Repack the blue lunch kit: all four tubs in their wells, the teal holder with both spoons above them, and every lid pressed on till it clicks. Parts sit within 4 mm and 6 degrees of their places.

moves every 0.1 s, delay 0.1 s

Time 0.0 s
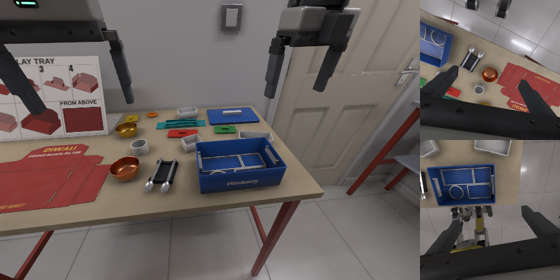C536 R543529327500600500595500530110e597486281 L454526306500600500405500469110e404504265 E482536

hold
B504500496
B516500485
B531499470
B545498457
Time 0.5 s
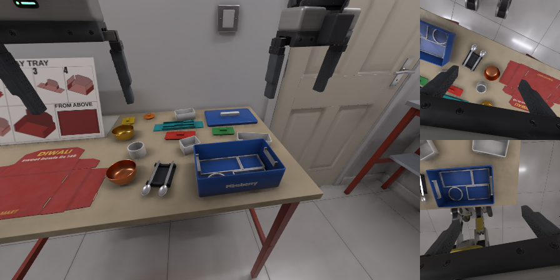C536 R543529327500600501595500531110e597487281 L454526306500600500405500469110e404504263 E482536

R501501502 L501501503 B554498448
B559497444
B558497444
B553497449
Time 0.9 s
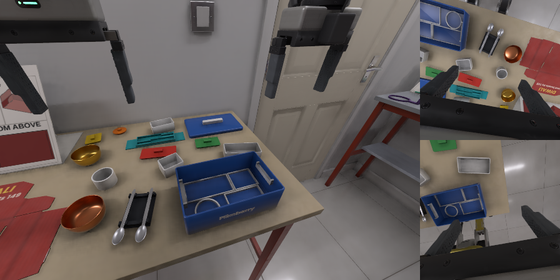C536 R543529327500600500595500530110e597487279 L454526306500600500405500469110e404504260 E482536

B542498459
B529499472
B513500486
R499499498 L499499497 B502500489
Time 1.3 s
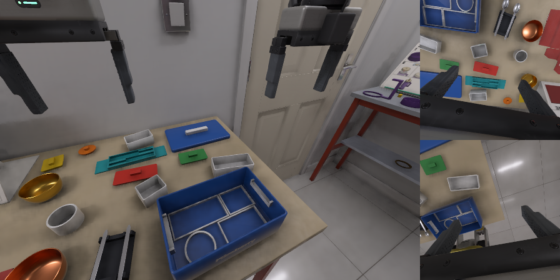C536 R543529327500600500595500530110e597487280 L454526306500600500405500469110e404504263 E482536

B498500478
R501500499 L501500499 B499500460
B500500445
B501500438
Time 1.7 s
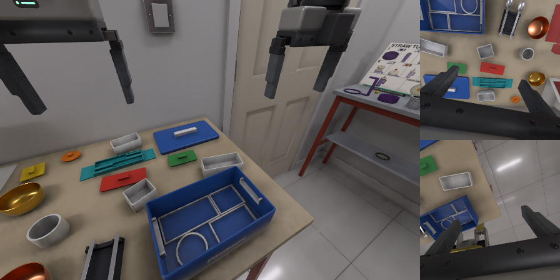C536 R543529327500600500595500530110e596486282 L454526305500600500405500469110e403504263 E482536

B501500438
B501500446
B500500460
B500500479
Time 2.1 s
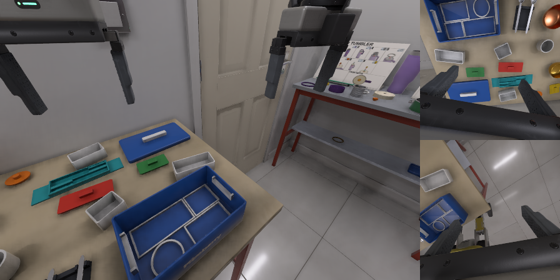C536 R543529327500600500595500530110e596487282 L454526305500600500405500469110e403504263 E482536

hold
R498500501 L498500500
R499500501
hold
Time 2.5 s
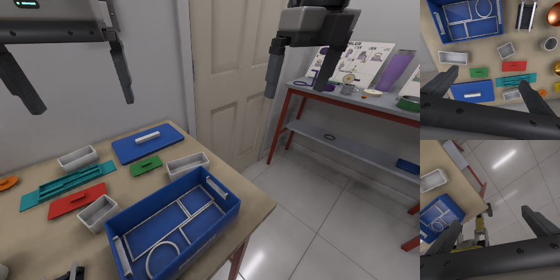C536 R543529327500600500595500530110e597487281 L454526306500600500405500469110e404504265 E482536

hold
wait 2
E510503
E535511
E569522
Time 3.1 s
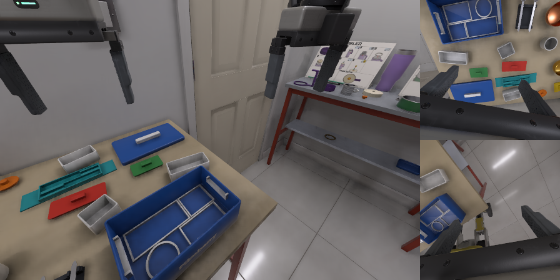C536 R544529327500600500595500530110e598486280 L454526306500600500405500470110e404504266 E482536

E599532
E614537
E609535
E584527
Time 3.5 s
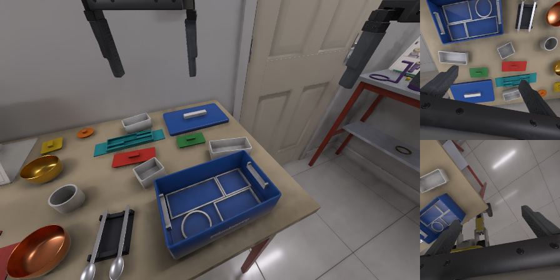C542 R575526307500600500600500495110e610484244 L484524318500600500400500504110e423501297 E502543

hold
hold
hold
hold
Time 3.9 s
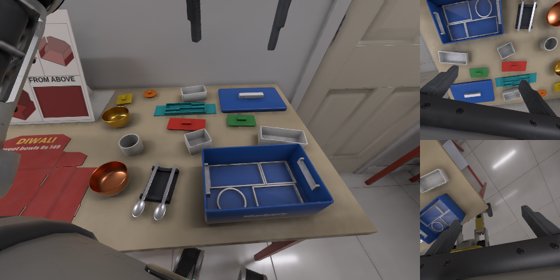C548 R594524283500600500595500467110e610482214 L510522320500600500405500532110e446499317 E519548

hold
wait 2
L489507507500498500494e486498498
L478514516500496501486e472495495
L468519522500494501500e464494492
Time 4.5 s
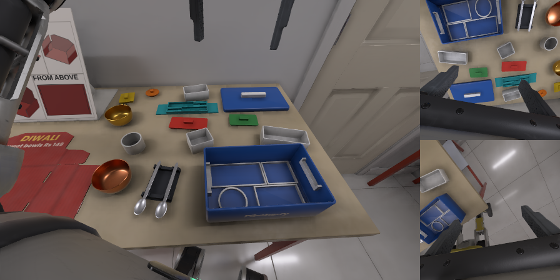C548 R595524283500600500594500467110e610482213 L509523321500600500405500532110e444499317 E519548

L464522525501493501492e462494490
L462523527501493502500e463497489
L461523527500493502491e468504492
L461524527500492502500e471512495
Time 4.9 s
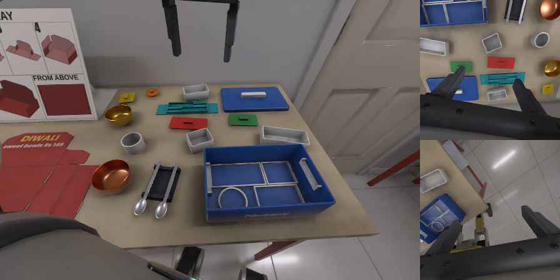C548 R595524283500600500594500467110e610482213 L495532331498600501403498523088e429497313 E519548

L461525527501492502492e473516496
L461524527501493502500
L462523526500493501492
L462524526500492502500
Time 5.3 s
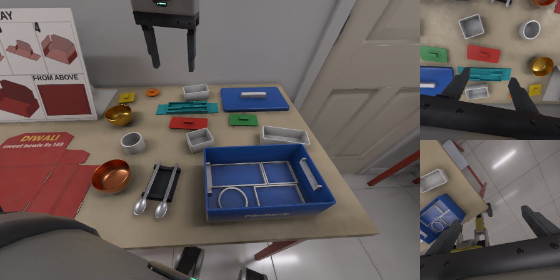C548 R595524283500600500594500467110e610482213 L478542342495600501401495512071e417503312 E519548

L461524527500492502491
L461524527501493502500
L461524527501493502492
L461524527500493502500e490509496
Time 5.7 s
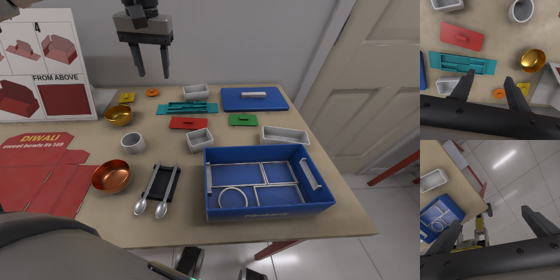C548 R595524283500600500594500467110e610482213 L461553354493600500400493501054e409510310 E519548

L462524527500493502492
L462523526500492502500
L462524526500492502491
L461524527501493502500
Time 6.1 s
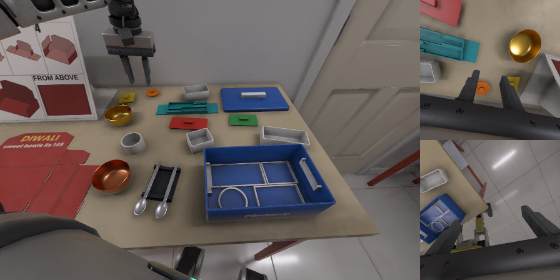C548 R595524283500600500594500467110e610482213 L445563365491600498401490490038e406515309 E519548

L463523526501494501500
L468520522500495501500
L475516517500497501500
L486508510
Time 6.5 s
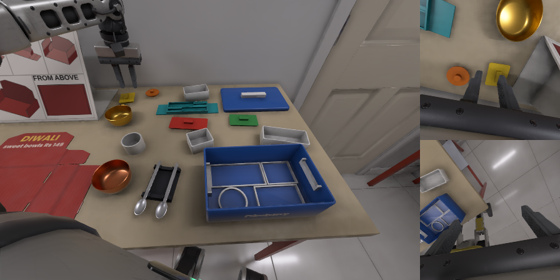C548 R595524283500600500594500467110e610482213 L429573376489599497403489481029e408519311 E519548

L495502504501499501503
hold
L501500500500500500500
L501500500500500500495
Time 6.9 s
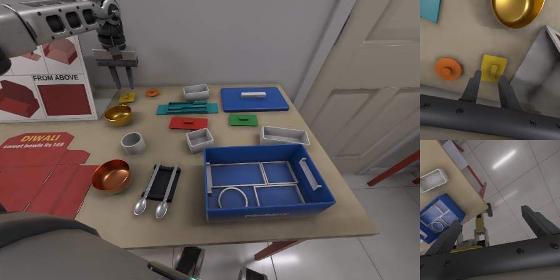C548 R595524283500600500594500467110e610482213 L426575379488599498403488479032e409520312 E519548

hold
hold
hold
L494509499500500499500
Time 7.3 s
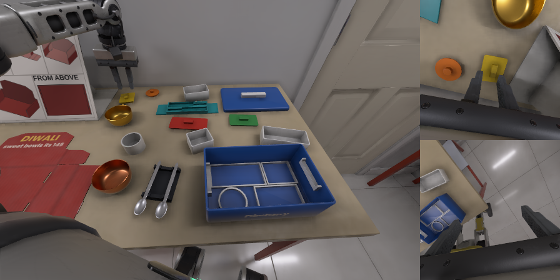C548 R595524283500600500594500467110e610482213 L426575379488599498403488479027e409520312 E519548

L489517498
L491519498
L497515499
L500509500
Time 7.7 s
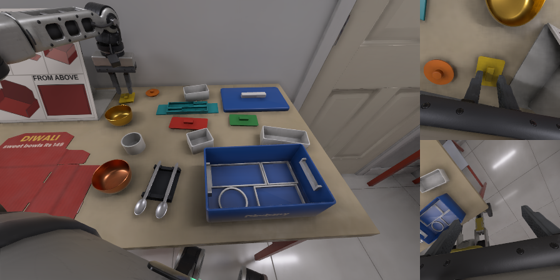C548 R595524283500600500594500467110e610482213 L423580378489599497403489479027e407522311 E519548

L500504500
hold
L500501500
L500501500500500500473
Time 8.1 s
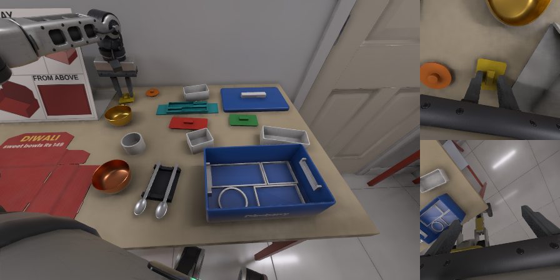C548 R595524283500600500594500467110e610482213 L423583378489599498403488479027e407523311 E519548

L500500500
hold
hold
hold
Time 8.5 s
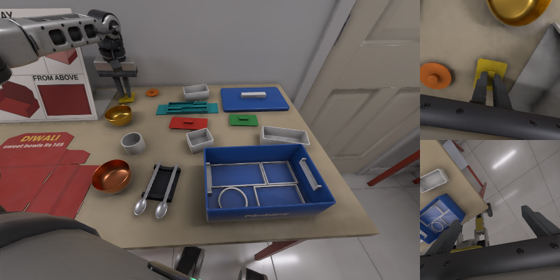C548 R595524283500600500594500467110e610482213 L423583378489599497403488479012e407523311 E519548

hold
L500488500
L501475499500498500500
L506464494500491499500e499484496
L514461488500484499500
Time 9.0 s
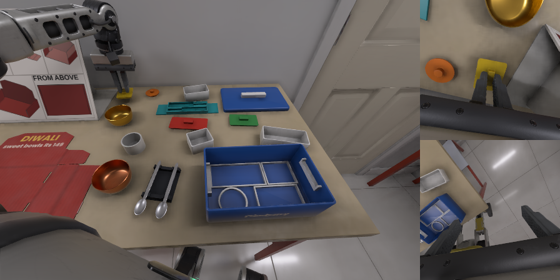C548 R595524283500600500594500467110e610482213 L423576378489599497403489476012e406522311 E519548

L524465479500476499500
L532475471501470498500
L536484467501468498500
L538491465501468498500
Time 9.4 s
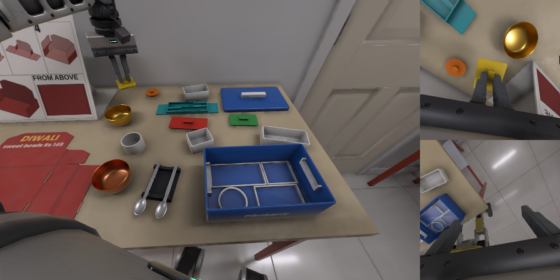C548 R595524283500600500594500467110e610482213 L434563368493600496418492443012e404516308 E519548

L540496465501468498500
L540499465501467498500e496495495
L540502465501467498500
L540504465501467498500
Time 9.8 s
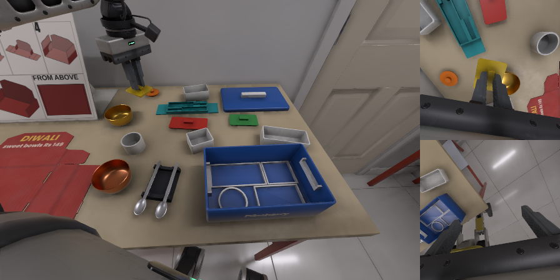C548 R595524283500600500594500467110e610482213 L450561353497600496454495411012e401514305 E519548

L540506465502468499500
L540506465502468499500
L539507465502467499500
L537508467502468499500e515490508
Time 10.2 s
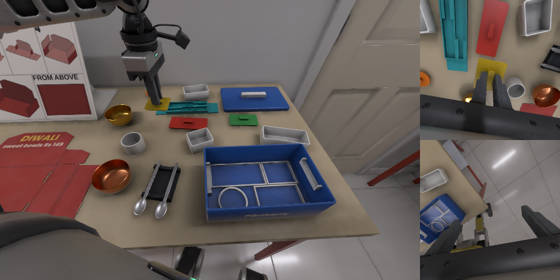C548 R595524283500600500594500467110e610482213 L467563338499600498499498400012e403513306 E519548

L532508471501472500500
L526507477501478500500
L515505487500487500500
hold
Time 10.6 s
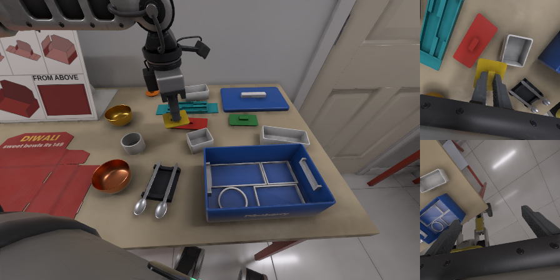C548 R595524283500600500594500467110e610482213 L480567327499600501535501406012e409509309 E519548

hold
hold
L508500497
L517501493
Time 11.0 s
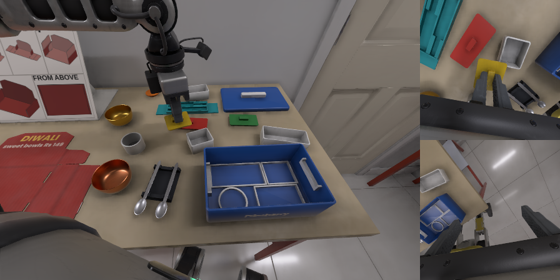C548 R595524283500600500594500467110e610482213 L480567326500600500537500407012e410509310 E519548

L525503490501501500500
L527506489
L524510491500501499500
L518513493
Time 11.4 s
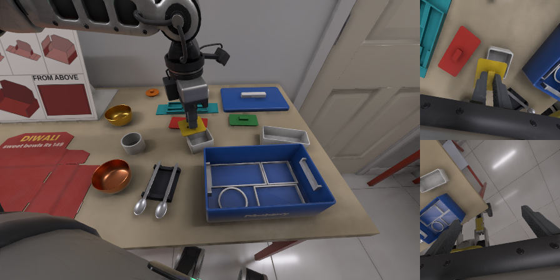C548 R595524283500600500594500467110e610482213 L490569322499600501536501407012e418507314 E519548

L509513496
L503511499
L500509500e501500500
L500508500
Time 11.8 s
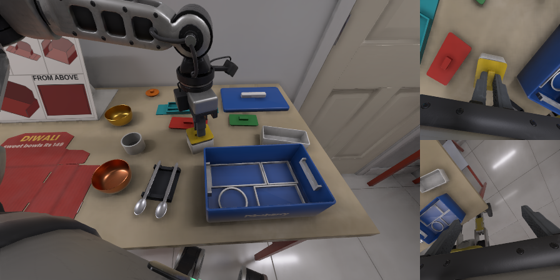C548 R595524283500600500594500467110e610482213 L494574321500600500536500407012e423509316 E519548

L500508500
L500510500
L500512500
L500515500
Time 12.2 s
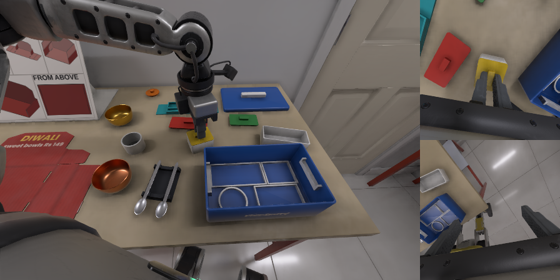C548 R595524283500600500594500467110e610482213 L494575321500600501536501407012e423509317 E519548

L500516499
hold
hold
L500502499
L500488499
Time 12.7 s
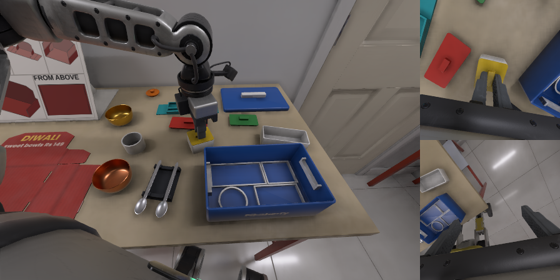C548 R595524283500600500594500467110e610482214 L494576321501600502536501407012e423509317 E519548

L504469497499501500500
L511455494500503500500
L524457488500506500500
L535466482500508500500e535477501
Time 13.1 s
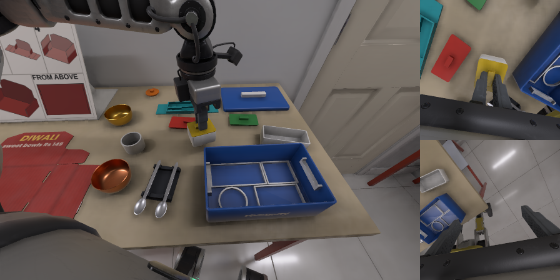C548 R595524283500600500594500467110e610482213 L496565320501600501534500406012e424505315 E519548

L543476478500509500500e543479502
L546483477500509500500e547484501
L547489476500509500500
L548492476500509500500
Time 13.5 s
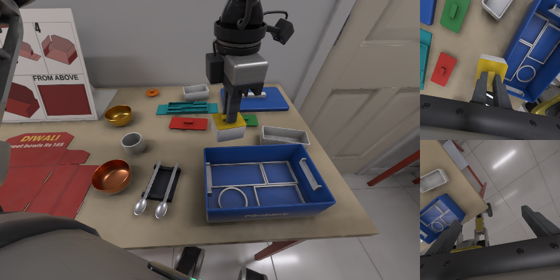C548 R595524283500600500594500467110e610482213 L513554311500600500522500402012e441497316 E519548

L549496475500509499500
L547500476500509499500
L540505480500507499500
L530508485500506500500
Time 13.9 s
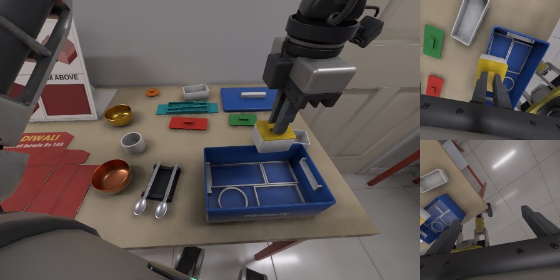C548 R595524283500600500594500467110e610482213 L533551300500600500509500400012e462495314 E519548

L517506492
hold
hold
L499500500
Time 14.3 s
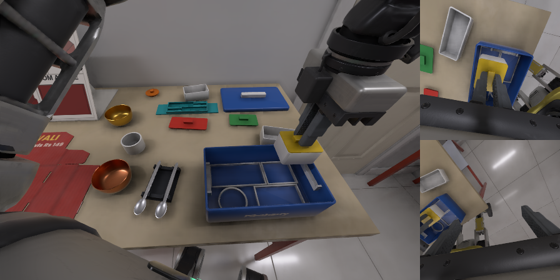C548 R595524283500600500594500467110e610482213 L542554296500600501503501400012e471496312 E519548

hold
L500502500
L499511502
L499522502501499500500
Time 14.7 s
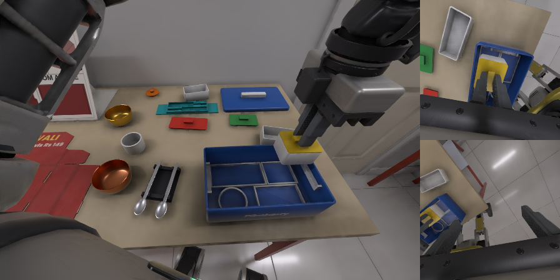C548 R595524283500600500594500467110e610482213 L542554296500600501504501400012e471496312 E519548

L499532502e502509504
L500536501
L500531500
L500522500
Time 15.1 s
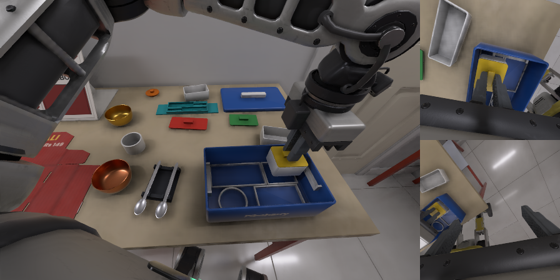C548 R595524283500600500594500467110e610482213 L541568297500600501504501400012e472500314 E519548

L499512500
L500504500
hold
hold
L500501500
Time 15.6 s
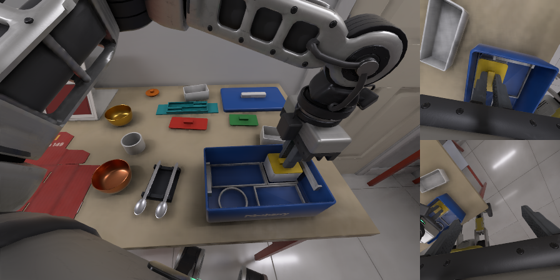C548 R595524283500600500594500467110e610482213 L541572297500600501504501400012e473503315 E519548

L501502501
L501504501
L500505500
L500506500
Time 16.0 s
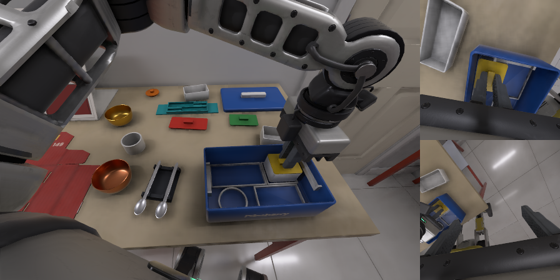C548 R595524283500600500594500467110e610482213 L542573297500600501504501400012e473503315 E519548

L500506500
hold
hold
hold
L500503500501500501516
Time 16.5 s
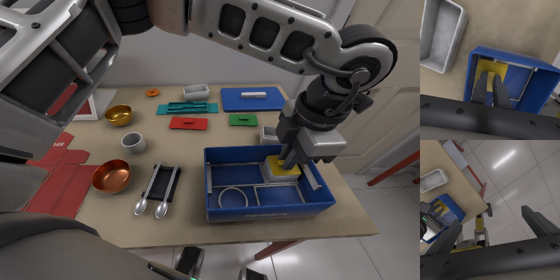C548 R595524283500600500594500467110e610482213 L542575297500600501504501400012e473504315 E519548

hold
hold
hold
hold
hold
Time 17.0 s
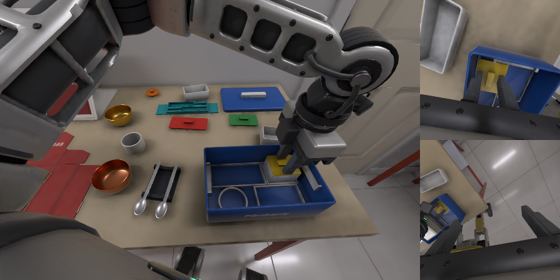C548 R595524283500600500594500467110e610482213 L542575297500600502504502400028e474504315 E519548

L500489500
L500476500
L499463503
L498460509500500500504
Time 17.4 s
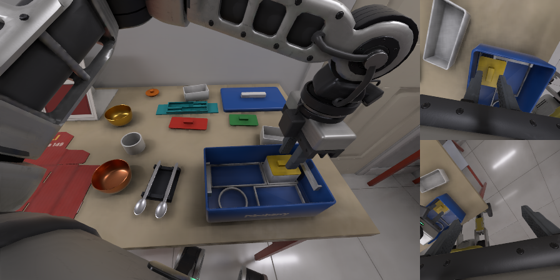C548 R595524283500600500594500467110e610482213 L542568297500600502504502400028e473502314 E519548

L493475525499501500500
L488495540499502500500
L486510548499502500500
L486515548500503500500
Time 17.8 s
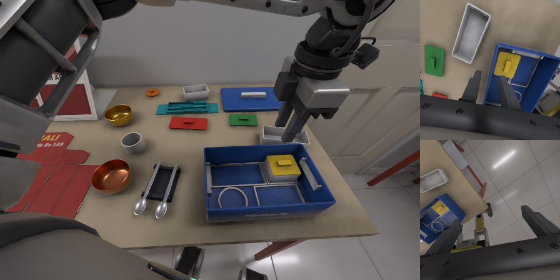C548 R595524283500600500594500467110e610482213 L538560310500600501503501400032e467500315 E519548

L486518547500503500500
L486519546500503500503
L486520546500502500500e491514506
L487519545500502500500e494513505
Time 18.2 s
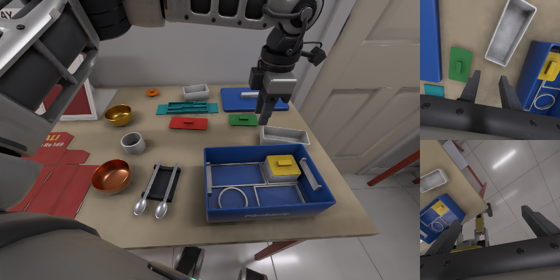C548 R595524283500600500594500467110e610482213 L532568330500600500498500400035e461507319 E519548

L488517538500502500500
L491514530500502500500
L495509517
L499503506500500500504
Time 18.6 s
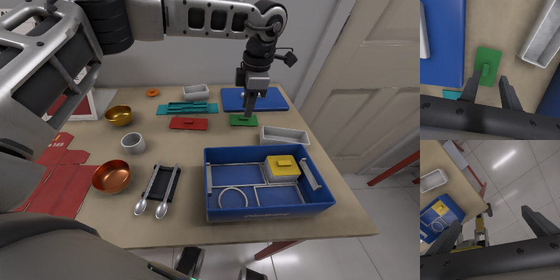C548 R595524283500600500594500467110e610482213 L528575345500600500496500400035e460513321 E519548

hold
hold
hold
hold
L500507501501500500500
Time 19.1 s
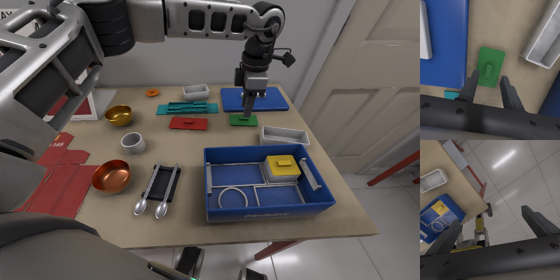C548 R595524283500600500594500467110e610482213 L528575345500600500496500400039e460514321 E519548

L499515502501500500503
L499519502
L499517501500500500494
L500512500
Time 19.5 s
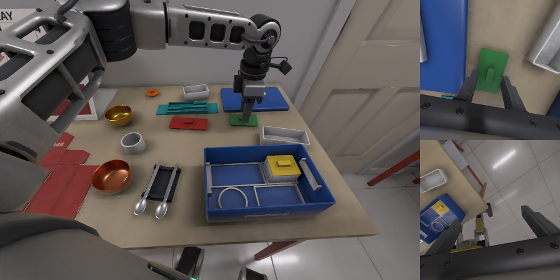C548 R595524283500600500594500467110e610482213 L528581346500600500496500400042e460516322 E519548

L500506500
hold
hold
L500500500500500499464
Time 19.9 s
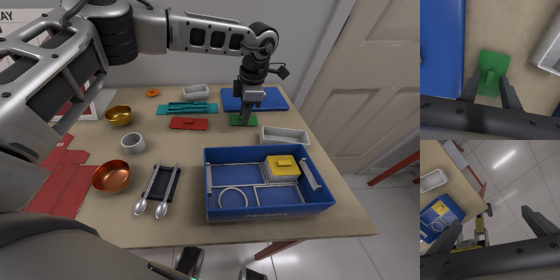C548 R595524283500600500594500467110e610482213 L527584346500600501496501400036e460517322 E519548

hold
L500500500500500500500
hold
hold
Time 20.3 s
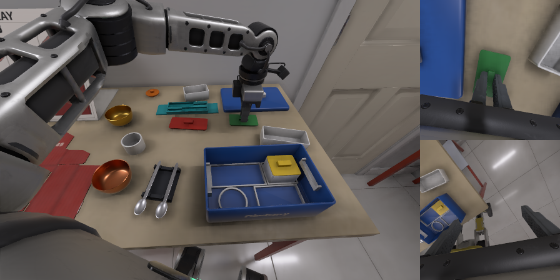C548 R595524283500600500594500467110e610482213 L527584346500600501496501400012e460518322 E519548

hold
L500489500
L499477500
L493467503500499500500
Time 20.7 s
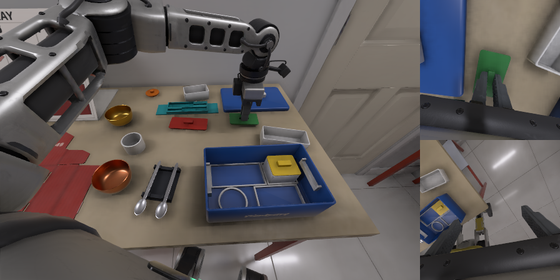C548 R595525283500600500594500467110e610482213 L528581346500600501496501400012e460517322 E519548

L486465508500498500500
L474472515500495500500
L463484522500492500500
L457493525500490500500
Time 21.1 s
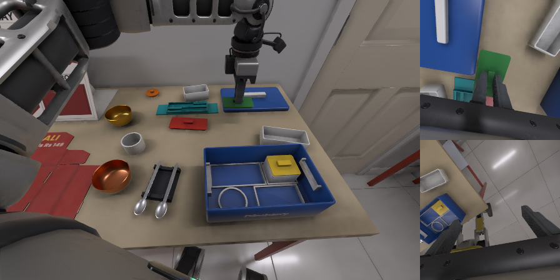C548 R595525283500600500594500467110e610482213 L519568350501600501501501400012e454511322 E519548

L456497525500490501500
L457499525500491501500e474500498
L459500524500491500500e476499497
L465501521500492500500
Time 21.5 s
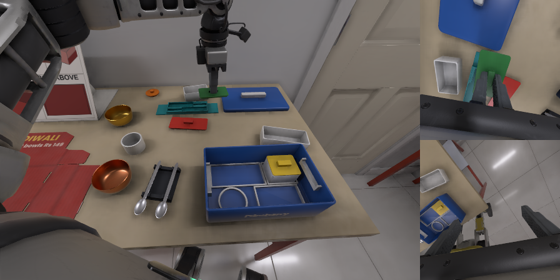C548 R595524283500600500594500467110e610482213 L501567361500600501515501401012e442511321 E519548

L472502516500493500500
L484501509
hold
L500500500
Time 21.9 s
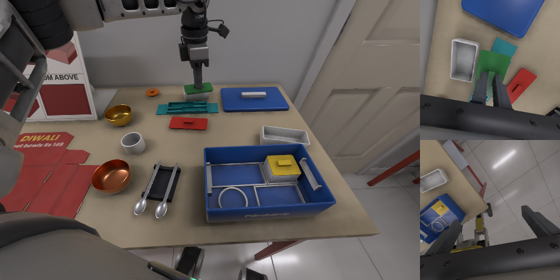C548 R595524283500600500594500467110e610482213 L491567367501600501523500403012e435511321 E519548

hold
L500500501
L498501508
L496502517
L494503525
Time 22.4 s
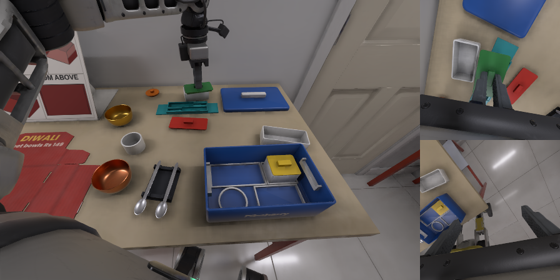C548 R595524283500600500594500467110e610482213 L491567368500600501523501403012e436511321 E519548

L493505528
L493510525
L495513519501499501500
L498513510
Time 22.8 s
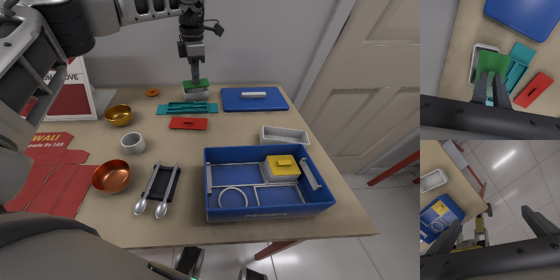C548 R595524283500600500594500467110e610482213 L488570379500600500523500403012e443515322 E519548

L500511503
L500509500
L499508500
L500508500
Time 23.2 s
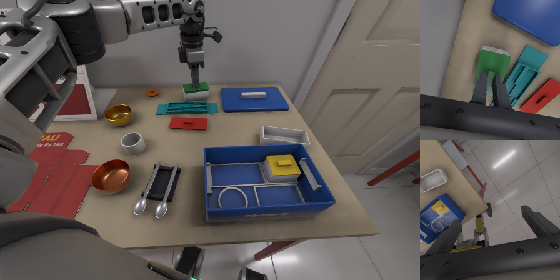C548 R595524283500600500594500467110e610482213 L488575381499600501524501403012e445518323 E519548

L500510500
L500513500
L500516500
L500516500
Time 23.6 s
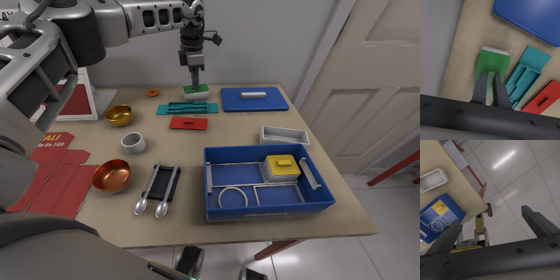C548 R595524283500600500594500467110e610482213 L488576382500600501524501403012e444519324 E519548

hold
hold
L499504500
L500491499
L501472496
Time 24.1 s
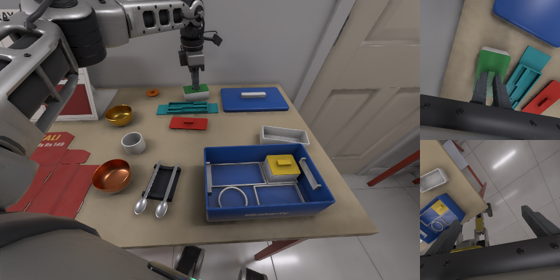C548 R595524283500600500594500467110e610482213 L488576382500600501524502403012e445519324 E519548

L505457490
L513464476500501500500
L519479462499502500500
L522487454499503500500e485485494
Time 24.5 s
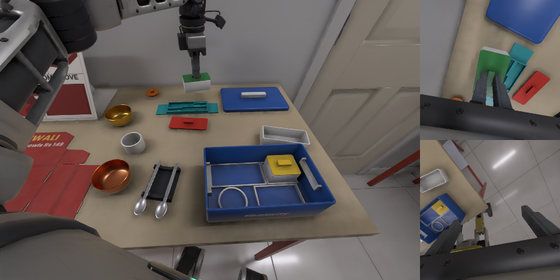C548 R595524283500600500594500467110e610482213 L490563376500600501523501403012e443512322 E519548

L524490452499503499500e489485494
L525493452500503500500
L524495452500503500500
L524495452
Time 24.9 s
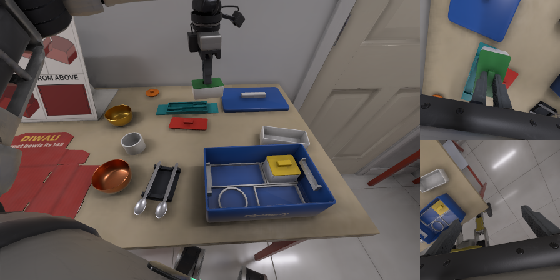C548 R595524283500600500594500467110e610482213 L500559357500600501519501402012e438506319 E519548

L524495452499502499500
L525496452499503500500
L525496452499503500500
L524497452499503500500
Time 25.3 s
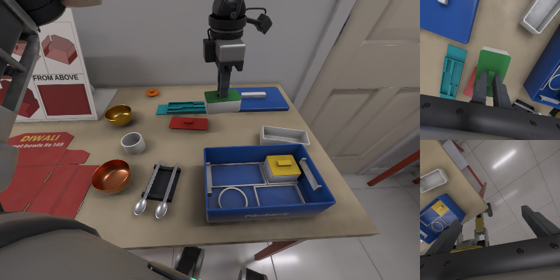C548 R595524283500600500594500467110e610482213 L510557336500600501515501401012e440502318 E519548

L524497452500503500500e519488496
L524497452500503500500e522486494
L524498452499503500500
L524498452499503500500
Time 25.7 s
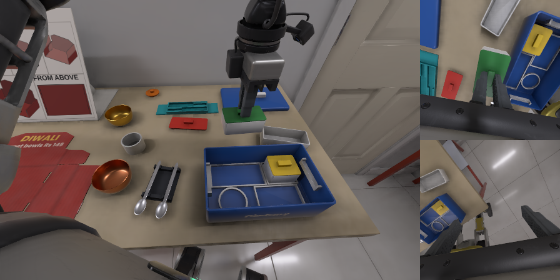C548 R595524283500600500594500467110e610482213 L520555316500600501511501401012e448497316 E519548

L524498453500503499500
L524498453500502499500
L524498454500502500500
L521499460499503500500
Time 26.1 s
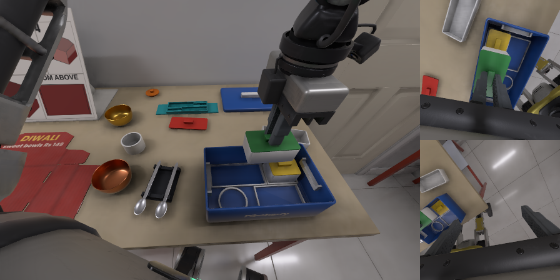C548 R595524283500600500594500467110e610482213 L530554295500600501507501400012e461493313 E519548

L516500468
L508500482
L503499494
hold
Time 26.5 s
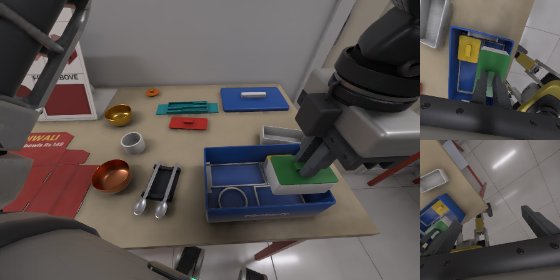C548 R595524283500600500594500467110e610482213 L537554282500600501504501400012e471491309 E519548

hold
L499511500
L499523500501500501500
L499532500
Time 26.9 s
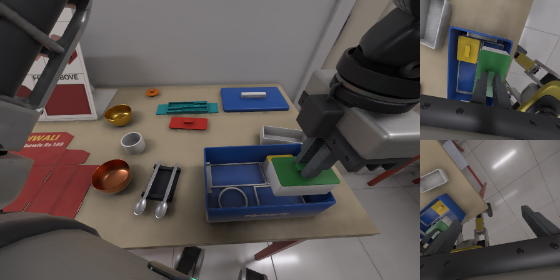C548 R595524283500600500594500467110e610482213 L537556282500600500505500400012e471492309 E519548

L500534500500500500500e507510503
L500529500
L500521500
L500511500
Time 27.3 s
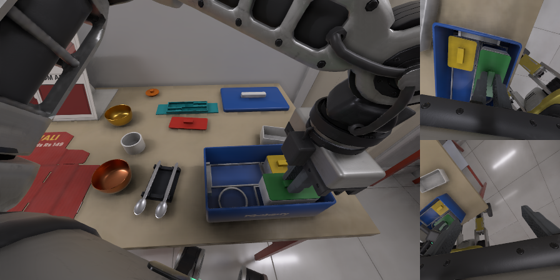C548 R595524283500600500594500467110e610482213 L537569282499600501505501400012e474496311 E519548

hold
hold
hold
L501501500500499500500
L501502499500499501500
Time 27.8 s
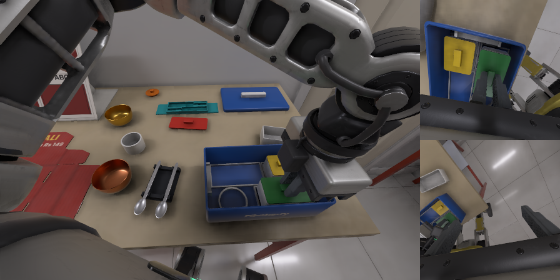C548 R595524283500600500594500467110e610482213 L537572282500600501504501400012e475497311 E519548

L501504499
L500505500
L500506500
L500506500
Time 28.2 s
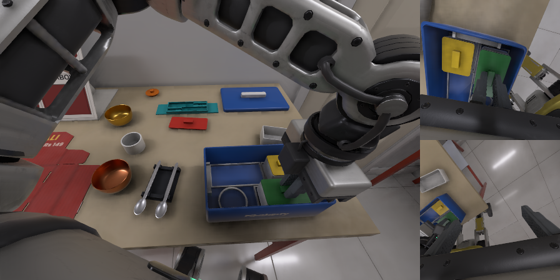C548 R595524283500600500594500467110e610482213 L537573281499600501505501400012e476498311 E519548

hold
hold
hold
L500501501500500500516
hold
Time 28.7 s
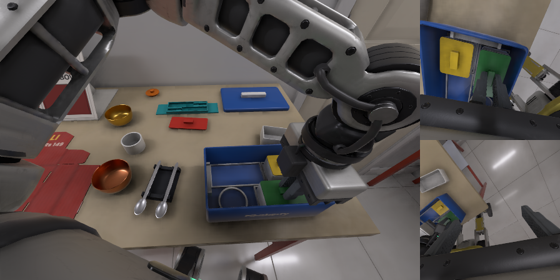C548 R595524283500600500594500467110e610482213 L537575281499600501505501400012e476498311 E519548

hold
hold
hold
hold
L500487500
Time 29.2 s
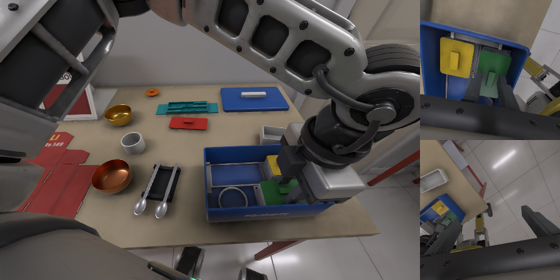C548 R595524283500600500594500467110e610482213 L537575282499600501505501400028e476498311 E519548

L499473500
L497460503
L492456509
L481466522
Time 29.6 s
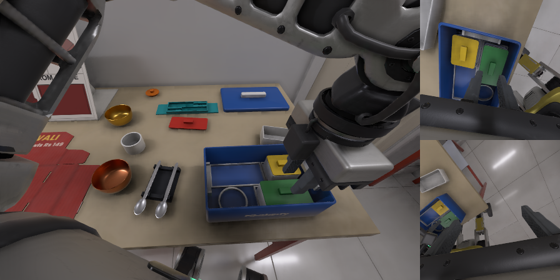C548 R595524283500600500594500467110e610482213 L536562283499600501505501400028e473495310 E519548

L469481534500500500505
L463493541
L462499542
L462503542501500501500e456508506
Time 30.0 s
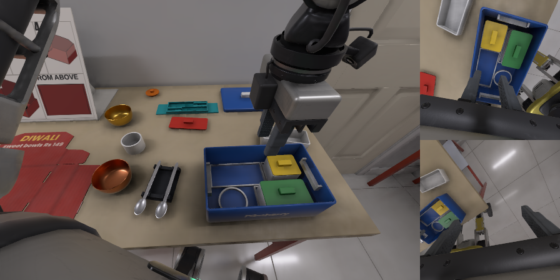C548 R595524283500600500594500467110e610482213 L524555297500600501505501400033e457493314 E519548

L463505542e458508503
L463505542
L463507542501500500500
L463508542
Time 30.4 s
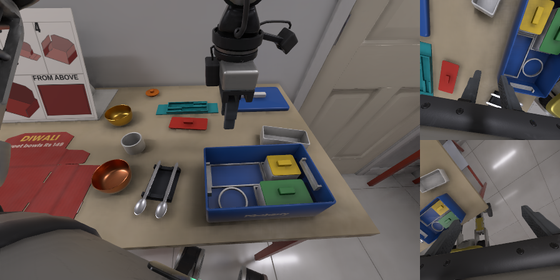C548 R595524283500600500594500467110e610482213 L508557315499600502505502400033e438498316 E519548

L463508541501500500504
L463508542
L463509542e474511494
L463510542501499501500
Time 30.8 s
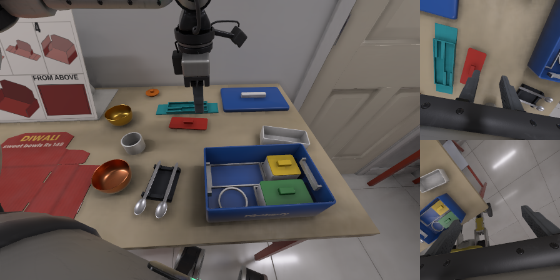C548 R595524283500600500594500467110e610482213 L492560333500600502505502400037e423505315 E519548

L463509541502500500500
L463510541
L463511541501500500500
L464511541
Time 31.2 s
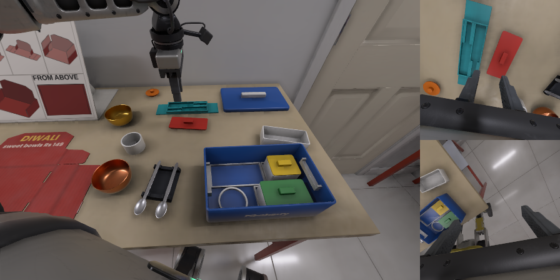C548 R595524283500600500594500467110e610482213 L476565351500600504505504400037e414510313 E519548

L464511541501500501504
L464511541502500500500
L463512541e501507503
L463512541e506505505
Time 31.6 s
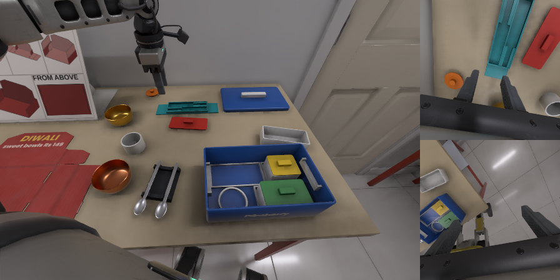C548 R595524283500600500594500467110e610482213 L461569368500600505505505400041e411515312 E519548

L465512540
L470511535
L477509528502500500503
L487504516
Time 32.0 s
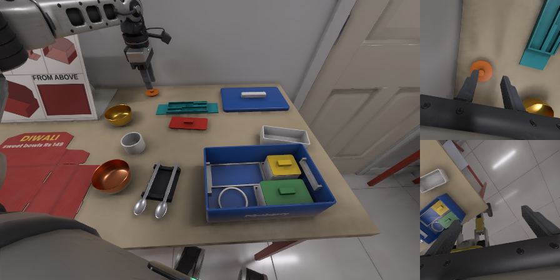C548 R595524283500600500594500467110e610482213 L446574384500600505505505400041e415518315 E519548

L496501506501500501496
hold
L501500500500500500500
hold
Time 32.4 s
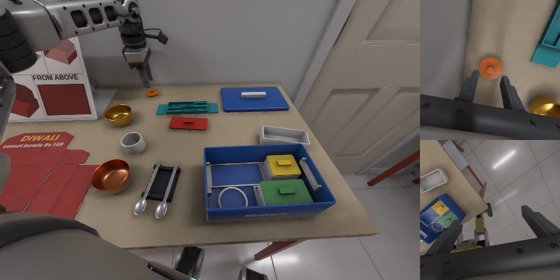C548 R595524283500600500594500467110e610482213 L444575387499600506505506400039e417519316 E519548

hold
L501506501501500500500
L502513502502500500500
L501517501
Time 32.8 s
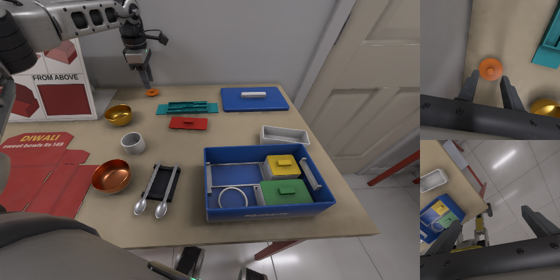C548 R595524283500600500594500467110e610482213 L444577387500600507505507400039e417519316 E519548

L500516500
L500511500
L500505500
hold
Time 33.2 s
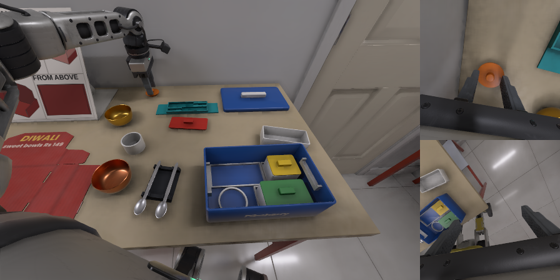C548 R595524283500600500594500467110e610482213 L445582387500600508505508400039e417522317 E519548

hold
L500500500500500500461
hold
hold
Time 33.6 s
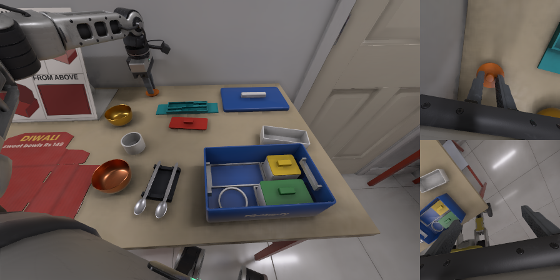C548 R595524283500600500594500467110e610482213 L445582387500600508505508400015e417522317 E519548

hold
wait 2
L500488499
L500475497
L499464488
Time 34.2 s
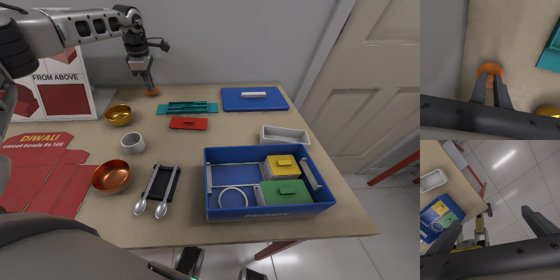C548 R595524283500600500594500467110e610482213 L445579387500600508505508400014e416521316 E519548

L499462477
L498468464
L498478454e466490474
L497488448e465497472
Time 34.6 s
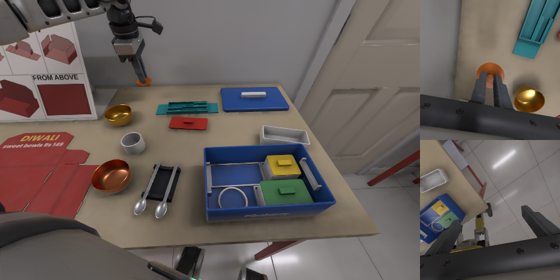C548 R595524283500600500594500467110e610482213 L444565375500600509505509401014e408516311 E519548

L497495446
L497500446499500501500
L498502446
L499503446
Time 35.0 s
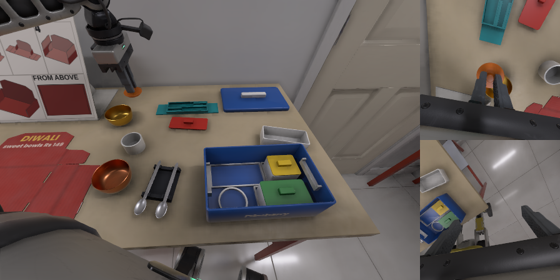C548 R595524283500600500594500467110e610482213 L443563353499600509505509401014e394517299 E519548

L498504446
L498506446
L498507448
L498506455
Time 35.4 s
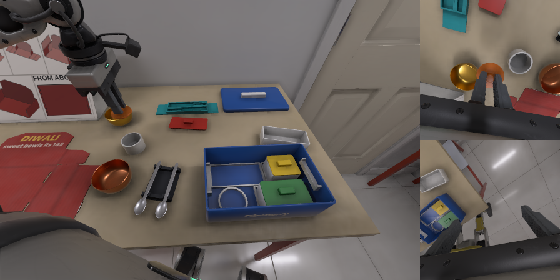C548 R595524283500600500594500467110e610482213 L442565330499600509505509401014e385523287 E519548

L499505464
L500503479
hold
hold
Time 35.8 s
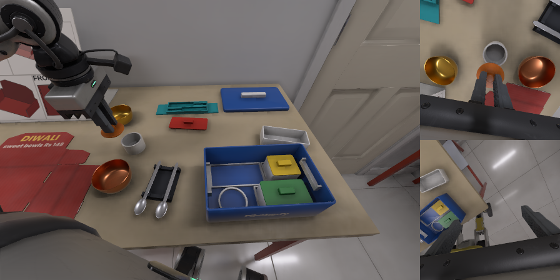C548 R595524283500600500594500467110e610482213 L441566318499600508505508400014e380528280 E519548

hold
L509502500499500500500
L517505501
L519510502
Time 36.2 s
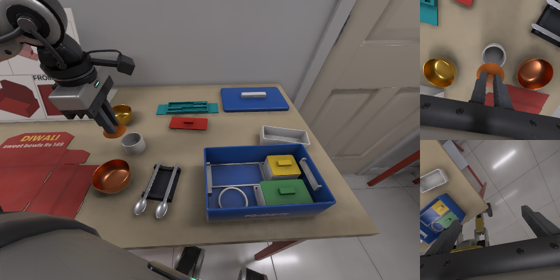C548 R595524283500600500594500467110e610482213 L444567318499600507505507400014e381528281 E519548

L516515502500500500500
L509515501
L503512500
L500509500
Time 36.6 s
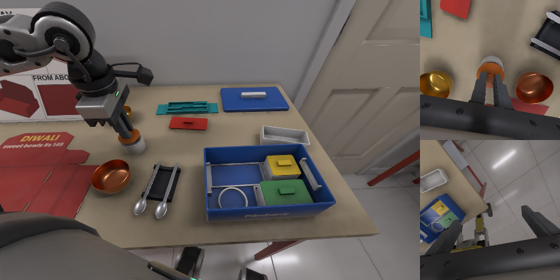C548 R595524283500600500594500467110e610482213 L449573319498600507505507400014e384525286 E519548

L500507500
L500508500
L500510500
L500513500
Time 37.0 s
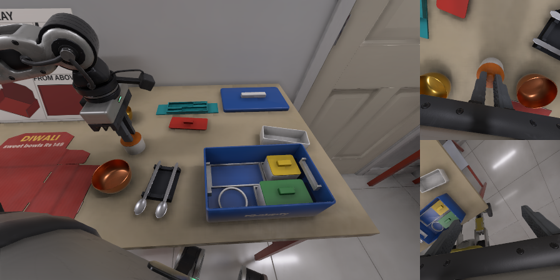C548 R595524283500600500594500467110e610482213 L449575319499600508505508400014e384526286 E519548

L499516500
L499517500
hold
hold
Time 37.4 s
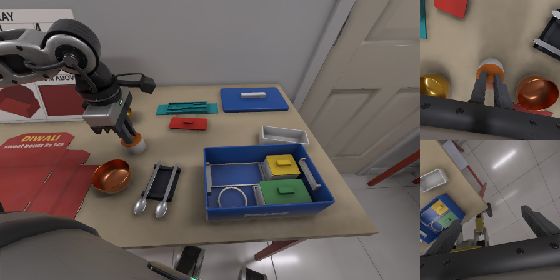C548 R595525283500600500594500467110e610482214 L449576319499600508505508400014e383526287 E519548

L499501500
L500488500
L504471498e504487504
L512459493
L523463486
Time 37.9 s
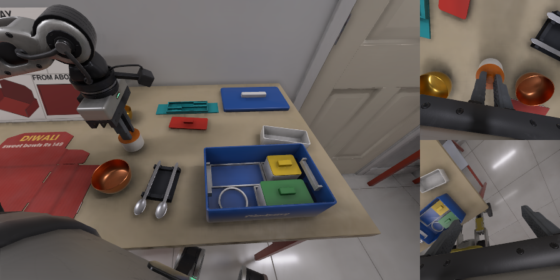C548 R595524282500600500594500467110e610482213 L450571318499600507505507400014e384524287 E519548

L534473480
L540481476
L543486474
L544490473e537466524
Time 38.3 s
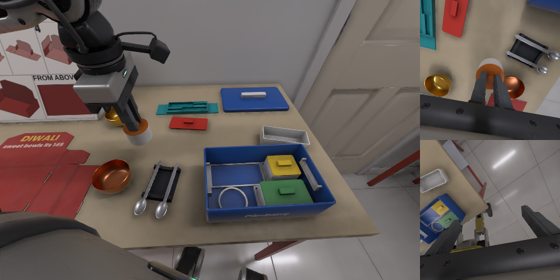C548 R595524283500600500594500467110e610482213 L463558310498600507505508400014e393513296 E519548

L544493473e542465521
L544495473e546468519
L545496474e550472517
L546498474e554474513
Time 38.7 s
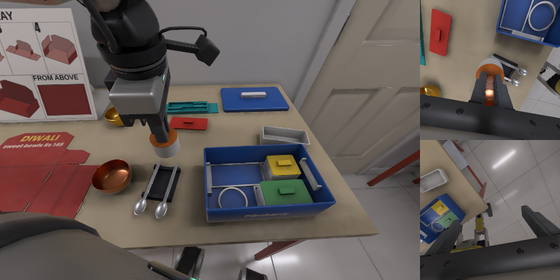C548 R595524283500600500594500467110e610482213 L481555299498600508505508400014e411499305 E519548

L546499473500500499500
L545499473
L544500474
L538501478
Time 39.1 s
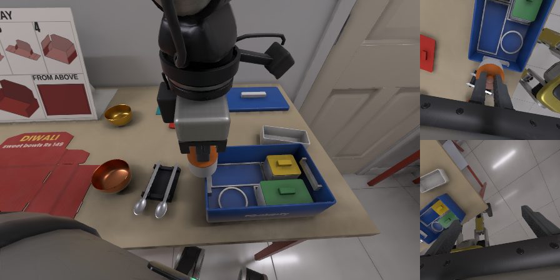C548 R595524283500600500594500467110e610482213 L500554288498600508505508400014e434488309 E519548

L530502482
L517501490
L506500497
L501500500
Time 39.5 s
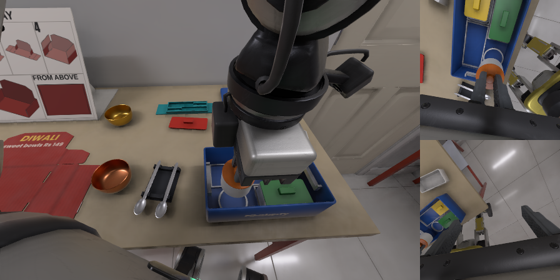C548 R595524283500600500594500467110e610482213 L512554280498600508505508400014e450485309 E519548

hold
L500502500
L500511501e502501501
L500521501499500500500e505505504
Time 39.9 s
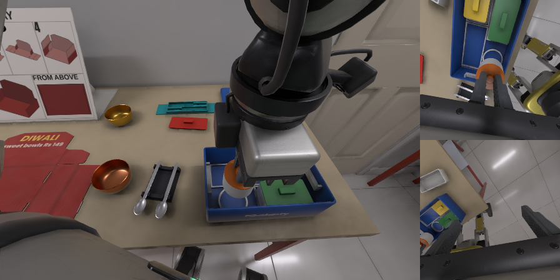C548 R595524283500600500594500467110e610482213 L512554280499600508505508400014e451485309 E519548

L500530500e509509506
L500534500
L500530500
L500522500
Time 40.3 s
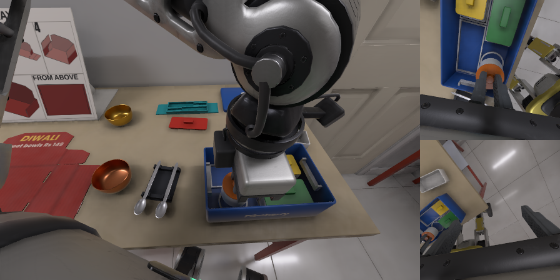C548 R595524283500600500594500467110e610482213 L512566280498600507505507400014e454488311 E519548

L500511500
hold
hold
L501501500
L501502500
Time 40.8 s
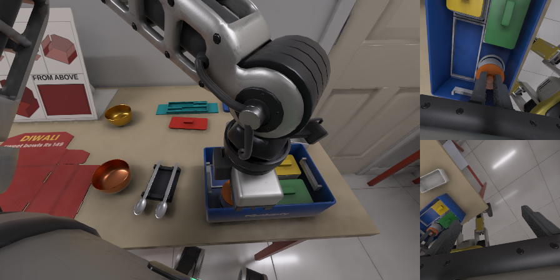C548 R595524283500600500594500467110e610482213 L512572280499600507505507400014e456491312 E519548

L500504499
L500505499
L500506500
L500506500499500500500
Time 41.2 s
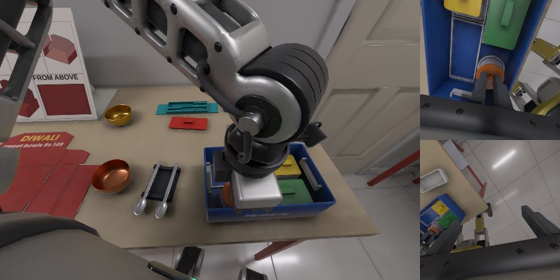C548 R595524283500600500594500467110e610482213 L513573280499600507505507400014e457491312 E519548

hold
hold
L500501500
hold
L500501500500500500514
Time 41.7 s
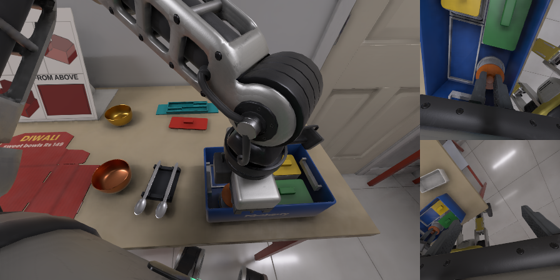C548 R595524283500600500594500467110e610482213 L513575280499600506505506400014e457492313 E519548

hold
hold
hold
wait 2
L499490500
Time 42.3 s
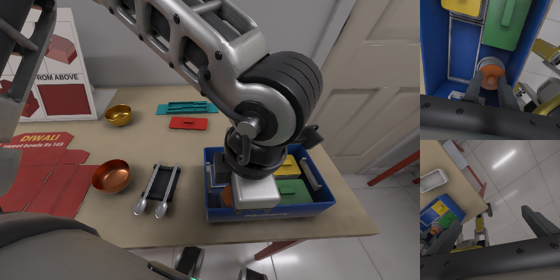C548 R595524283500600500594500467110e610482213 L513575280499600506505506400028e457492313 E519548

L499477500
L500464502
L499459506
L495468521500501500500
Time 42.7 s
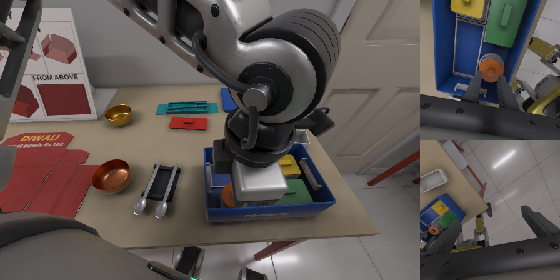C548 R595524283500600500594500467110e610482213 L512566280499600506505506400028e454489312 E519548

L491483538499502500505e470505503
L488497547
L487504549499502500500
L485509548499502500500
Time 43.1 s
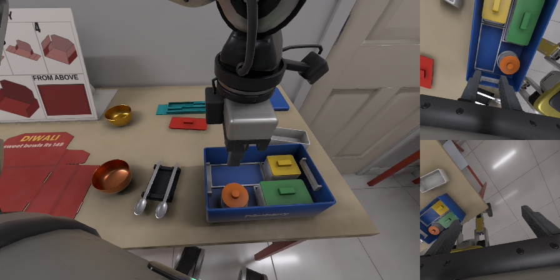C548 R595524283500600500594500467110e610482213 L509557294499600505503505400033e442490312 E519548

L483512547499502500500
L482514545499502500500
L480515544499502500504
L477516542
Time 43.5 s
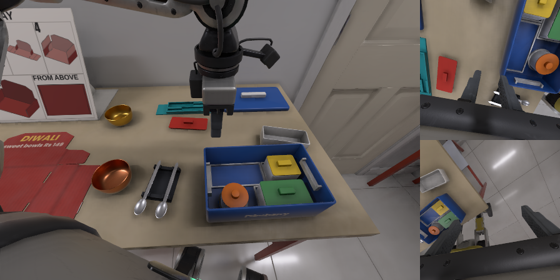C548 R595524283500600500594500467110e610482213 L503562314500600503500503400033e431500315 E519548

L475517541500502500500e480514499
L474518539500502500500
L473518536499502500500
L475517529
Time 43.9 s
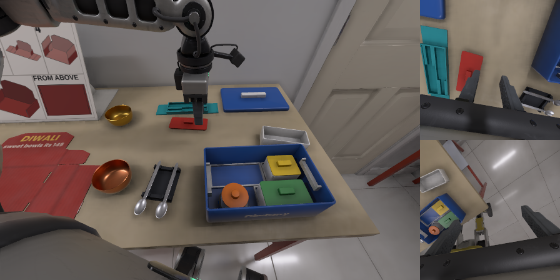C548 R595524283500600500594500467110e610482213 L492569332500600501497501400037e422507315 E519548

L480514522500501500500
L489508512
hold
L500500501500500500500
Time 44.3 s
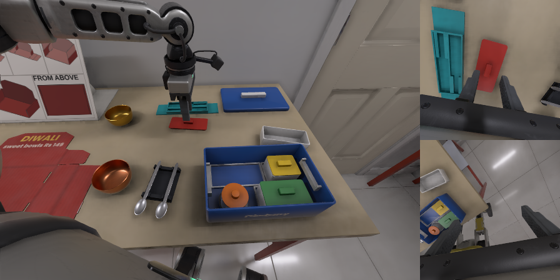C548 R595524283500600500594500467110e610482213 L484575341500600500496500400037e417511315 E519548

hold
hold
L501507501500502500500
L501515502500503500500
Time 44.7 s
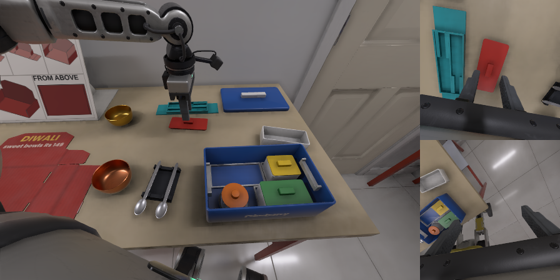C548 R595524283500600500594500467110e610482213 L484575341500600500496500400037e417512315 E519548

L500519502
L500517500
L500512500
hold
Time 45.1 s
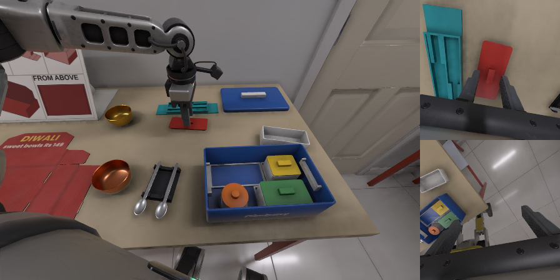C548 R595524283500600500594500467110e610482213 L484582342500600500493500400037e418514316 E519548

L500501500
L500500500500501500463
hold
hold
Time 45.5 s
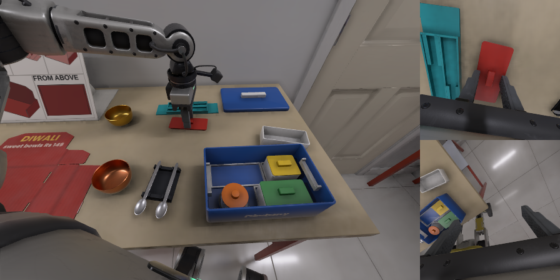C548 R595524283500600500594500467110e610482213 L484583342500600500493500400025e418515316 E519548

hold
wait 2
L500488500
L502474499e501487497
L512464495e508481498
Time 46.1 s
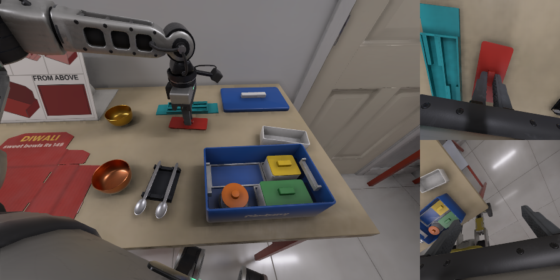C548 R595524283500600500594500467110e610482213 L484582342500600500492500400012e418515316 E519548

L524463490500501501500
L536470485500502501500
L544478482500503500500
L548486481
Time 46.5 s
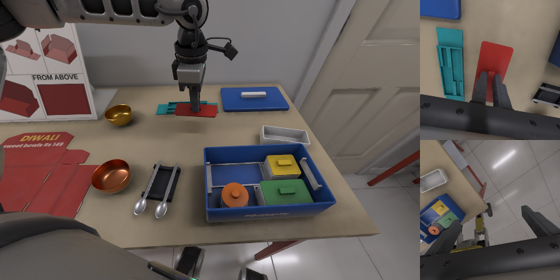C548 R595524283500600500594500467110e610482213 L493567338499600500491500400012e425507316 E519548

L550490480500502499500
L551494479500503499500e545491503
L551495480500503499500e547492500
L550497480500502500500e548495498
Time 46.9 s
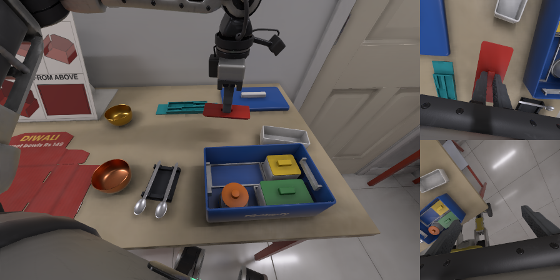C548 R595524283500600500594500467110e610482213 L514562330500600500487500401012e443502319 E519548

L550499480500502500500e548499496
L550500479500503499500e548501493
L549501480500503499500
L543501483
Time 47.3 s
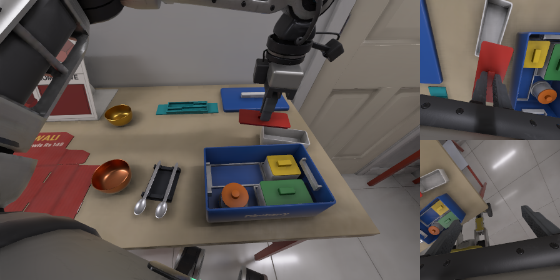C548 R595524283500600500594500467110e610482213 L536561321500600500484500401012e464501317 E519548

L534501486500502500500
L519501492
hold
L500500501
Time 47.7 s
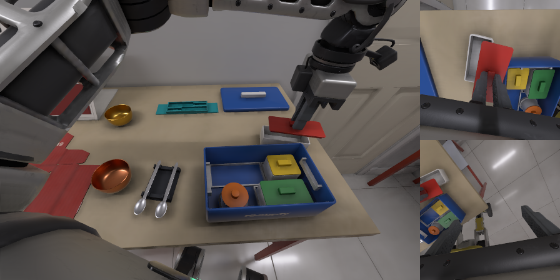C548 R595524283500600500594500467110e610482213 L550562315499600500481500402012e478503312 E519548

hold
L501501502
L502506511
L503512520500500499500
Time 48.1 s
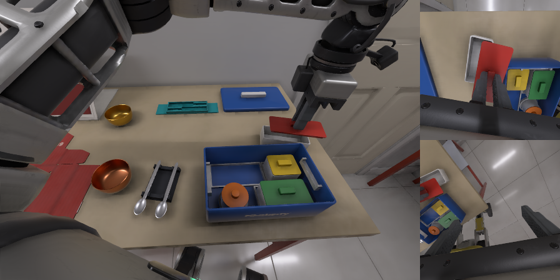C548 R595524283500600500594500467110e610482213 L550562315500600500481500402012e478503312 E519548

L503521519
L502526512
L501523505
L500515502
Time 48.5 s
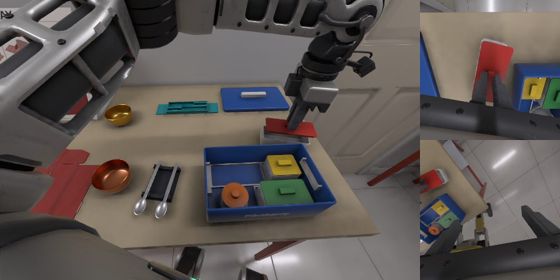C548 R595524283500600500594500467110e610482213 L551570322500600500481500402012e480509314 E519548

L499509500
L500508500
L500508500
L500509500
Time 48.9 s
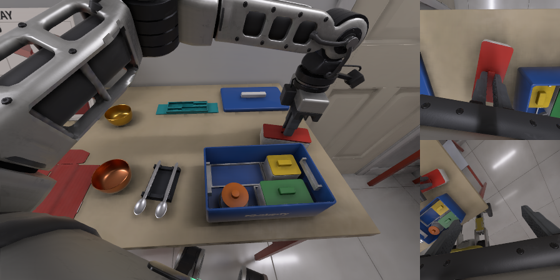C548 R595524283500600500594500467110e610482213 L551575322501600500481500402012e480511315 E519548

L500513500
L500517500
L500517500500500500500
hold
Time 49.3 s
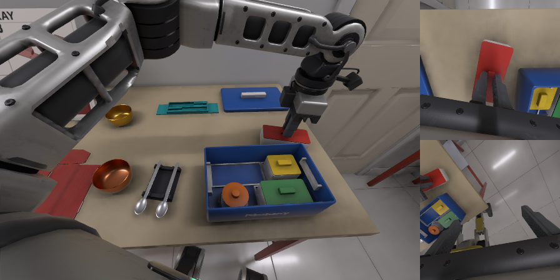C548 R595524283500600500594500467110e610482214 L552576323501600500481501402012e480512315 E519548

hold
L500503500
L499488500
L497467498499499500500
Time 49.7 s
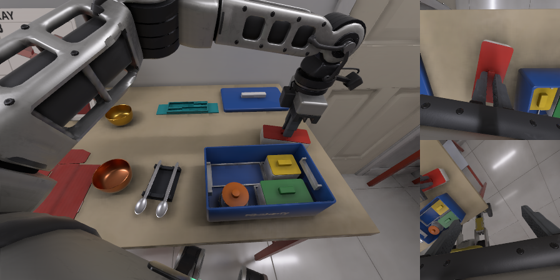C548 R595524283500600500594500467110e610482213 L552576323501600501481501402012e480512315 E519548

L492450494500497500500
L481454485500495500500e480469497
L469466477500493501500e468471500
L460479471500492501500e460476502
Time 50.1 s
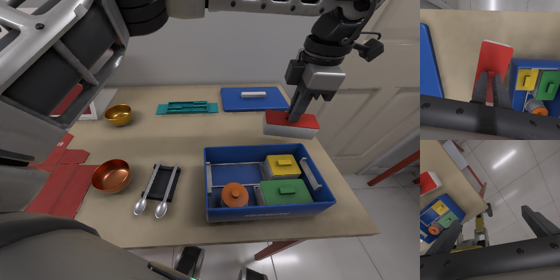C548 R595524283500600500594500467110e610482213 L547560320501600500485501401012e475502314 E519548

L456489467499492500500e458481501
L455496465499492500500
L455499465499492501500
L461501469499493501500
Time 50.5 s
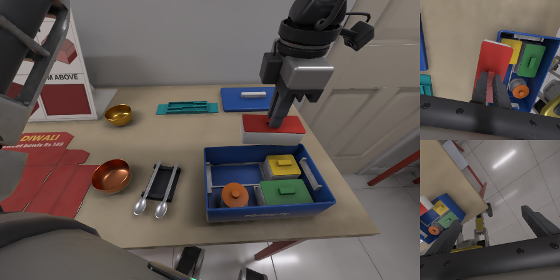C548 R595524283500600500594500467110e610482213 L530554306501600501497501400012e457494314 E519548

L469502475499495501500
L482502485
L494501494500499500500
L500500499
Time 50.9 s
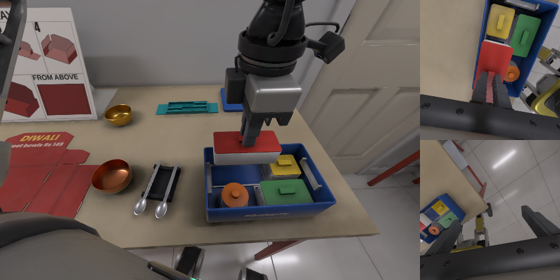C548 R595524283500600500594500467110e610482213 L517554296501600500504500400012e447491313 E519548

hold
hold
L500511500500499501500
L499523499
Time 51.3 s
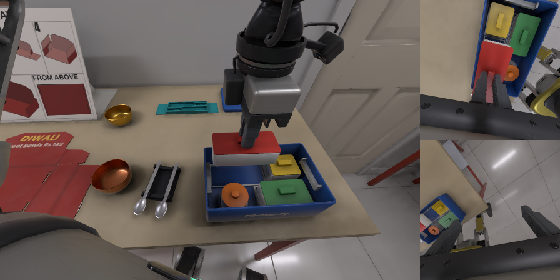C548 R595524283500600500594500467110e610482213 L517554296501600500504500400012e446491313 E519548

L499532499499499501500
L500534500
L500529500e506509505
L500521500
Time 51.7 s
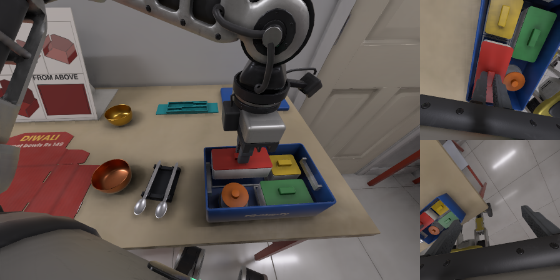C548 R595524283500600500594500467110e610482213 L516568296499600499506499400012e449496316 E519548

L500511500
L500504500
hold
hold
L500500501
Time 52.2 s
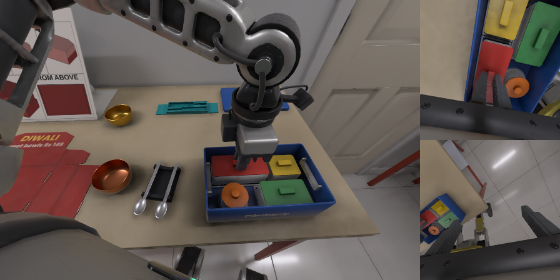C548 R595524283500600500594500467110e610482213 L516572296499600500506500400012e450498317 E519548

L500502501501500499500
L500504501
L500505500
L500506500
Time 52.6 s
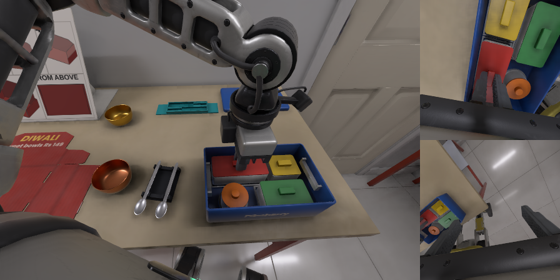C548 R595524283500600500594500467110e610482213 L516573296500600500506500400012e450498317 E519548

L500506500
hold
L500502500
hold
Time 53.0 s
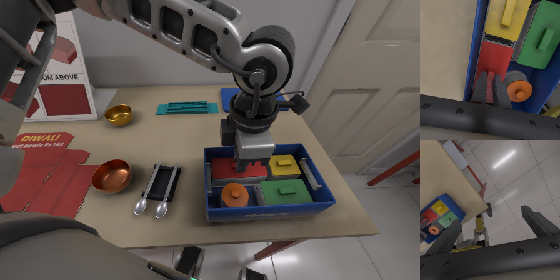C548 R595524283500600500594500467110e610482213 L516575296501600501506501400012e450499317 E519548

hold
L500502500500501501516
hold
hold
hold
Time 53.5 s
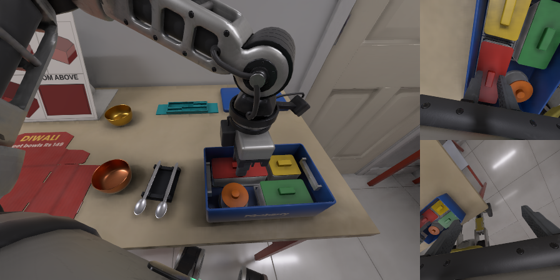C548 R595524283500600500594500467110e610482213 L516575296500600501505501400028e451499317 E519548

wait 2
L500487500
L500473500
L498461503
L495458509500500500507
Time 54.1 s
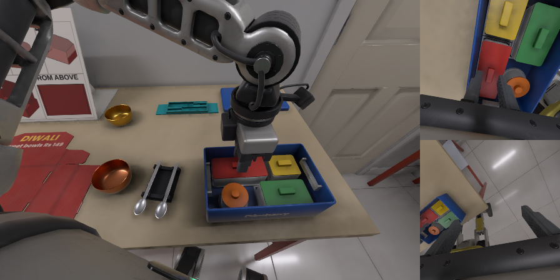C548 R595524283500600500594500467110e610482213 L516570296500600501505501400028e449497316 E519548

L487469524
L479486539499500500506
L475500547e469511501
L474507548500500500507
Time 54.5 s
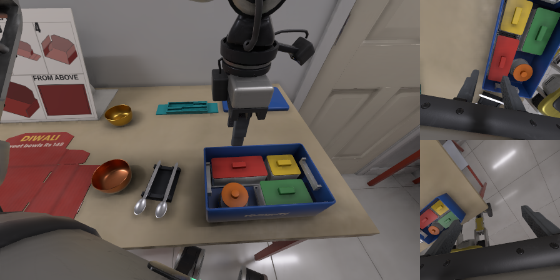C548 R595524283500600500594500467110e610482213 L511557306500600500505500400041e440495315 E519548

L475510547
L475513547501500501507
L475514547
L475515546500500500507
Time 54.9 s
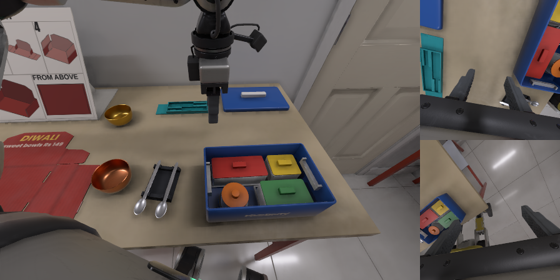C548 R595524283500600500594500467110e610482213 L501560326500600500505500400055e429501316 E519548

L475516545
L475518545500500500506e492512502
L476520545e497511503
L478520543
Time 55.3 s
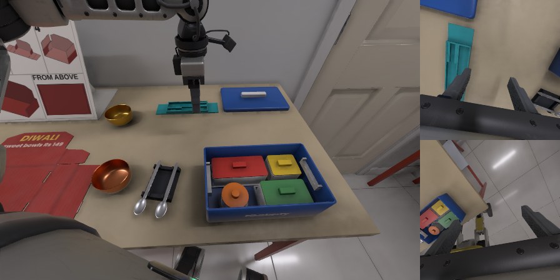C548 R595524283500600500594500467110e610482213 L490568345500600499505499400068e424508316 E519548

L481520536
L486518527
L492511514
L498504505501500500506
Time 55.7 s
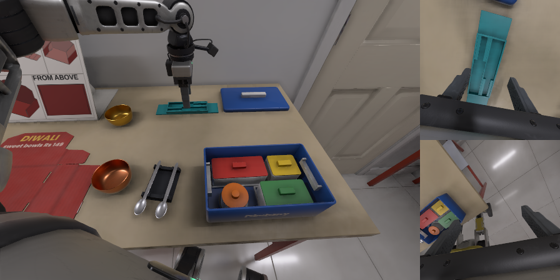C548 R595524283500600500594500467110e610482213 L482576361500600499505499400068e424513318 E519548

hold
L500500500501500500497
L500500499
hold
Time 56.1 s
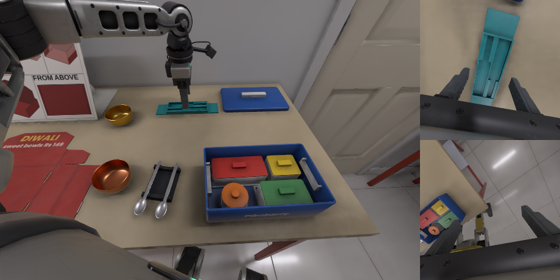C548 R595524283500600500594500467110e610482213 L481577362500600500505500400071e424514318 E519548

hold
hold
L501507501
L501515502499500501500
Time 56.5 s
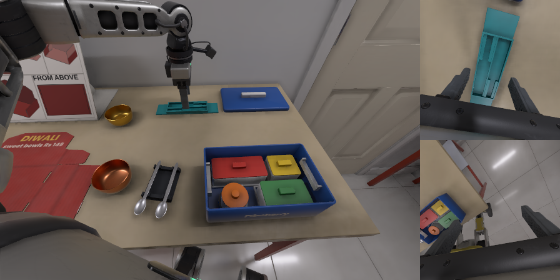C548 R595524283500600500594500467110e610482213 L481577362500600501505501400071e424514318 E519548

L501519501
L500517500
L499511500
L500506500
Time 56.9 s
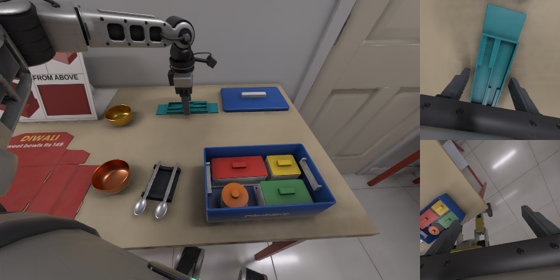C548 R595524283500600500594500467110e610482213 L481585362499600500505500400071e425517319 E519548

hold
hold
L500499500500499500460
L500499500500499500460
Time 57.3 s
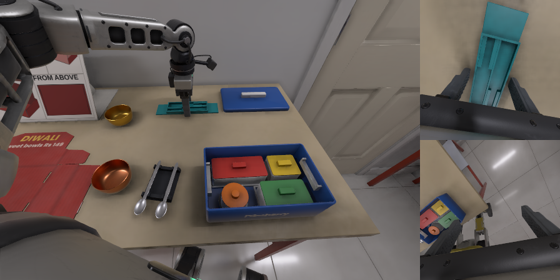C548 R595524283500600500594500467110e610482213 L481585362499600500505500400071e425518319 E519548

L500500500500500500460
L500500500500501500490
L500500500500500500490
L500500500500500500490
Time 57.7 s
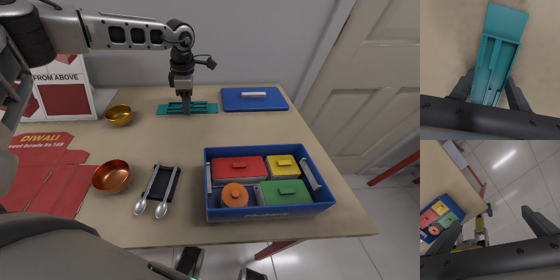C548 R595524283500600500594500467110e610482213 L481585362499600500505500400055e425518319 E519548

hold
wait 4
L500487500
L501474499
L507463492
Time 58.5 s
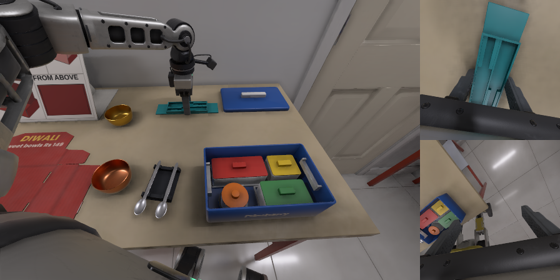C548 R595524283500600500594500467110e610482213 L481584362499600500505500400055e425517319 E519548

L513462483e501480495
L523469472e505480496
L530480464e509484498
L534487460
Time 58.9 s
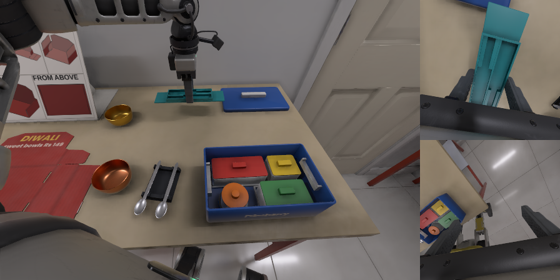C548 R595524283500600500594500467110e610482213 L487569356500600500505500400055e426509318 E519548

L534490458
L534493457
L535494458
L535495458
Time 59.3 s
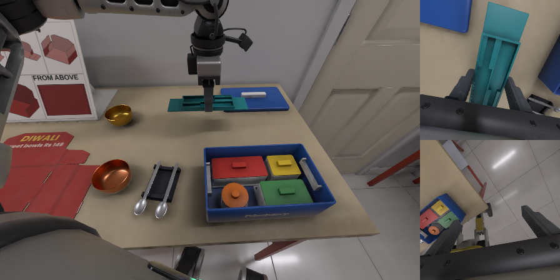C548 R595524283500600500594500467110e610482213 L501564338499600500505500400055e432505318 E519548

L535496458e529488499
L535498457e531488498
L535498457e534489497
L535498458
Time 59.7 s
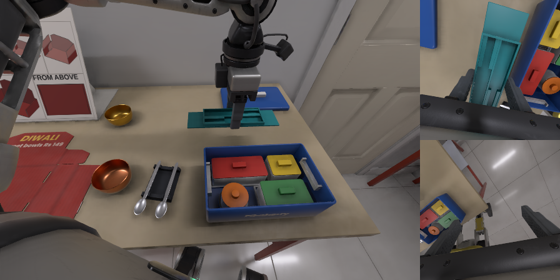C548 R595524283500600500594500467110e610482213 L516563320499600500505500400055e445500318 E519548

L535499458
L535499458
L533499459
L529500464
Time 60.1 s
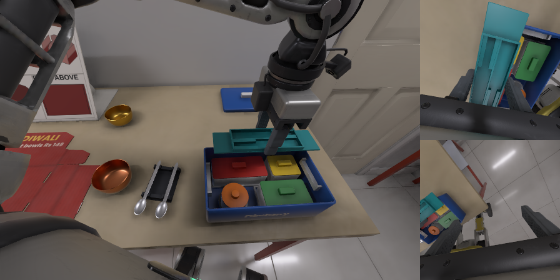C548 R595524283500600500594500467110e610482213 L531562301499600500505500400055e461497315 E519548

L523500472
L513500484
hold
L500500500
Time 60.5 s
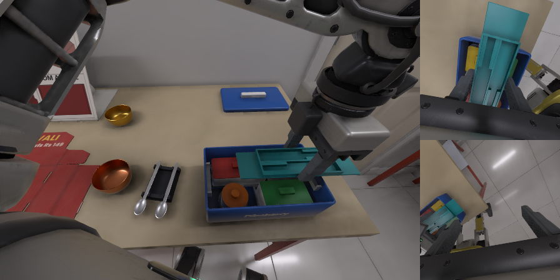C548 R595524283500600500594500467110e610482213 L540562289499600500505500400055e473496311 E519548

hold
L498500500
L486501500500499500500
L473502499
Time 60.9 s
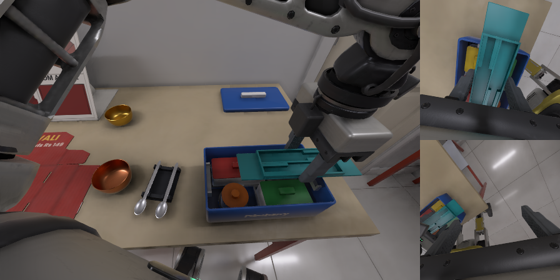C548 R595524283500600500594500467110e610482213 L540562289499600500505500400055e473496311 E519548

L465506498e470495506
L467511498500499500500e473497505
L480514499
L493514500
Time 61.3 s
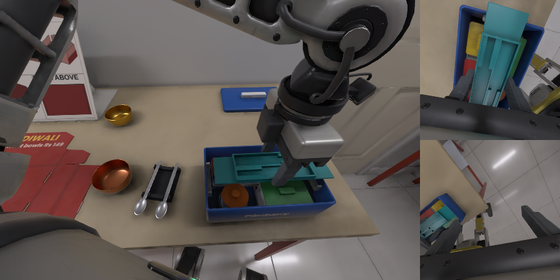C548 R595524283500600500594500467110e610482213 L528565289500600500506500400055e462494314 E519548

L499512499
L500509499
L500507500
L500505500
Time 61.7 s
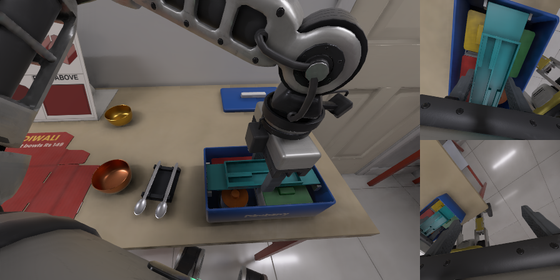C548 R595524283500600500594500467110e610482213 L526570288500600500507500400055e461496315 E519548

L500503500
hold
hold
L500502500500500500514
L500502500500500500513
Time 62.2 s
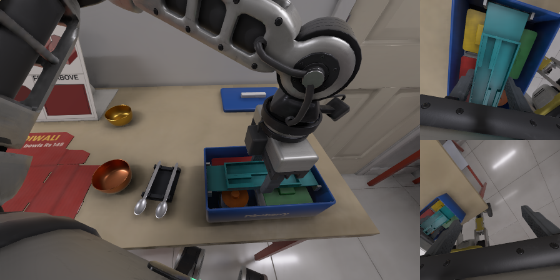C548 R595524283500600500594500467110e610482213 L526571289500600500507500400055e462497315 E519548

hold
hold
hold
hold
L500491500
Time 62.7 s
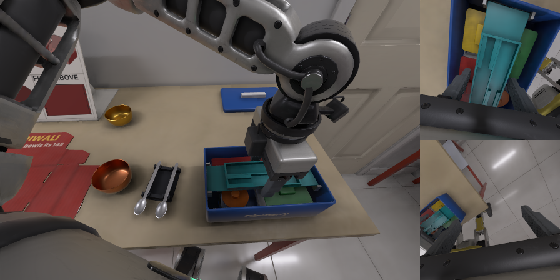C548 R595524283500600500594500467110e610482213 L526572288500600500507500400068e462497315 E519548

L500482500
L500477500
L500478500
L500486500
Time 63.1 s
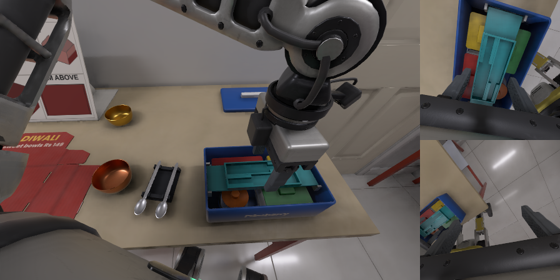C548 R595524283500600500594500467110e610482213 L526565288500600500507500400068e460494314 E519548

hold
hold
hold
B496500496
B483500484
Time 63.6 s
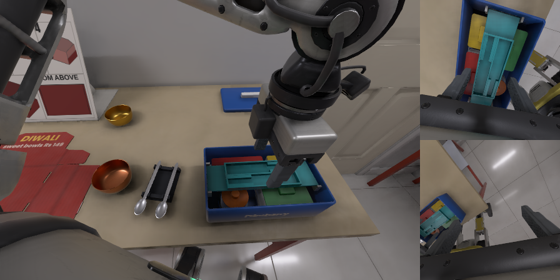C548 R595524283500600500594500467110e610482213 L526562288500600500507500400068e460493313 E519548

B467501469
L500499497 B454502457
R500499497 B450502453
R500500499 B455502458
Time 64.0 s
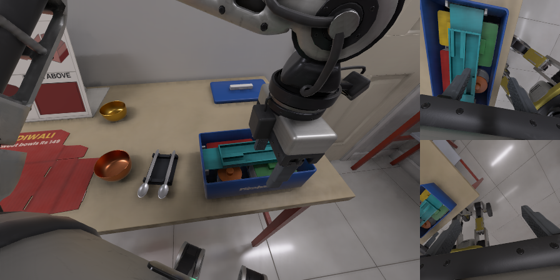C548 R595524283500600500594500467110e611482218 L526562288499600500507500400068e459493316 E519548

B468501470
B486500485
R500501504
hold
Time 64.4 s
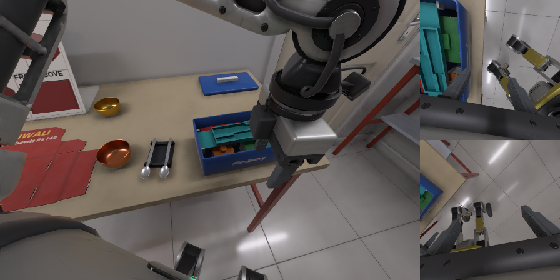C548 R595524282500600501594500467110e610482213 L526562289500600500507500400068e460493314 E519548

hold
hold
hold
R500500500
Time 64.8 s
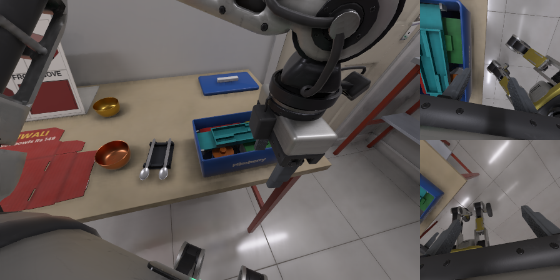C548 R595524283500600500594500467110e610482213 L526562288500600500507500400068e460493313 E519548

hold
hold
hold
L485500505500510500495
L470501511500521500489
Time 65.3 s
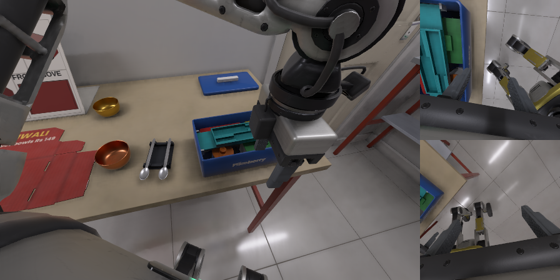C548 R595524283500600500594500467110e610482213 L526562288500600500507500400068e460493313 E519548

L458501515500528500500
L454502517500532500494
L451503517500534500500
L451503518500534500493e443518496
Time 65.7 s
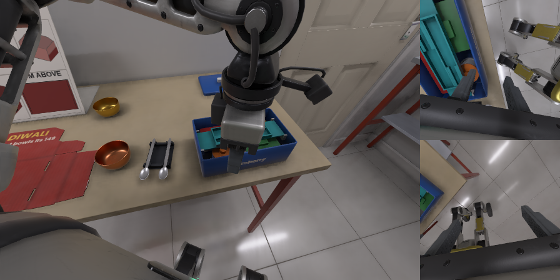C548 R595524283500600500594500467110e610482213 L510563294500600500469500405051e442498317 E519548

L451504518500534500500e444518490
L451505518500534501494
L451506517500534501500
L451508517500534501494
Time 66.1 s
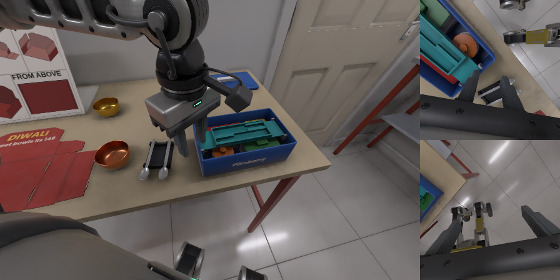C548 R595524283500600500594500467110e610482213 L489565302500600500427500431038e417507313 E519548

L452511517500535500500
L454514517500534500495
L463518514501530501500
L474521509501524501500
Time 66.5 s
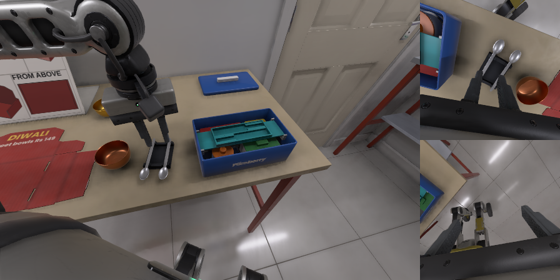C548 R595524283500600500594500467110e610482213 L469569309501600499403501475027e397519302 E519548

L487514505500514501500
L496505502
hold
hold
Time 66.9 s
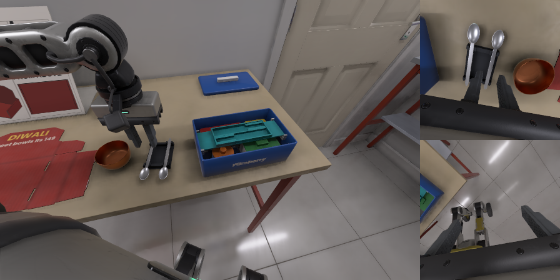C548 R595524283500600500594500467110e610482213 L462575312500600500400500497027e391523297 E519548

L500507501
L500515502
L500519502e499501500
L500517501
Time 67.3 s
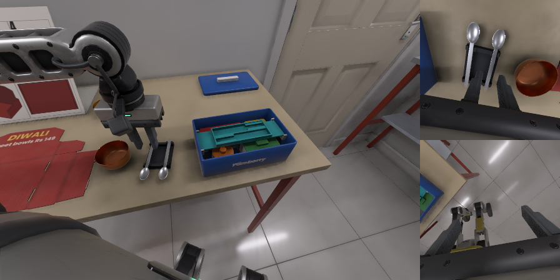C548 R595524283500600500594500467110e610482213 L462578312500600500400500497027e391524297 E519548

L500511500
L500506500
hold
hold
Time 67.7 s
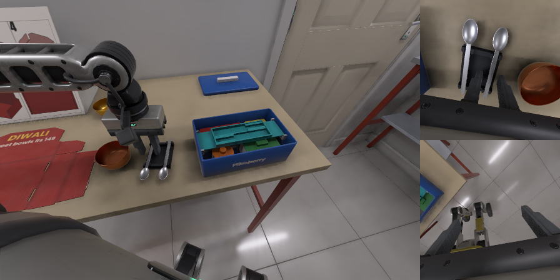C548 R595524283500600500594500467110e610482213 L462583312500600500400500497027e391525297 E519548

L500500500500500500473
hold
hold
hold
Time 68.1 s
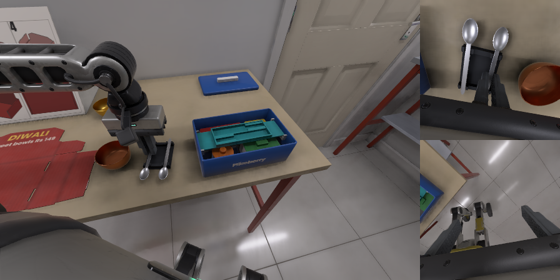C548 R595524283500600500594500467110e610482213 L462583312500600500400500497007e391525297 E519548

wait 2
L500488500
L502476500501499500500
L508469500501492500500
L516470500501484500500
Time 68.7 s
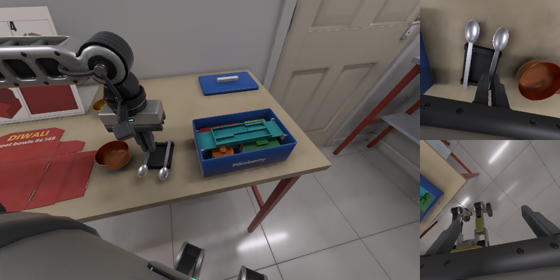C548 R595524283500600500594500467110e610482213 L462578312500600501400500497007e391523297 E519548

L523475501501476500500
L527482501501471501500
L530487500501469501500e530481522
L532490500502468501500e532479520
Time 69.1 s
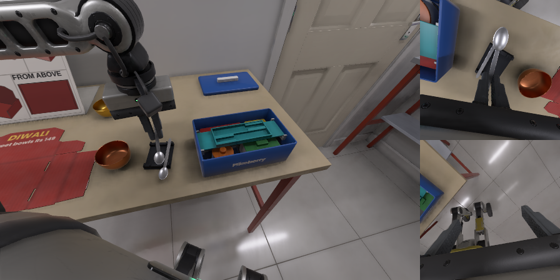C548 R595524283500600500594500467110e610482213 L471568313499600502406500465007e400517305 E519548

L532492500502468501500e534481518
L532493501502468501500e535483516
L532494500502468501500
L532495500501468501500
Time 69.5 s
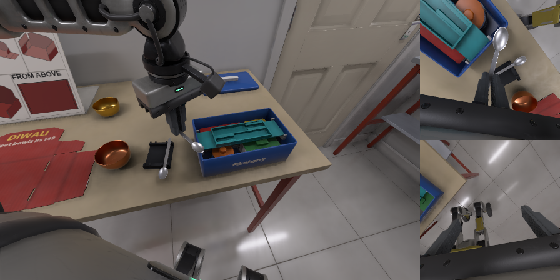C548 R595524282500600500594500467110e610482213 L484564313495600503432499426007e415509312 E519548

L532496500501468501500
L532496500501468501500
L532496499501468502500
L532497499500468502500e537489503
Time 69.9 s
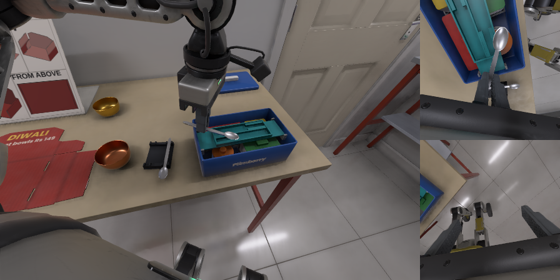C548 R595524283500600500594500467110e610482213 L498562312492600502473500404007e431503317 E519548

L531498499500470501500e534488500
L528499500500473501500
L517499500500483501500
L506500500500494500500
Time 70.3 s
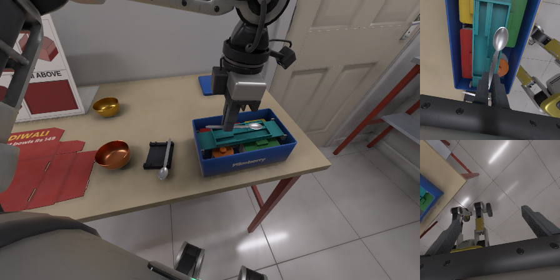C548 R595524283500600500594500467110e610482213 L511561312489599498517500401007e445499317 E519548

hold
hold
L507507502
L513513504
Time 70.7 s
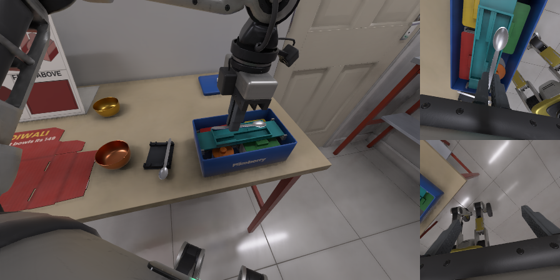C548 R595524283500600500594500467110e610482213 L513561312489599497522500403007e447499317 E519548

L510515503
L503512501
L500510499
L500508500
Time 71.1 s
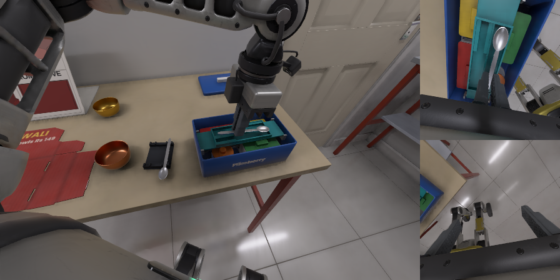C548 R595524283500600500594500467110e610482213 L516566313489599497522500403007e451502318 E519548

hold
hold
hold
L500500500500500500515
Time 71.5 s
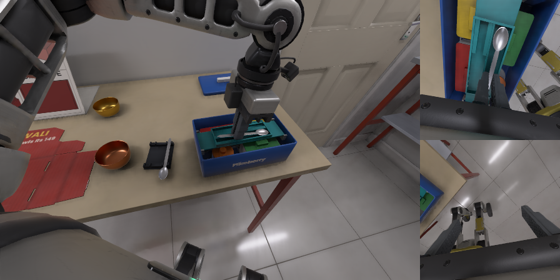C548 R595524283500600500594500467110e610482213 L516568313489599497522500402007e451503319 E519548

L500500500500500500507
hold
hold
hold
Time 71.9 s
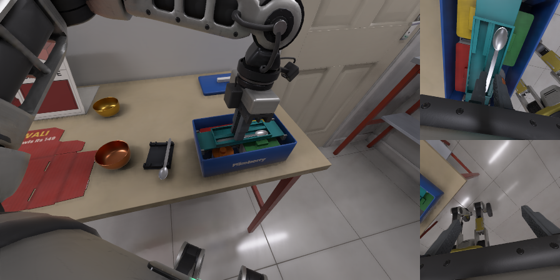C548 R595524283500600500594500467110e610482213 L516568313489599497522500402014e451503319 E519548

hold
L498489500
L494478500500498500500
L482476499501487499505
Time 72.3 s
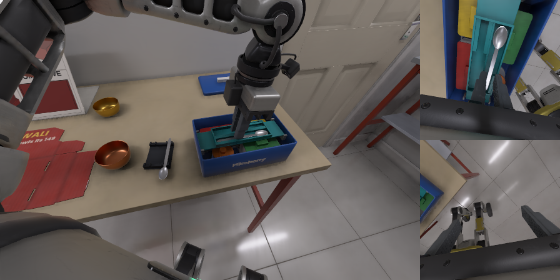C548 R595524283500600500594500467110e610482213 L516565313489599497522500403014e451502319 E519548

L471482498501475498500
L463491499501469498500
L461498499501468498500
L461504498501468498500e455500488
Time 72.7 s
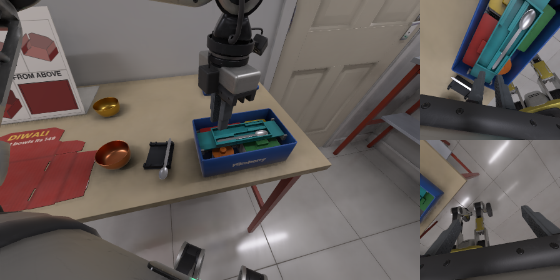C548 R595524283500600500594500467110e610482213 L503559313493600496555500417019e437498316 E519548

L461507499501468499504e457501486
L462511499502468499500
L463514499502469499503
L464518500502469499500
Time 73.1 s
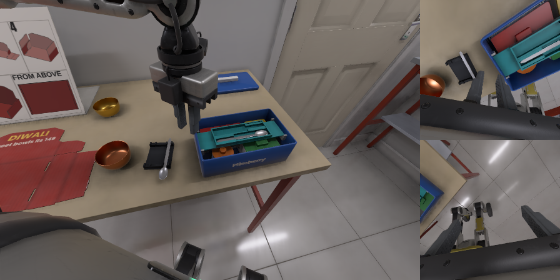C548 R595525283500600500594500467110e610482213 L487563312498600496587500451026e418499310 E519548

L467521500503468500500
L475524500503471500500
L483524500502475500500
L491516500501485500500
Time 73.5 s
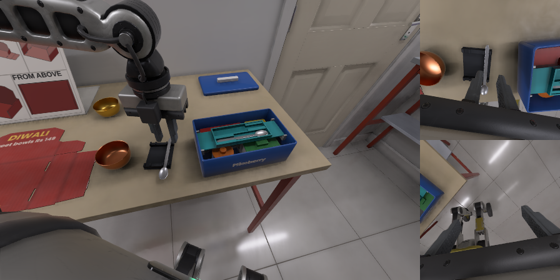C548 R595525283500600500594500467110e610482213 L474572312501600499600499493026e404506304 E519548

L497506500500495500505
hold
L500500500500500501497
hold
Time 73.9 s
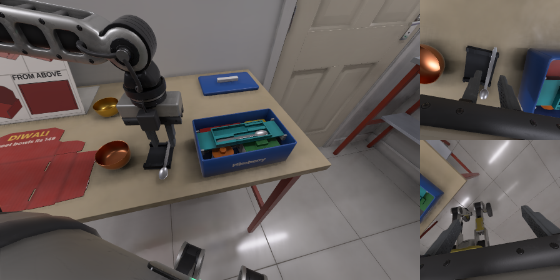C548 R595525283500600500594500467110e610482213 L473575312500600500600500502031e402509303 E519548

hold
L500507501e500498500
L501515502
L501518502
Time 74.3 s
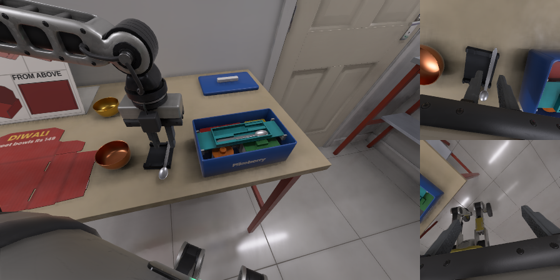C548 R595524283500600500594500467110e610482213 L473577312500600500600500502028e402508304 E519548

L500517501
L499511500
L500505499
hold
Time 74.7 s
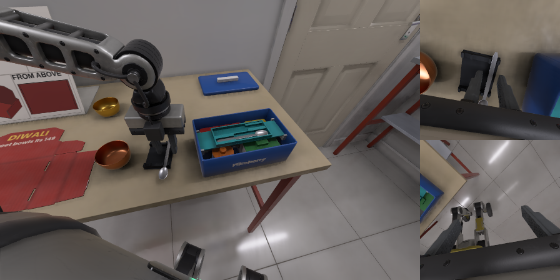C548 R595524283500600500594500467110e610482213 L473583313500600500600500502028e403510305 E519548

L500501500
L500500500501500499472
L500500500
L500500500500500500500
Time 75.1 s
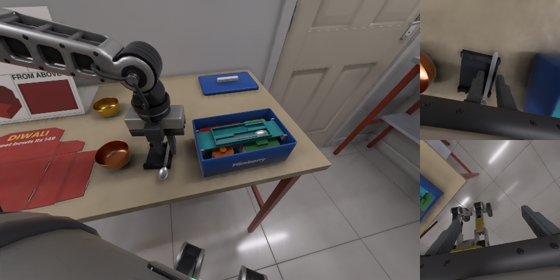C548 R595524283500600500594500467110e610482213 L473583312500600501600500502009e403510305 E519548

L500500500
hold
hold
L500487500
L502474501500501500500
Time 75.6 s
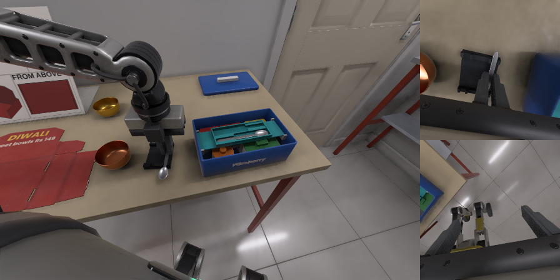C548 R595524283500600500594500467110e610482213 L473583313500600500600500502007e403510305 E519548

L510466501501509500500
L520466502502519500500
L530471503502527500500e526479510
L536477504502532499500e531481512
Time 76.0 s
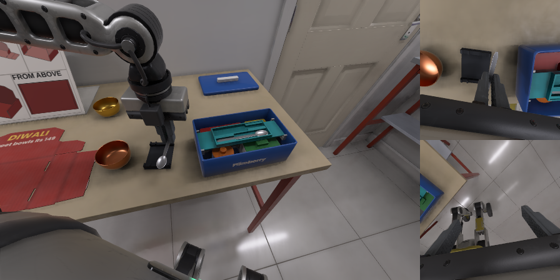C548 R595524283500600500594500467110e610482213 L477570313501600502599500489007e406505305 E519548

L539483504502534499500e533485513
L540486504503534498500
L542489505503533498500
L543491504502533498500
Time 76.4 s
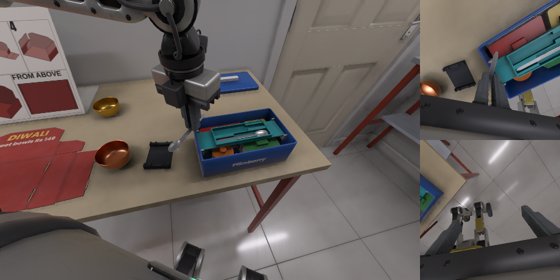C548 R595524283500600500594500467110e610482213 L493562315503600504583500443007e420498311 E519548

L543494504502534497500
L542497504502534497500
L538501503501531497500
L532505502501527497500
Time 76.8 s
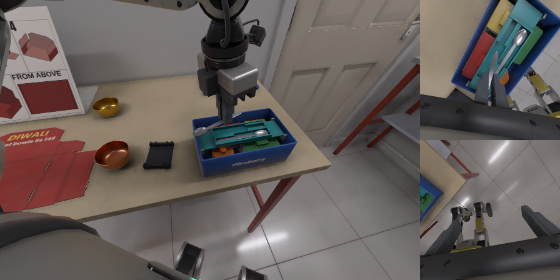C548 R595524283500600500594500467110e610482213 L511559316508600504546500411007e435499316 E519548

L519505502501516498500
hold
hold
L499500500500500500500
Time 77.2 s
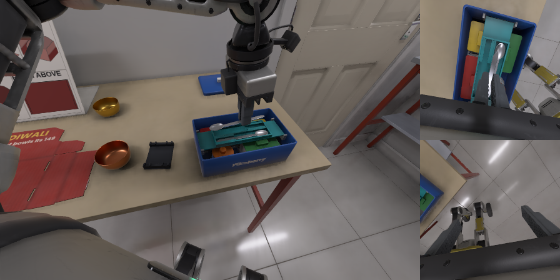C548 R595524283500600500594500467110e610482213 L520561317512599503522500402007e442501318 E519548

L500500500
L501500501
L503501505
L505503510e505501501
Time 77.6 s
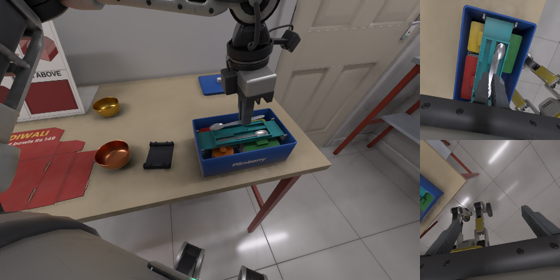C548 R595524283500600500594500467110e610482213 L520561317512599503522500402007e442502318 E519548

L505508511e505502501
L505511509
L503512505
L501511502
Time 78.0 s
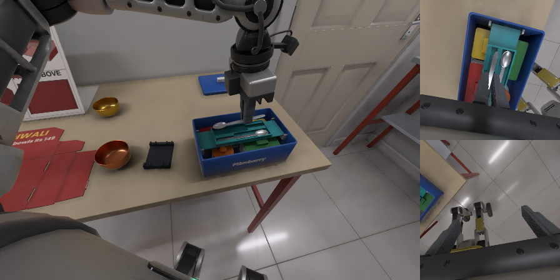C548 R595524282500600500594500467110e610482213 L523564321512599502522500402007e444503319 E519548

L500510500
L500508500
hold
hold
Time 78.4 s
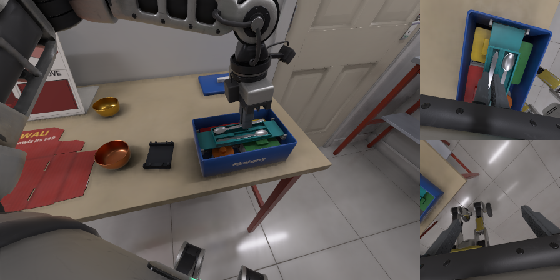C548 R595524283500600500594500467110e610482213 L523568322512599503522500402007e445505320 E519548

hold
L500500500500500500514
L500500500500500500507
hold
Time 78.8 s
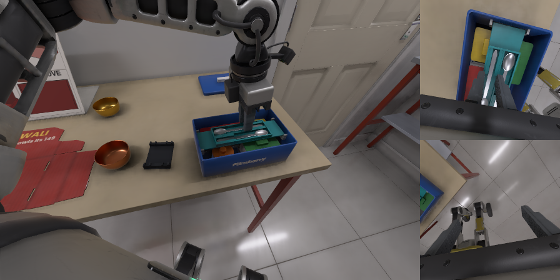C548 R595524283500600500594500467110e610482213 L523568322512599503522500402021e445505320 E519548

hold
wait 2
L500495500
L500489500
L500485500
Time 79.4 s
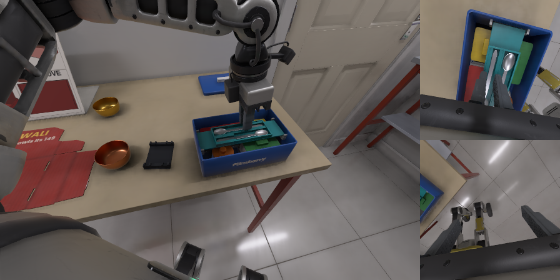C548 R595524283500600500594500467110e610482213 L523567322512599503522500402014e445504319 E519548

L500485500
L500490500
hold
hold
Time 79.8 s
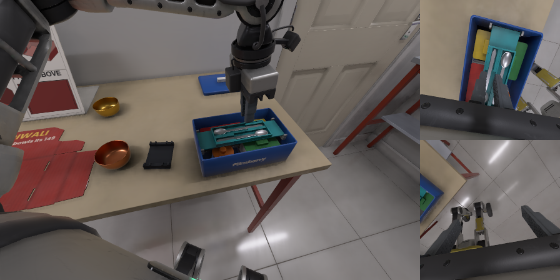C548 R595524283500600500594500467110e610482213 L523562322512599503522500402014e444502319 E519548

hold
B503500495
B511500482
B522499463
R502501501 B530499448
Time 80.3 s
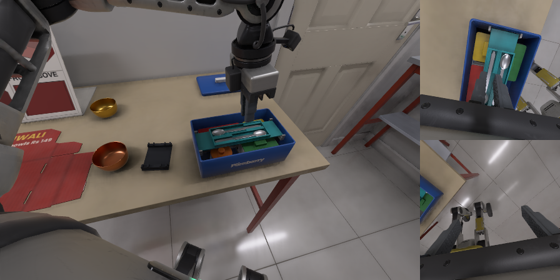C548 R595524282500600500594500467110e610482213 L523562322512599503522500402014e445502319 E519548

R502501500 L502501501 B534498442
L501500500500501500500 B533498445
B527499455
B516500471
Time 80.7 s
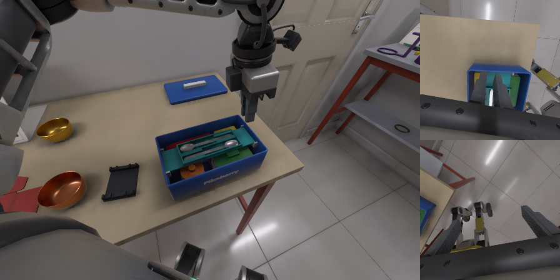C548 R595524282500600500594500467110e610482213 L523562322512599503521500402014e444502319 E519548

hold
R498499500 L498499498
hold
hold
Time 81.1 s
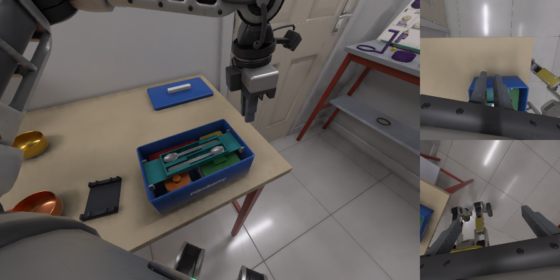C548 R595524282500600500594500467110e610482213 L523562321512599503521500402014e444502319 E519548

hold
hold
hold
L491502512500499501503
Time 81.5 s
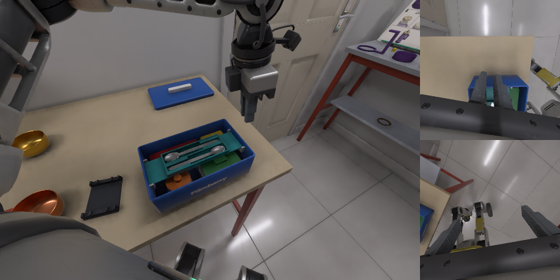C548 R595524283500600500594500467110e610482213 L523562321512599503521500402014e444502319 E519548

L481504525500497501507
L473507535499496501500
L469508540499496502504
L468508542500495503500
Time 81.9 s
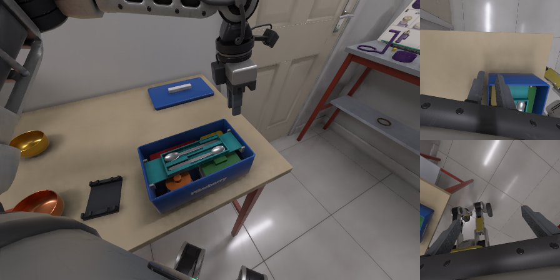C548 R595524283500600500594500467110e610482213 L514564333510599502525500403025e439505319 E519548

L468507542500495503504
L467508542499495502500
L467508542499495502504
L468508542500495502500e494505500
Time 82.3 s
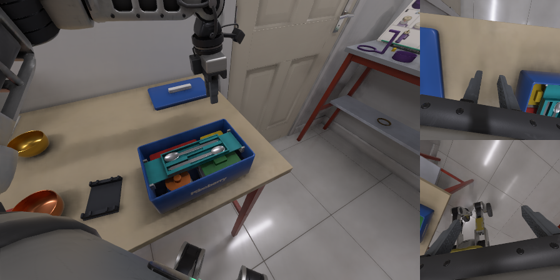C548 R595524283500600500594500467110e610482213 L500567351507600502532499405033e432509319 E519548

L468508542500496502504
L468507542500496502500
L468508542500495503505
L468508542500495503500
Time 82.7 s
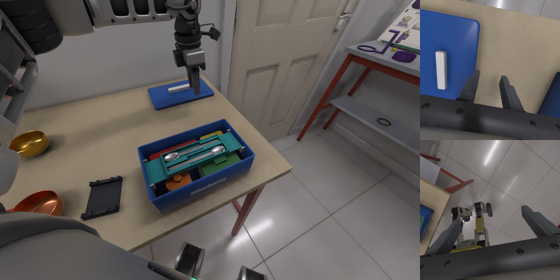C548 R595524283500600500594500467110e610482213 L487570369504600501538499408042e431513320 E519548

L469507541500495502500
L473506535499496502500
L479505527500497502500
L489502515
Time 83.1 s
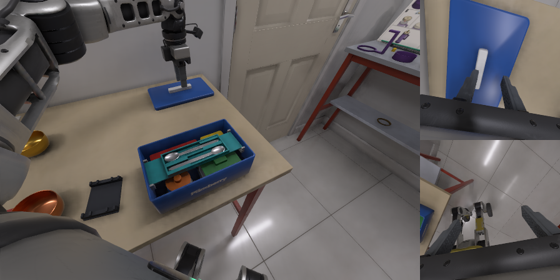C548 R595524283500600500594500467110e610482213 L474573385501600500544499410042e437517322 E519548

L497500506501500500505
L501500501500500500500
hold
hold
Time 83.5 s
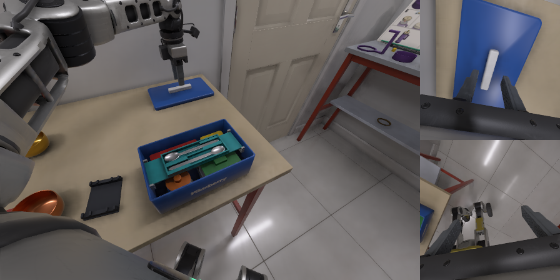C548 R595524283500600500594500467110e610482213 L472574387500600500545500411042e440519323 E519548

L500500500500500500505
L500500500500500500497
hold
hold
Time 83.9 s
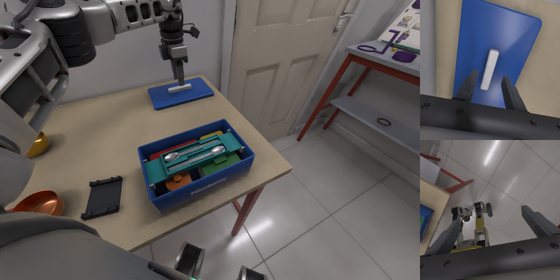C548 R595524283500600500594500467110e610482213 L472574387500600500545500411044e440519323 E519548

L500507501500501500500
L499515502500502500500
L499519502
L499517501501501500500
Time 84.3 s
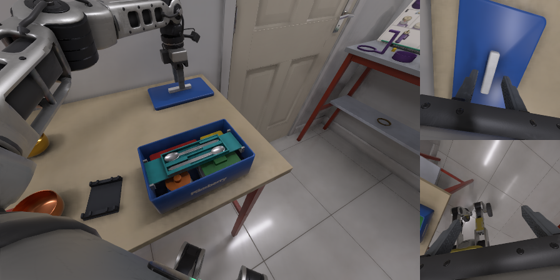C548 R595524283500600500594500467110e610482213 L472578388500600500543500410044e440520323 E519548

L500511500
L499505500
hold
L500501500
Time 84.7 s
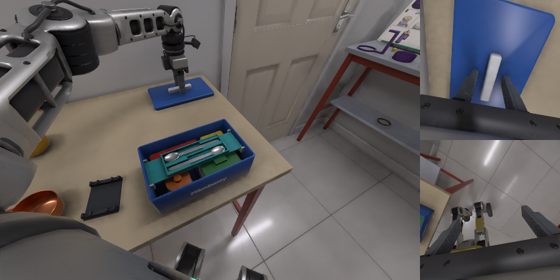C548 R595524283500600500594500467110e610482213 L472582388500600501543501410044e440522323 E519548

L500500500500500500460
L500500500500500500460
L500500500500500500474
hold
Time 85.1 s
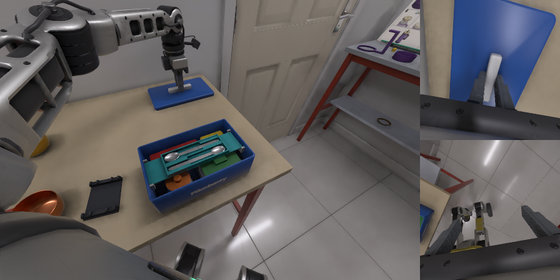C548 R595524283500600500594500467110e610482213 L472582388500600501543501410017e440522323 E519548

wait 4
L500487500
L501473498
L505462491
L509462480
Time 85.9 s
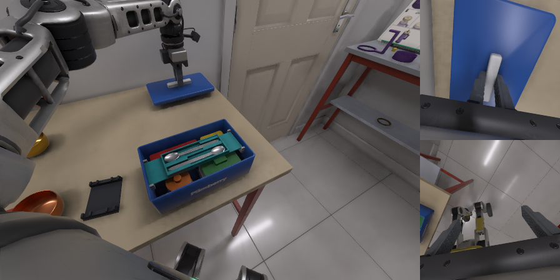C548 R595524283500600500594500467110e610482213 L473575387500600501543501410017e439520323 E519548

L514469467
L519479457e476480490
L521487451e479483490
L522490450
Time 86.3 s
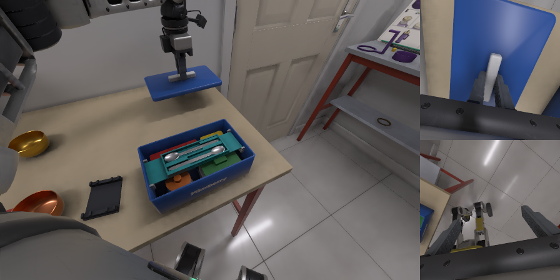C548 R595524283500600500594500467110e610482213 L479563372500600501543501410017e431511320 E519548

L523493449
L523494449499499500500
L523496449
L523496450
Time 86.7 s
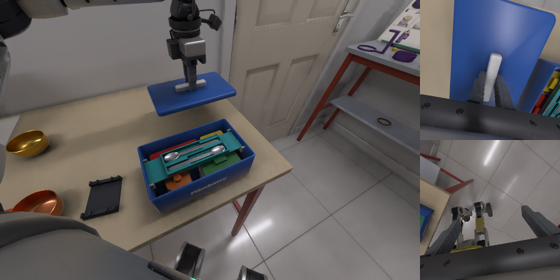C548 R595524283500600500594500467110e610482213 L488560351499600501543501410017e425506316 E519548

L524497450
L524497449
L523498449e512487499
L523499450e515486499
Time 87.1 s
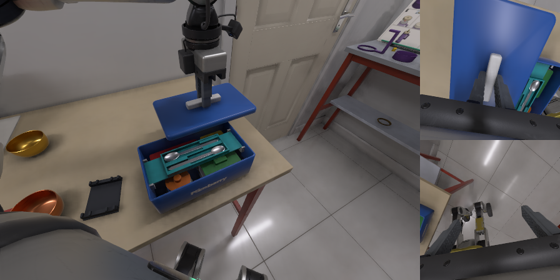C548 R595524283500600500594500467110e610482213 L498559329499600501544501410017e427503315 E519548

L523499450e519486499
L523500451
L520500457500499500500
L515500466
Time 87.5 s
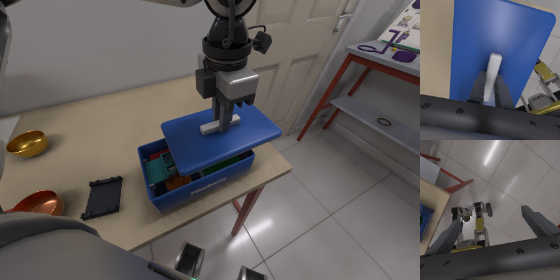C548 R595524283500600500594500467110e610482213 L507559309499600501544501410017e435497315 E519548

L508500481
L503499493499500499500
hold
hold
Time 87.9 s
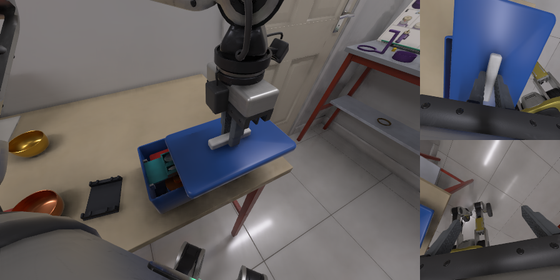C548 R595524283500600500594500467110e610482213 L510559301500600501544501410017e440495315 E519548

L492500500501500501500
L482501500
L473501499501500502500
L469501499501500503500
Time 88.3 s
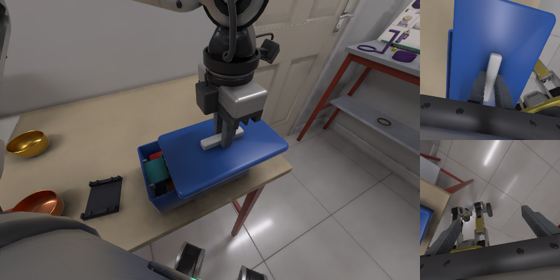C548 R595524283500600500594500467110e610482213 L505559301499600502544502410017e437495314 E519548

L471503499501500503500
L477506499501500502500
L487509499
L495510499
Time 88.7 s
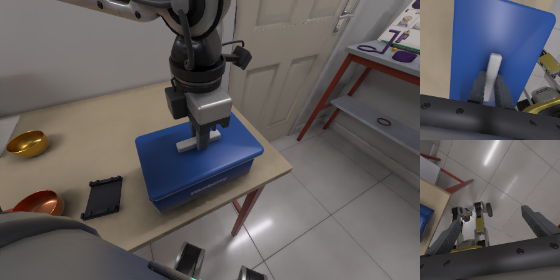C548 R595524283500600500594500467110e610482213 L494561301496600503544505410017e427497313 E519548

L496507501
L494503502
L495502502500500499500
L498503501499500498500
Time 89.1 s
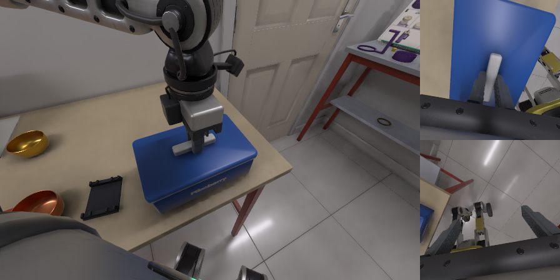C548 R595524283500600500594500467110e610482213 L492564301496600503544504410017e425499313 E519548

L498504500498500498500e494502498
L498505500498500498500
L499505500
L500505500
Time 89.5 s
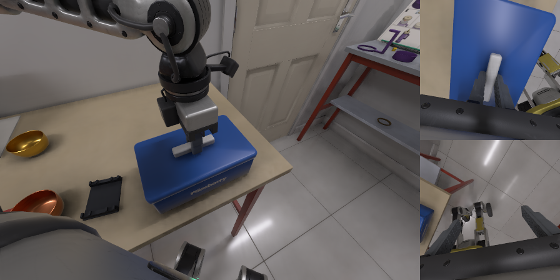C548 R595524283500600500594500467110e610482213 L492565302501600501544501410017e421500312 E519548

hold
L500502500
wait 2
L499506500
L499510500
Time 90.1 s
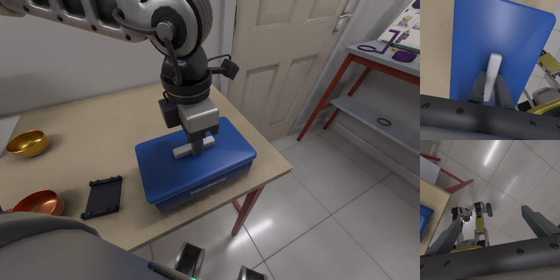C548 R595524283500600500594500467110e610482213 L492566302500600501544501410017e422500313 E519548

L499514500
L499517500
L499517500
hold
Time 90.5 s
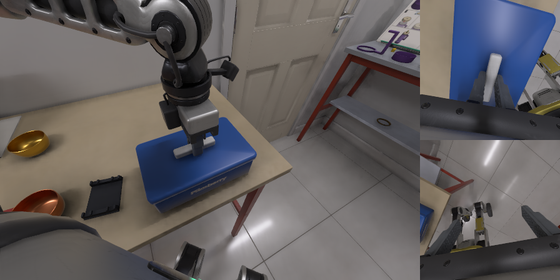C548 R595524283500600500594500467110e610482214 L493567302501600502544501410018e422501313 E519548

hold
hold
L499509500
L499504500
L499500500
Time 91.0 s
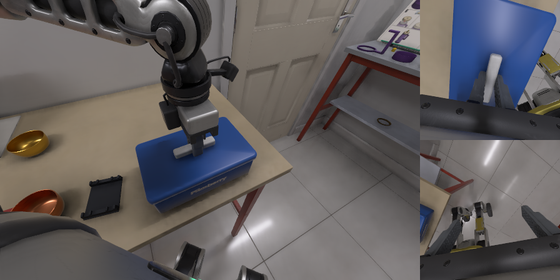C548 R595524283500600500594500467110e610482213 L493567302501600501544500410017e422501313 E519548

L499497500
L499495500
L499493500
hold
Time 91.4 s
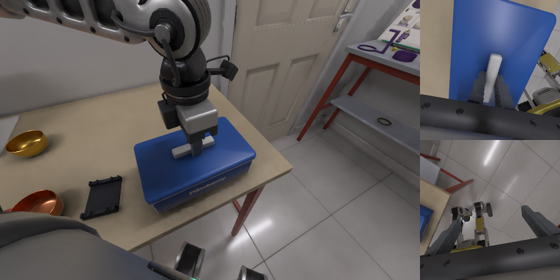C548 R595524283500600500594500467110e610482213 L492566301500600501544501410017e422501313 E519548

hold
hold
L501499500
L501501500
L500502500
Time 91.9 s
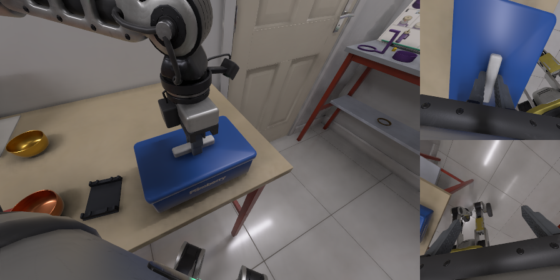C548 R595524283500600500594500467110e610482213 L492566301500600501544501410017e422501313 E519548

L500501499
hold
hold
L500500500500500501521
hold
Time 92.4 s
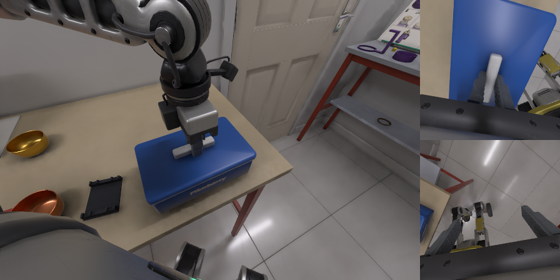C548 R595524283500600500594500467110e610482213 L492567301500600501544501410017e422501313 E519548

hold
hold
hold
hold
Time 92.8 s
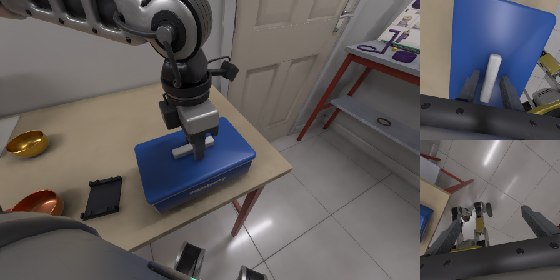C548 R595524283500600500594500467110e610482213 L492567301500600501544501410038e422501313 E519548

L500489500
L500477500500500500510
L500465499e496485491
L500459499500500500521e497483490
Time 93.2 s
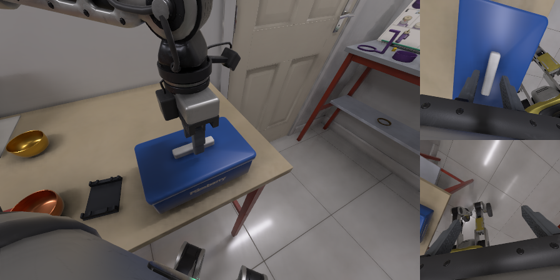C548 R595524283500600500594500467110e610482213 L492560301500600501544501410048e421499312 E519548

L500455500e498483489
L500456500499500500507e499485490
L500462500
L500471500
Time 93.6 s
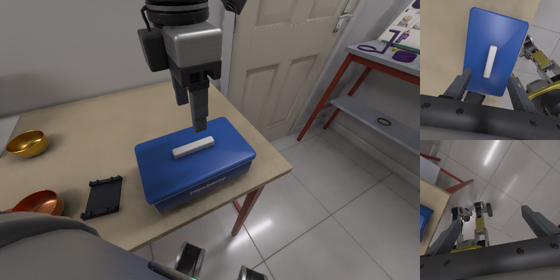C548 R595524283500600500594500467110e610482213 L492541301500600501544500410066e420492307 E519548

L500485500
hold
L500500500
hold
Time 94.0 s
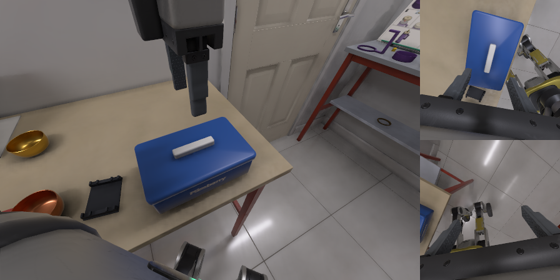C548 R595524283500600500594500467110e610482213 L492536301500600500544500410066e421490306 E519548

hold
hold
hold
hold
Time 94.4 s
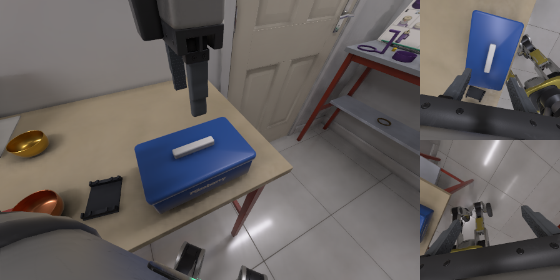C548 R595524283500600500594500467110e610482213 L492536301500600500544500410066e421490306 E519548

hold
hold
hold
hold
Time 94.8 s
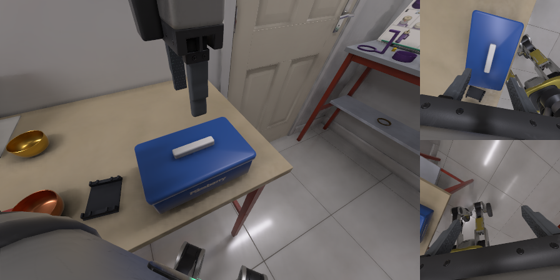C548 R595524283500600500594500467110e610482213 L492536301500600500544500410066e421490306 E519548

done
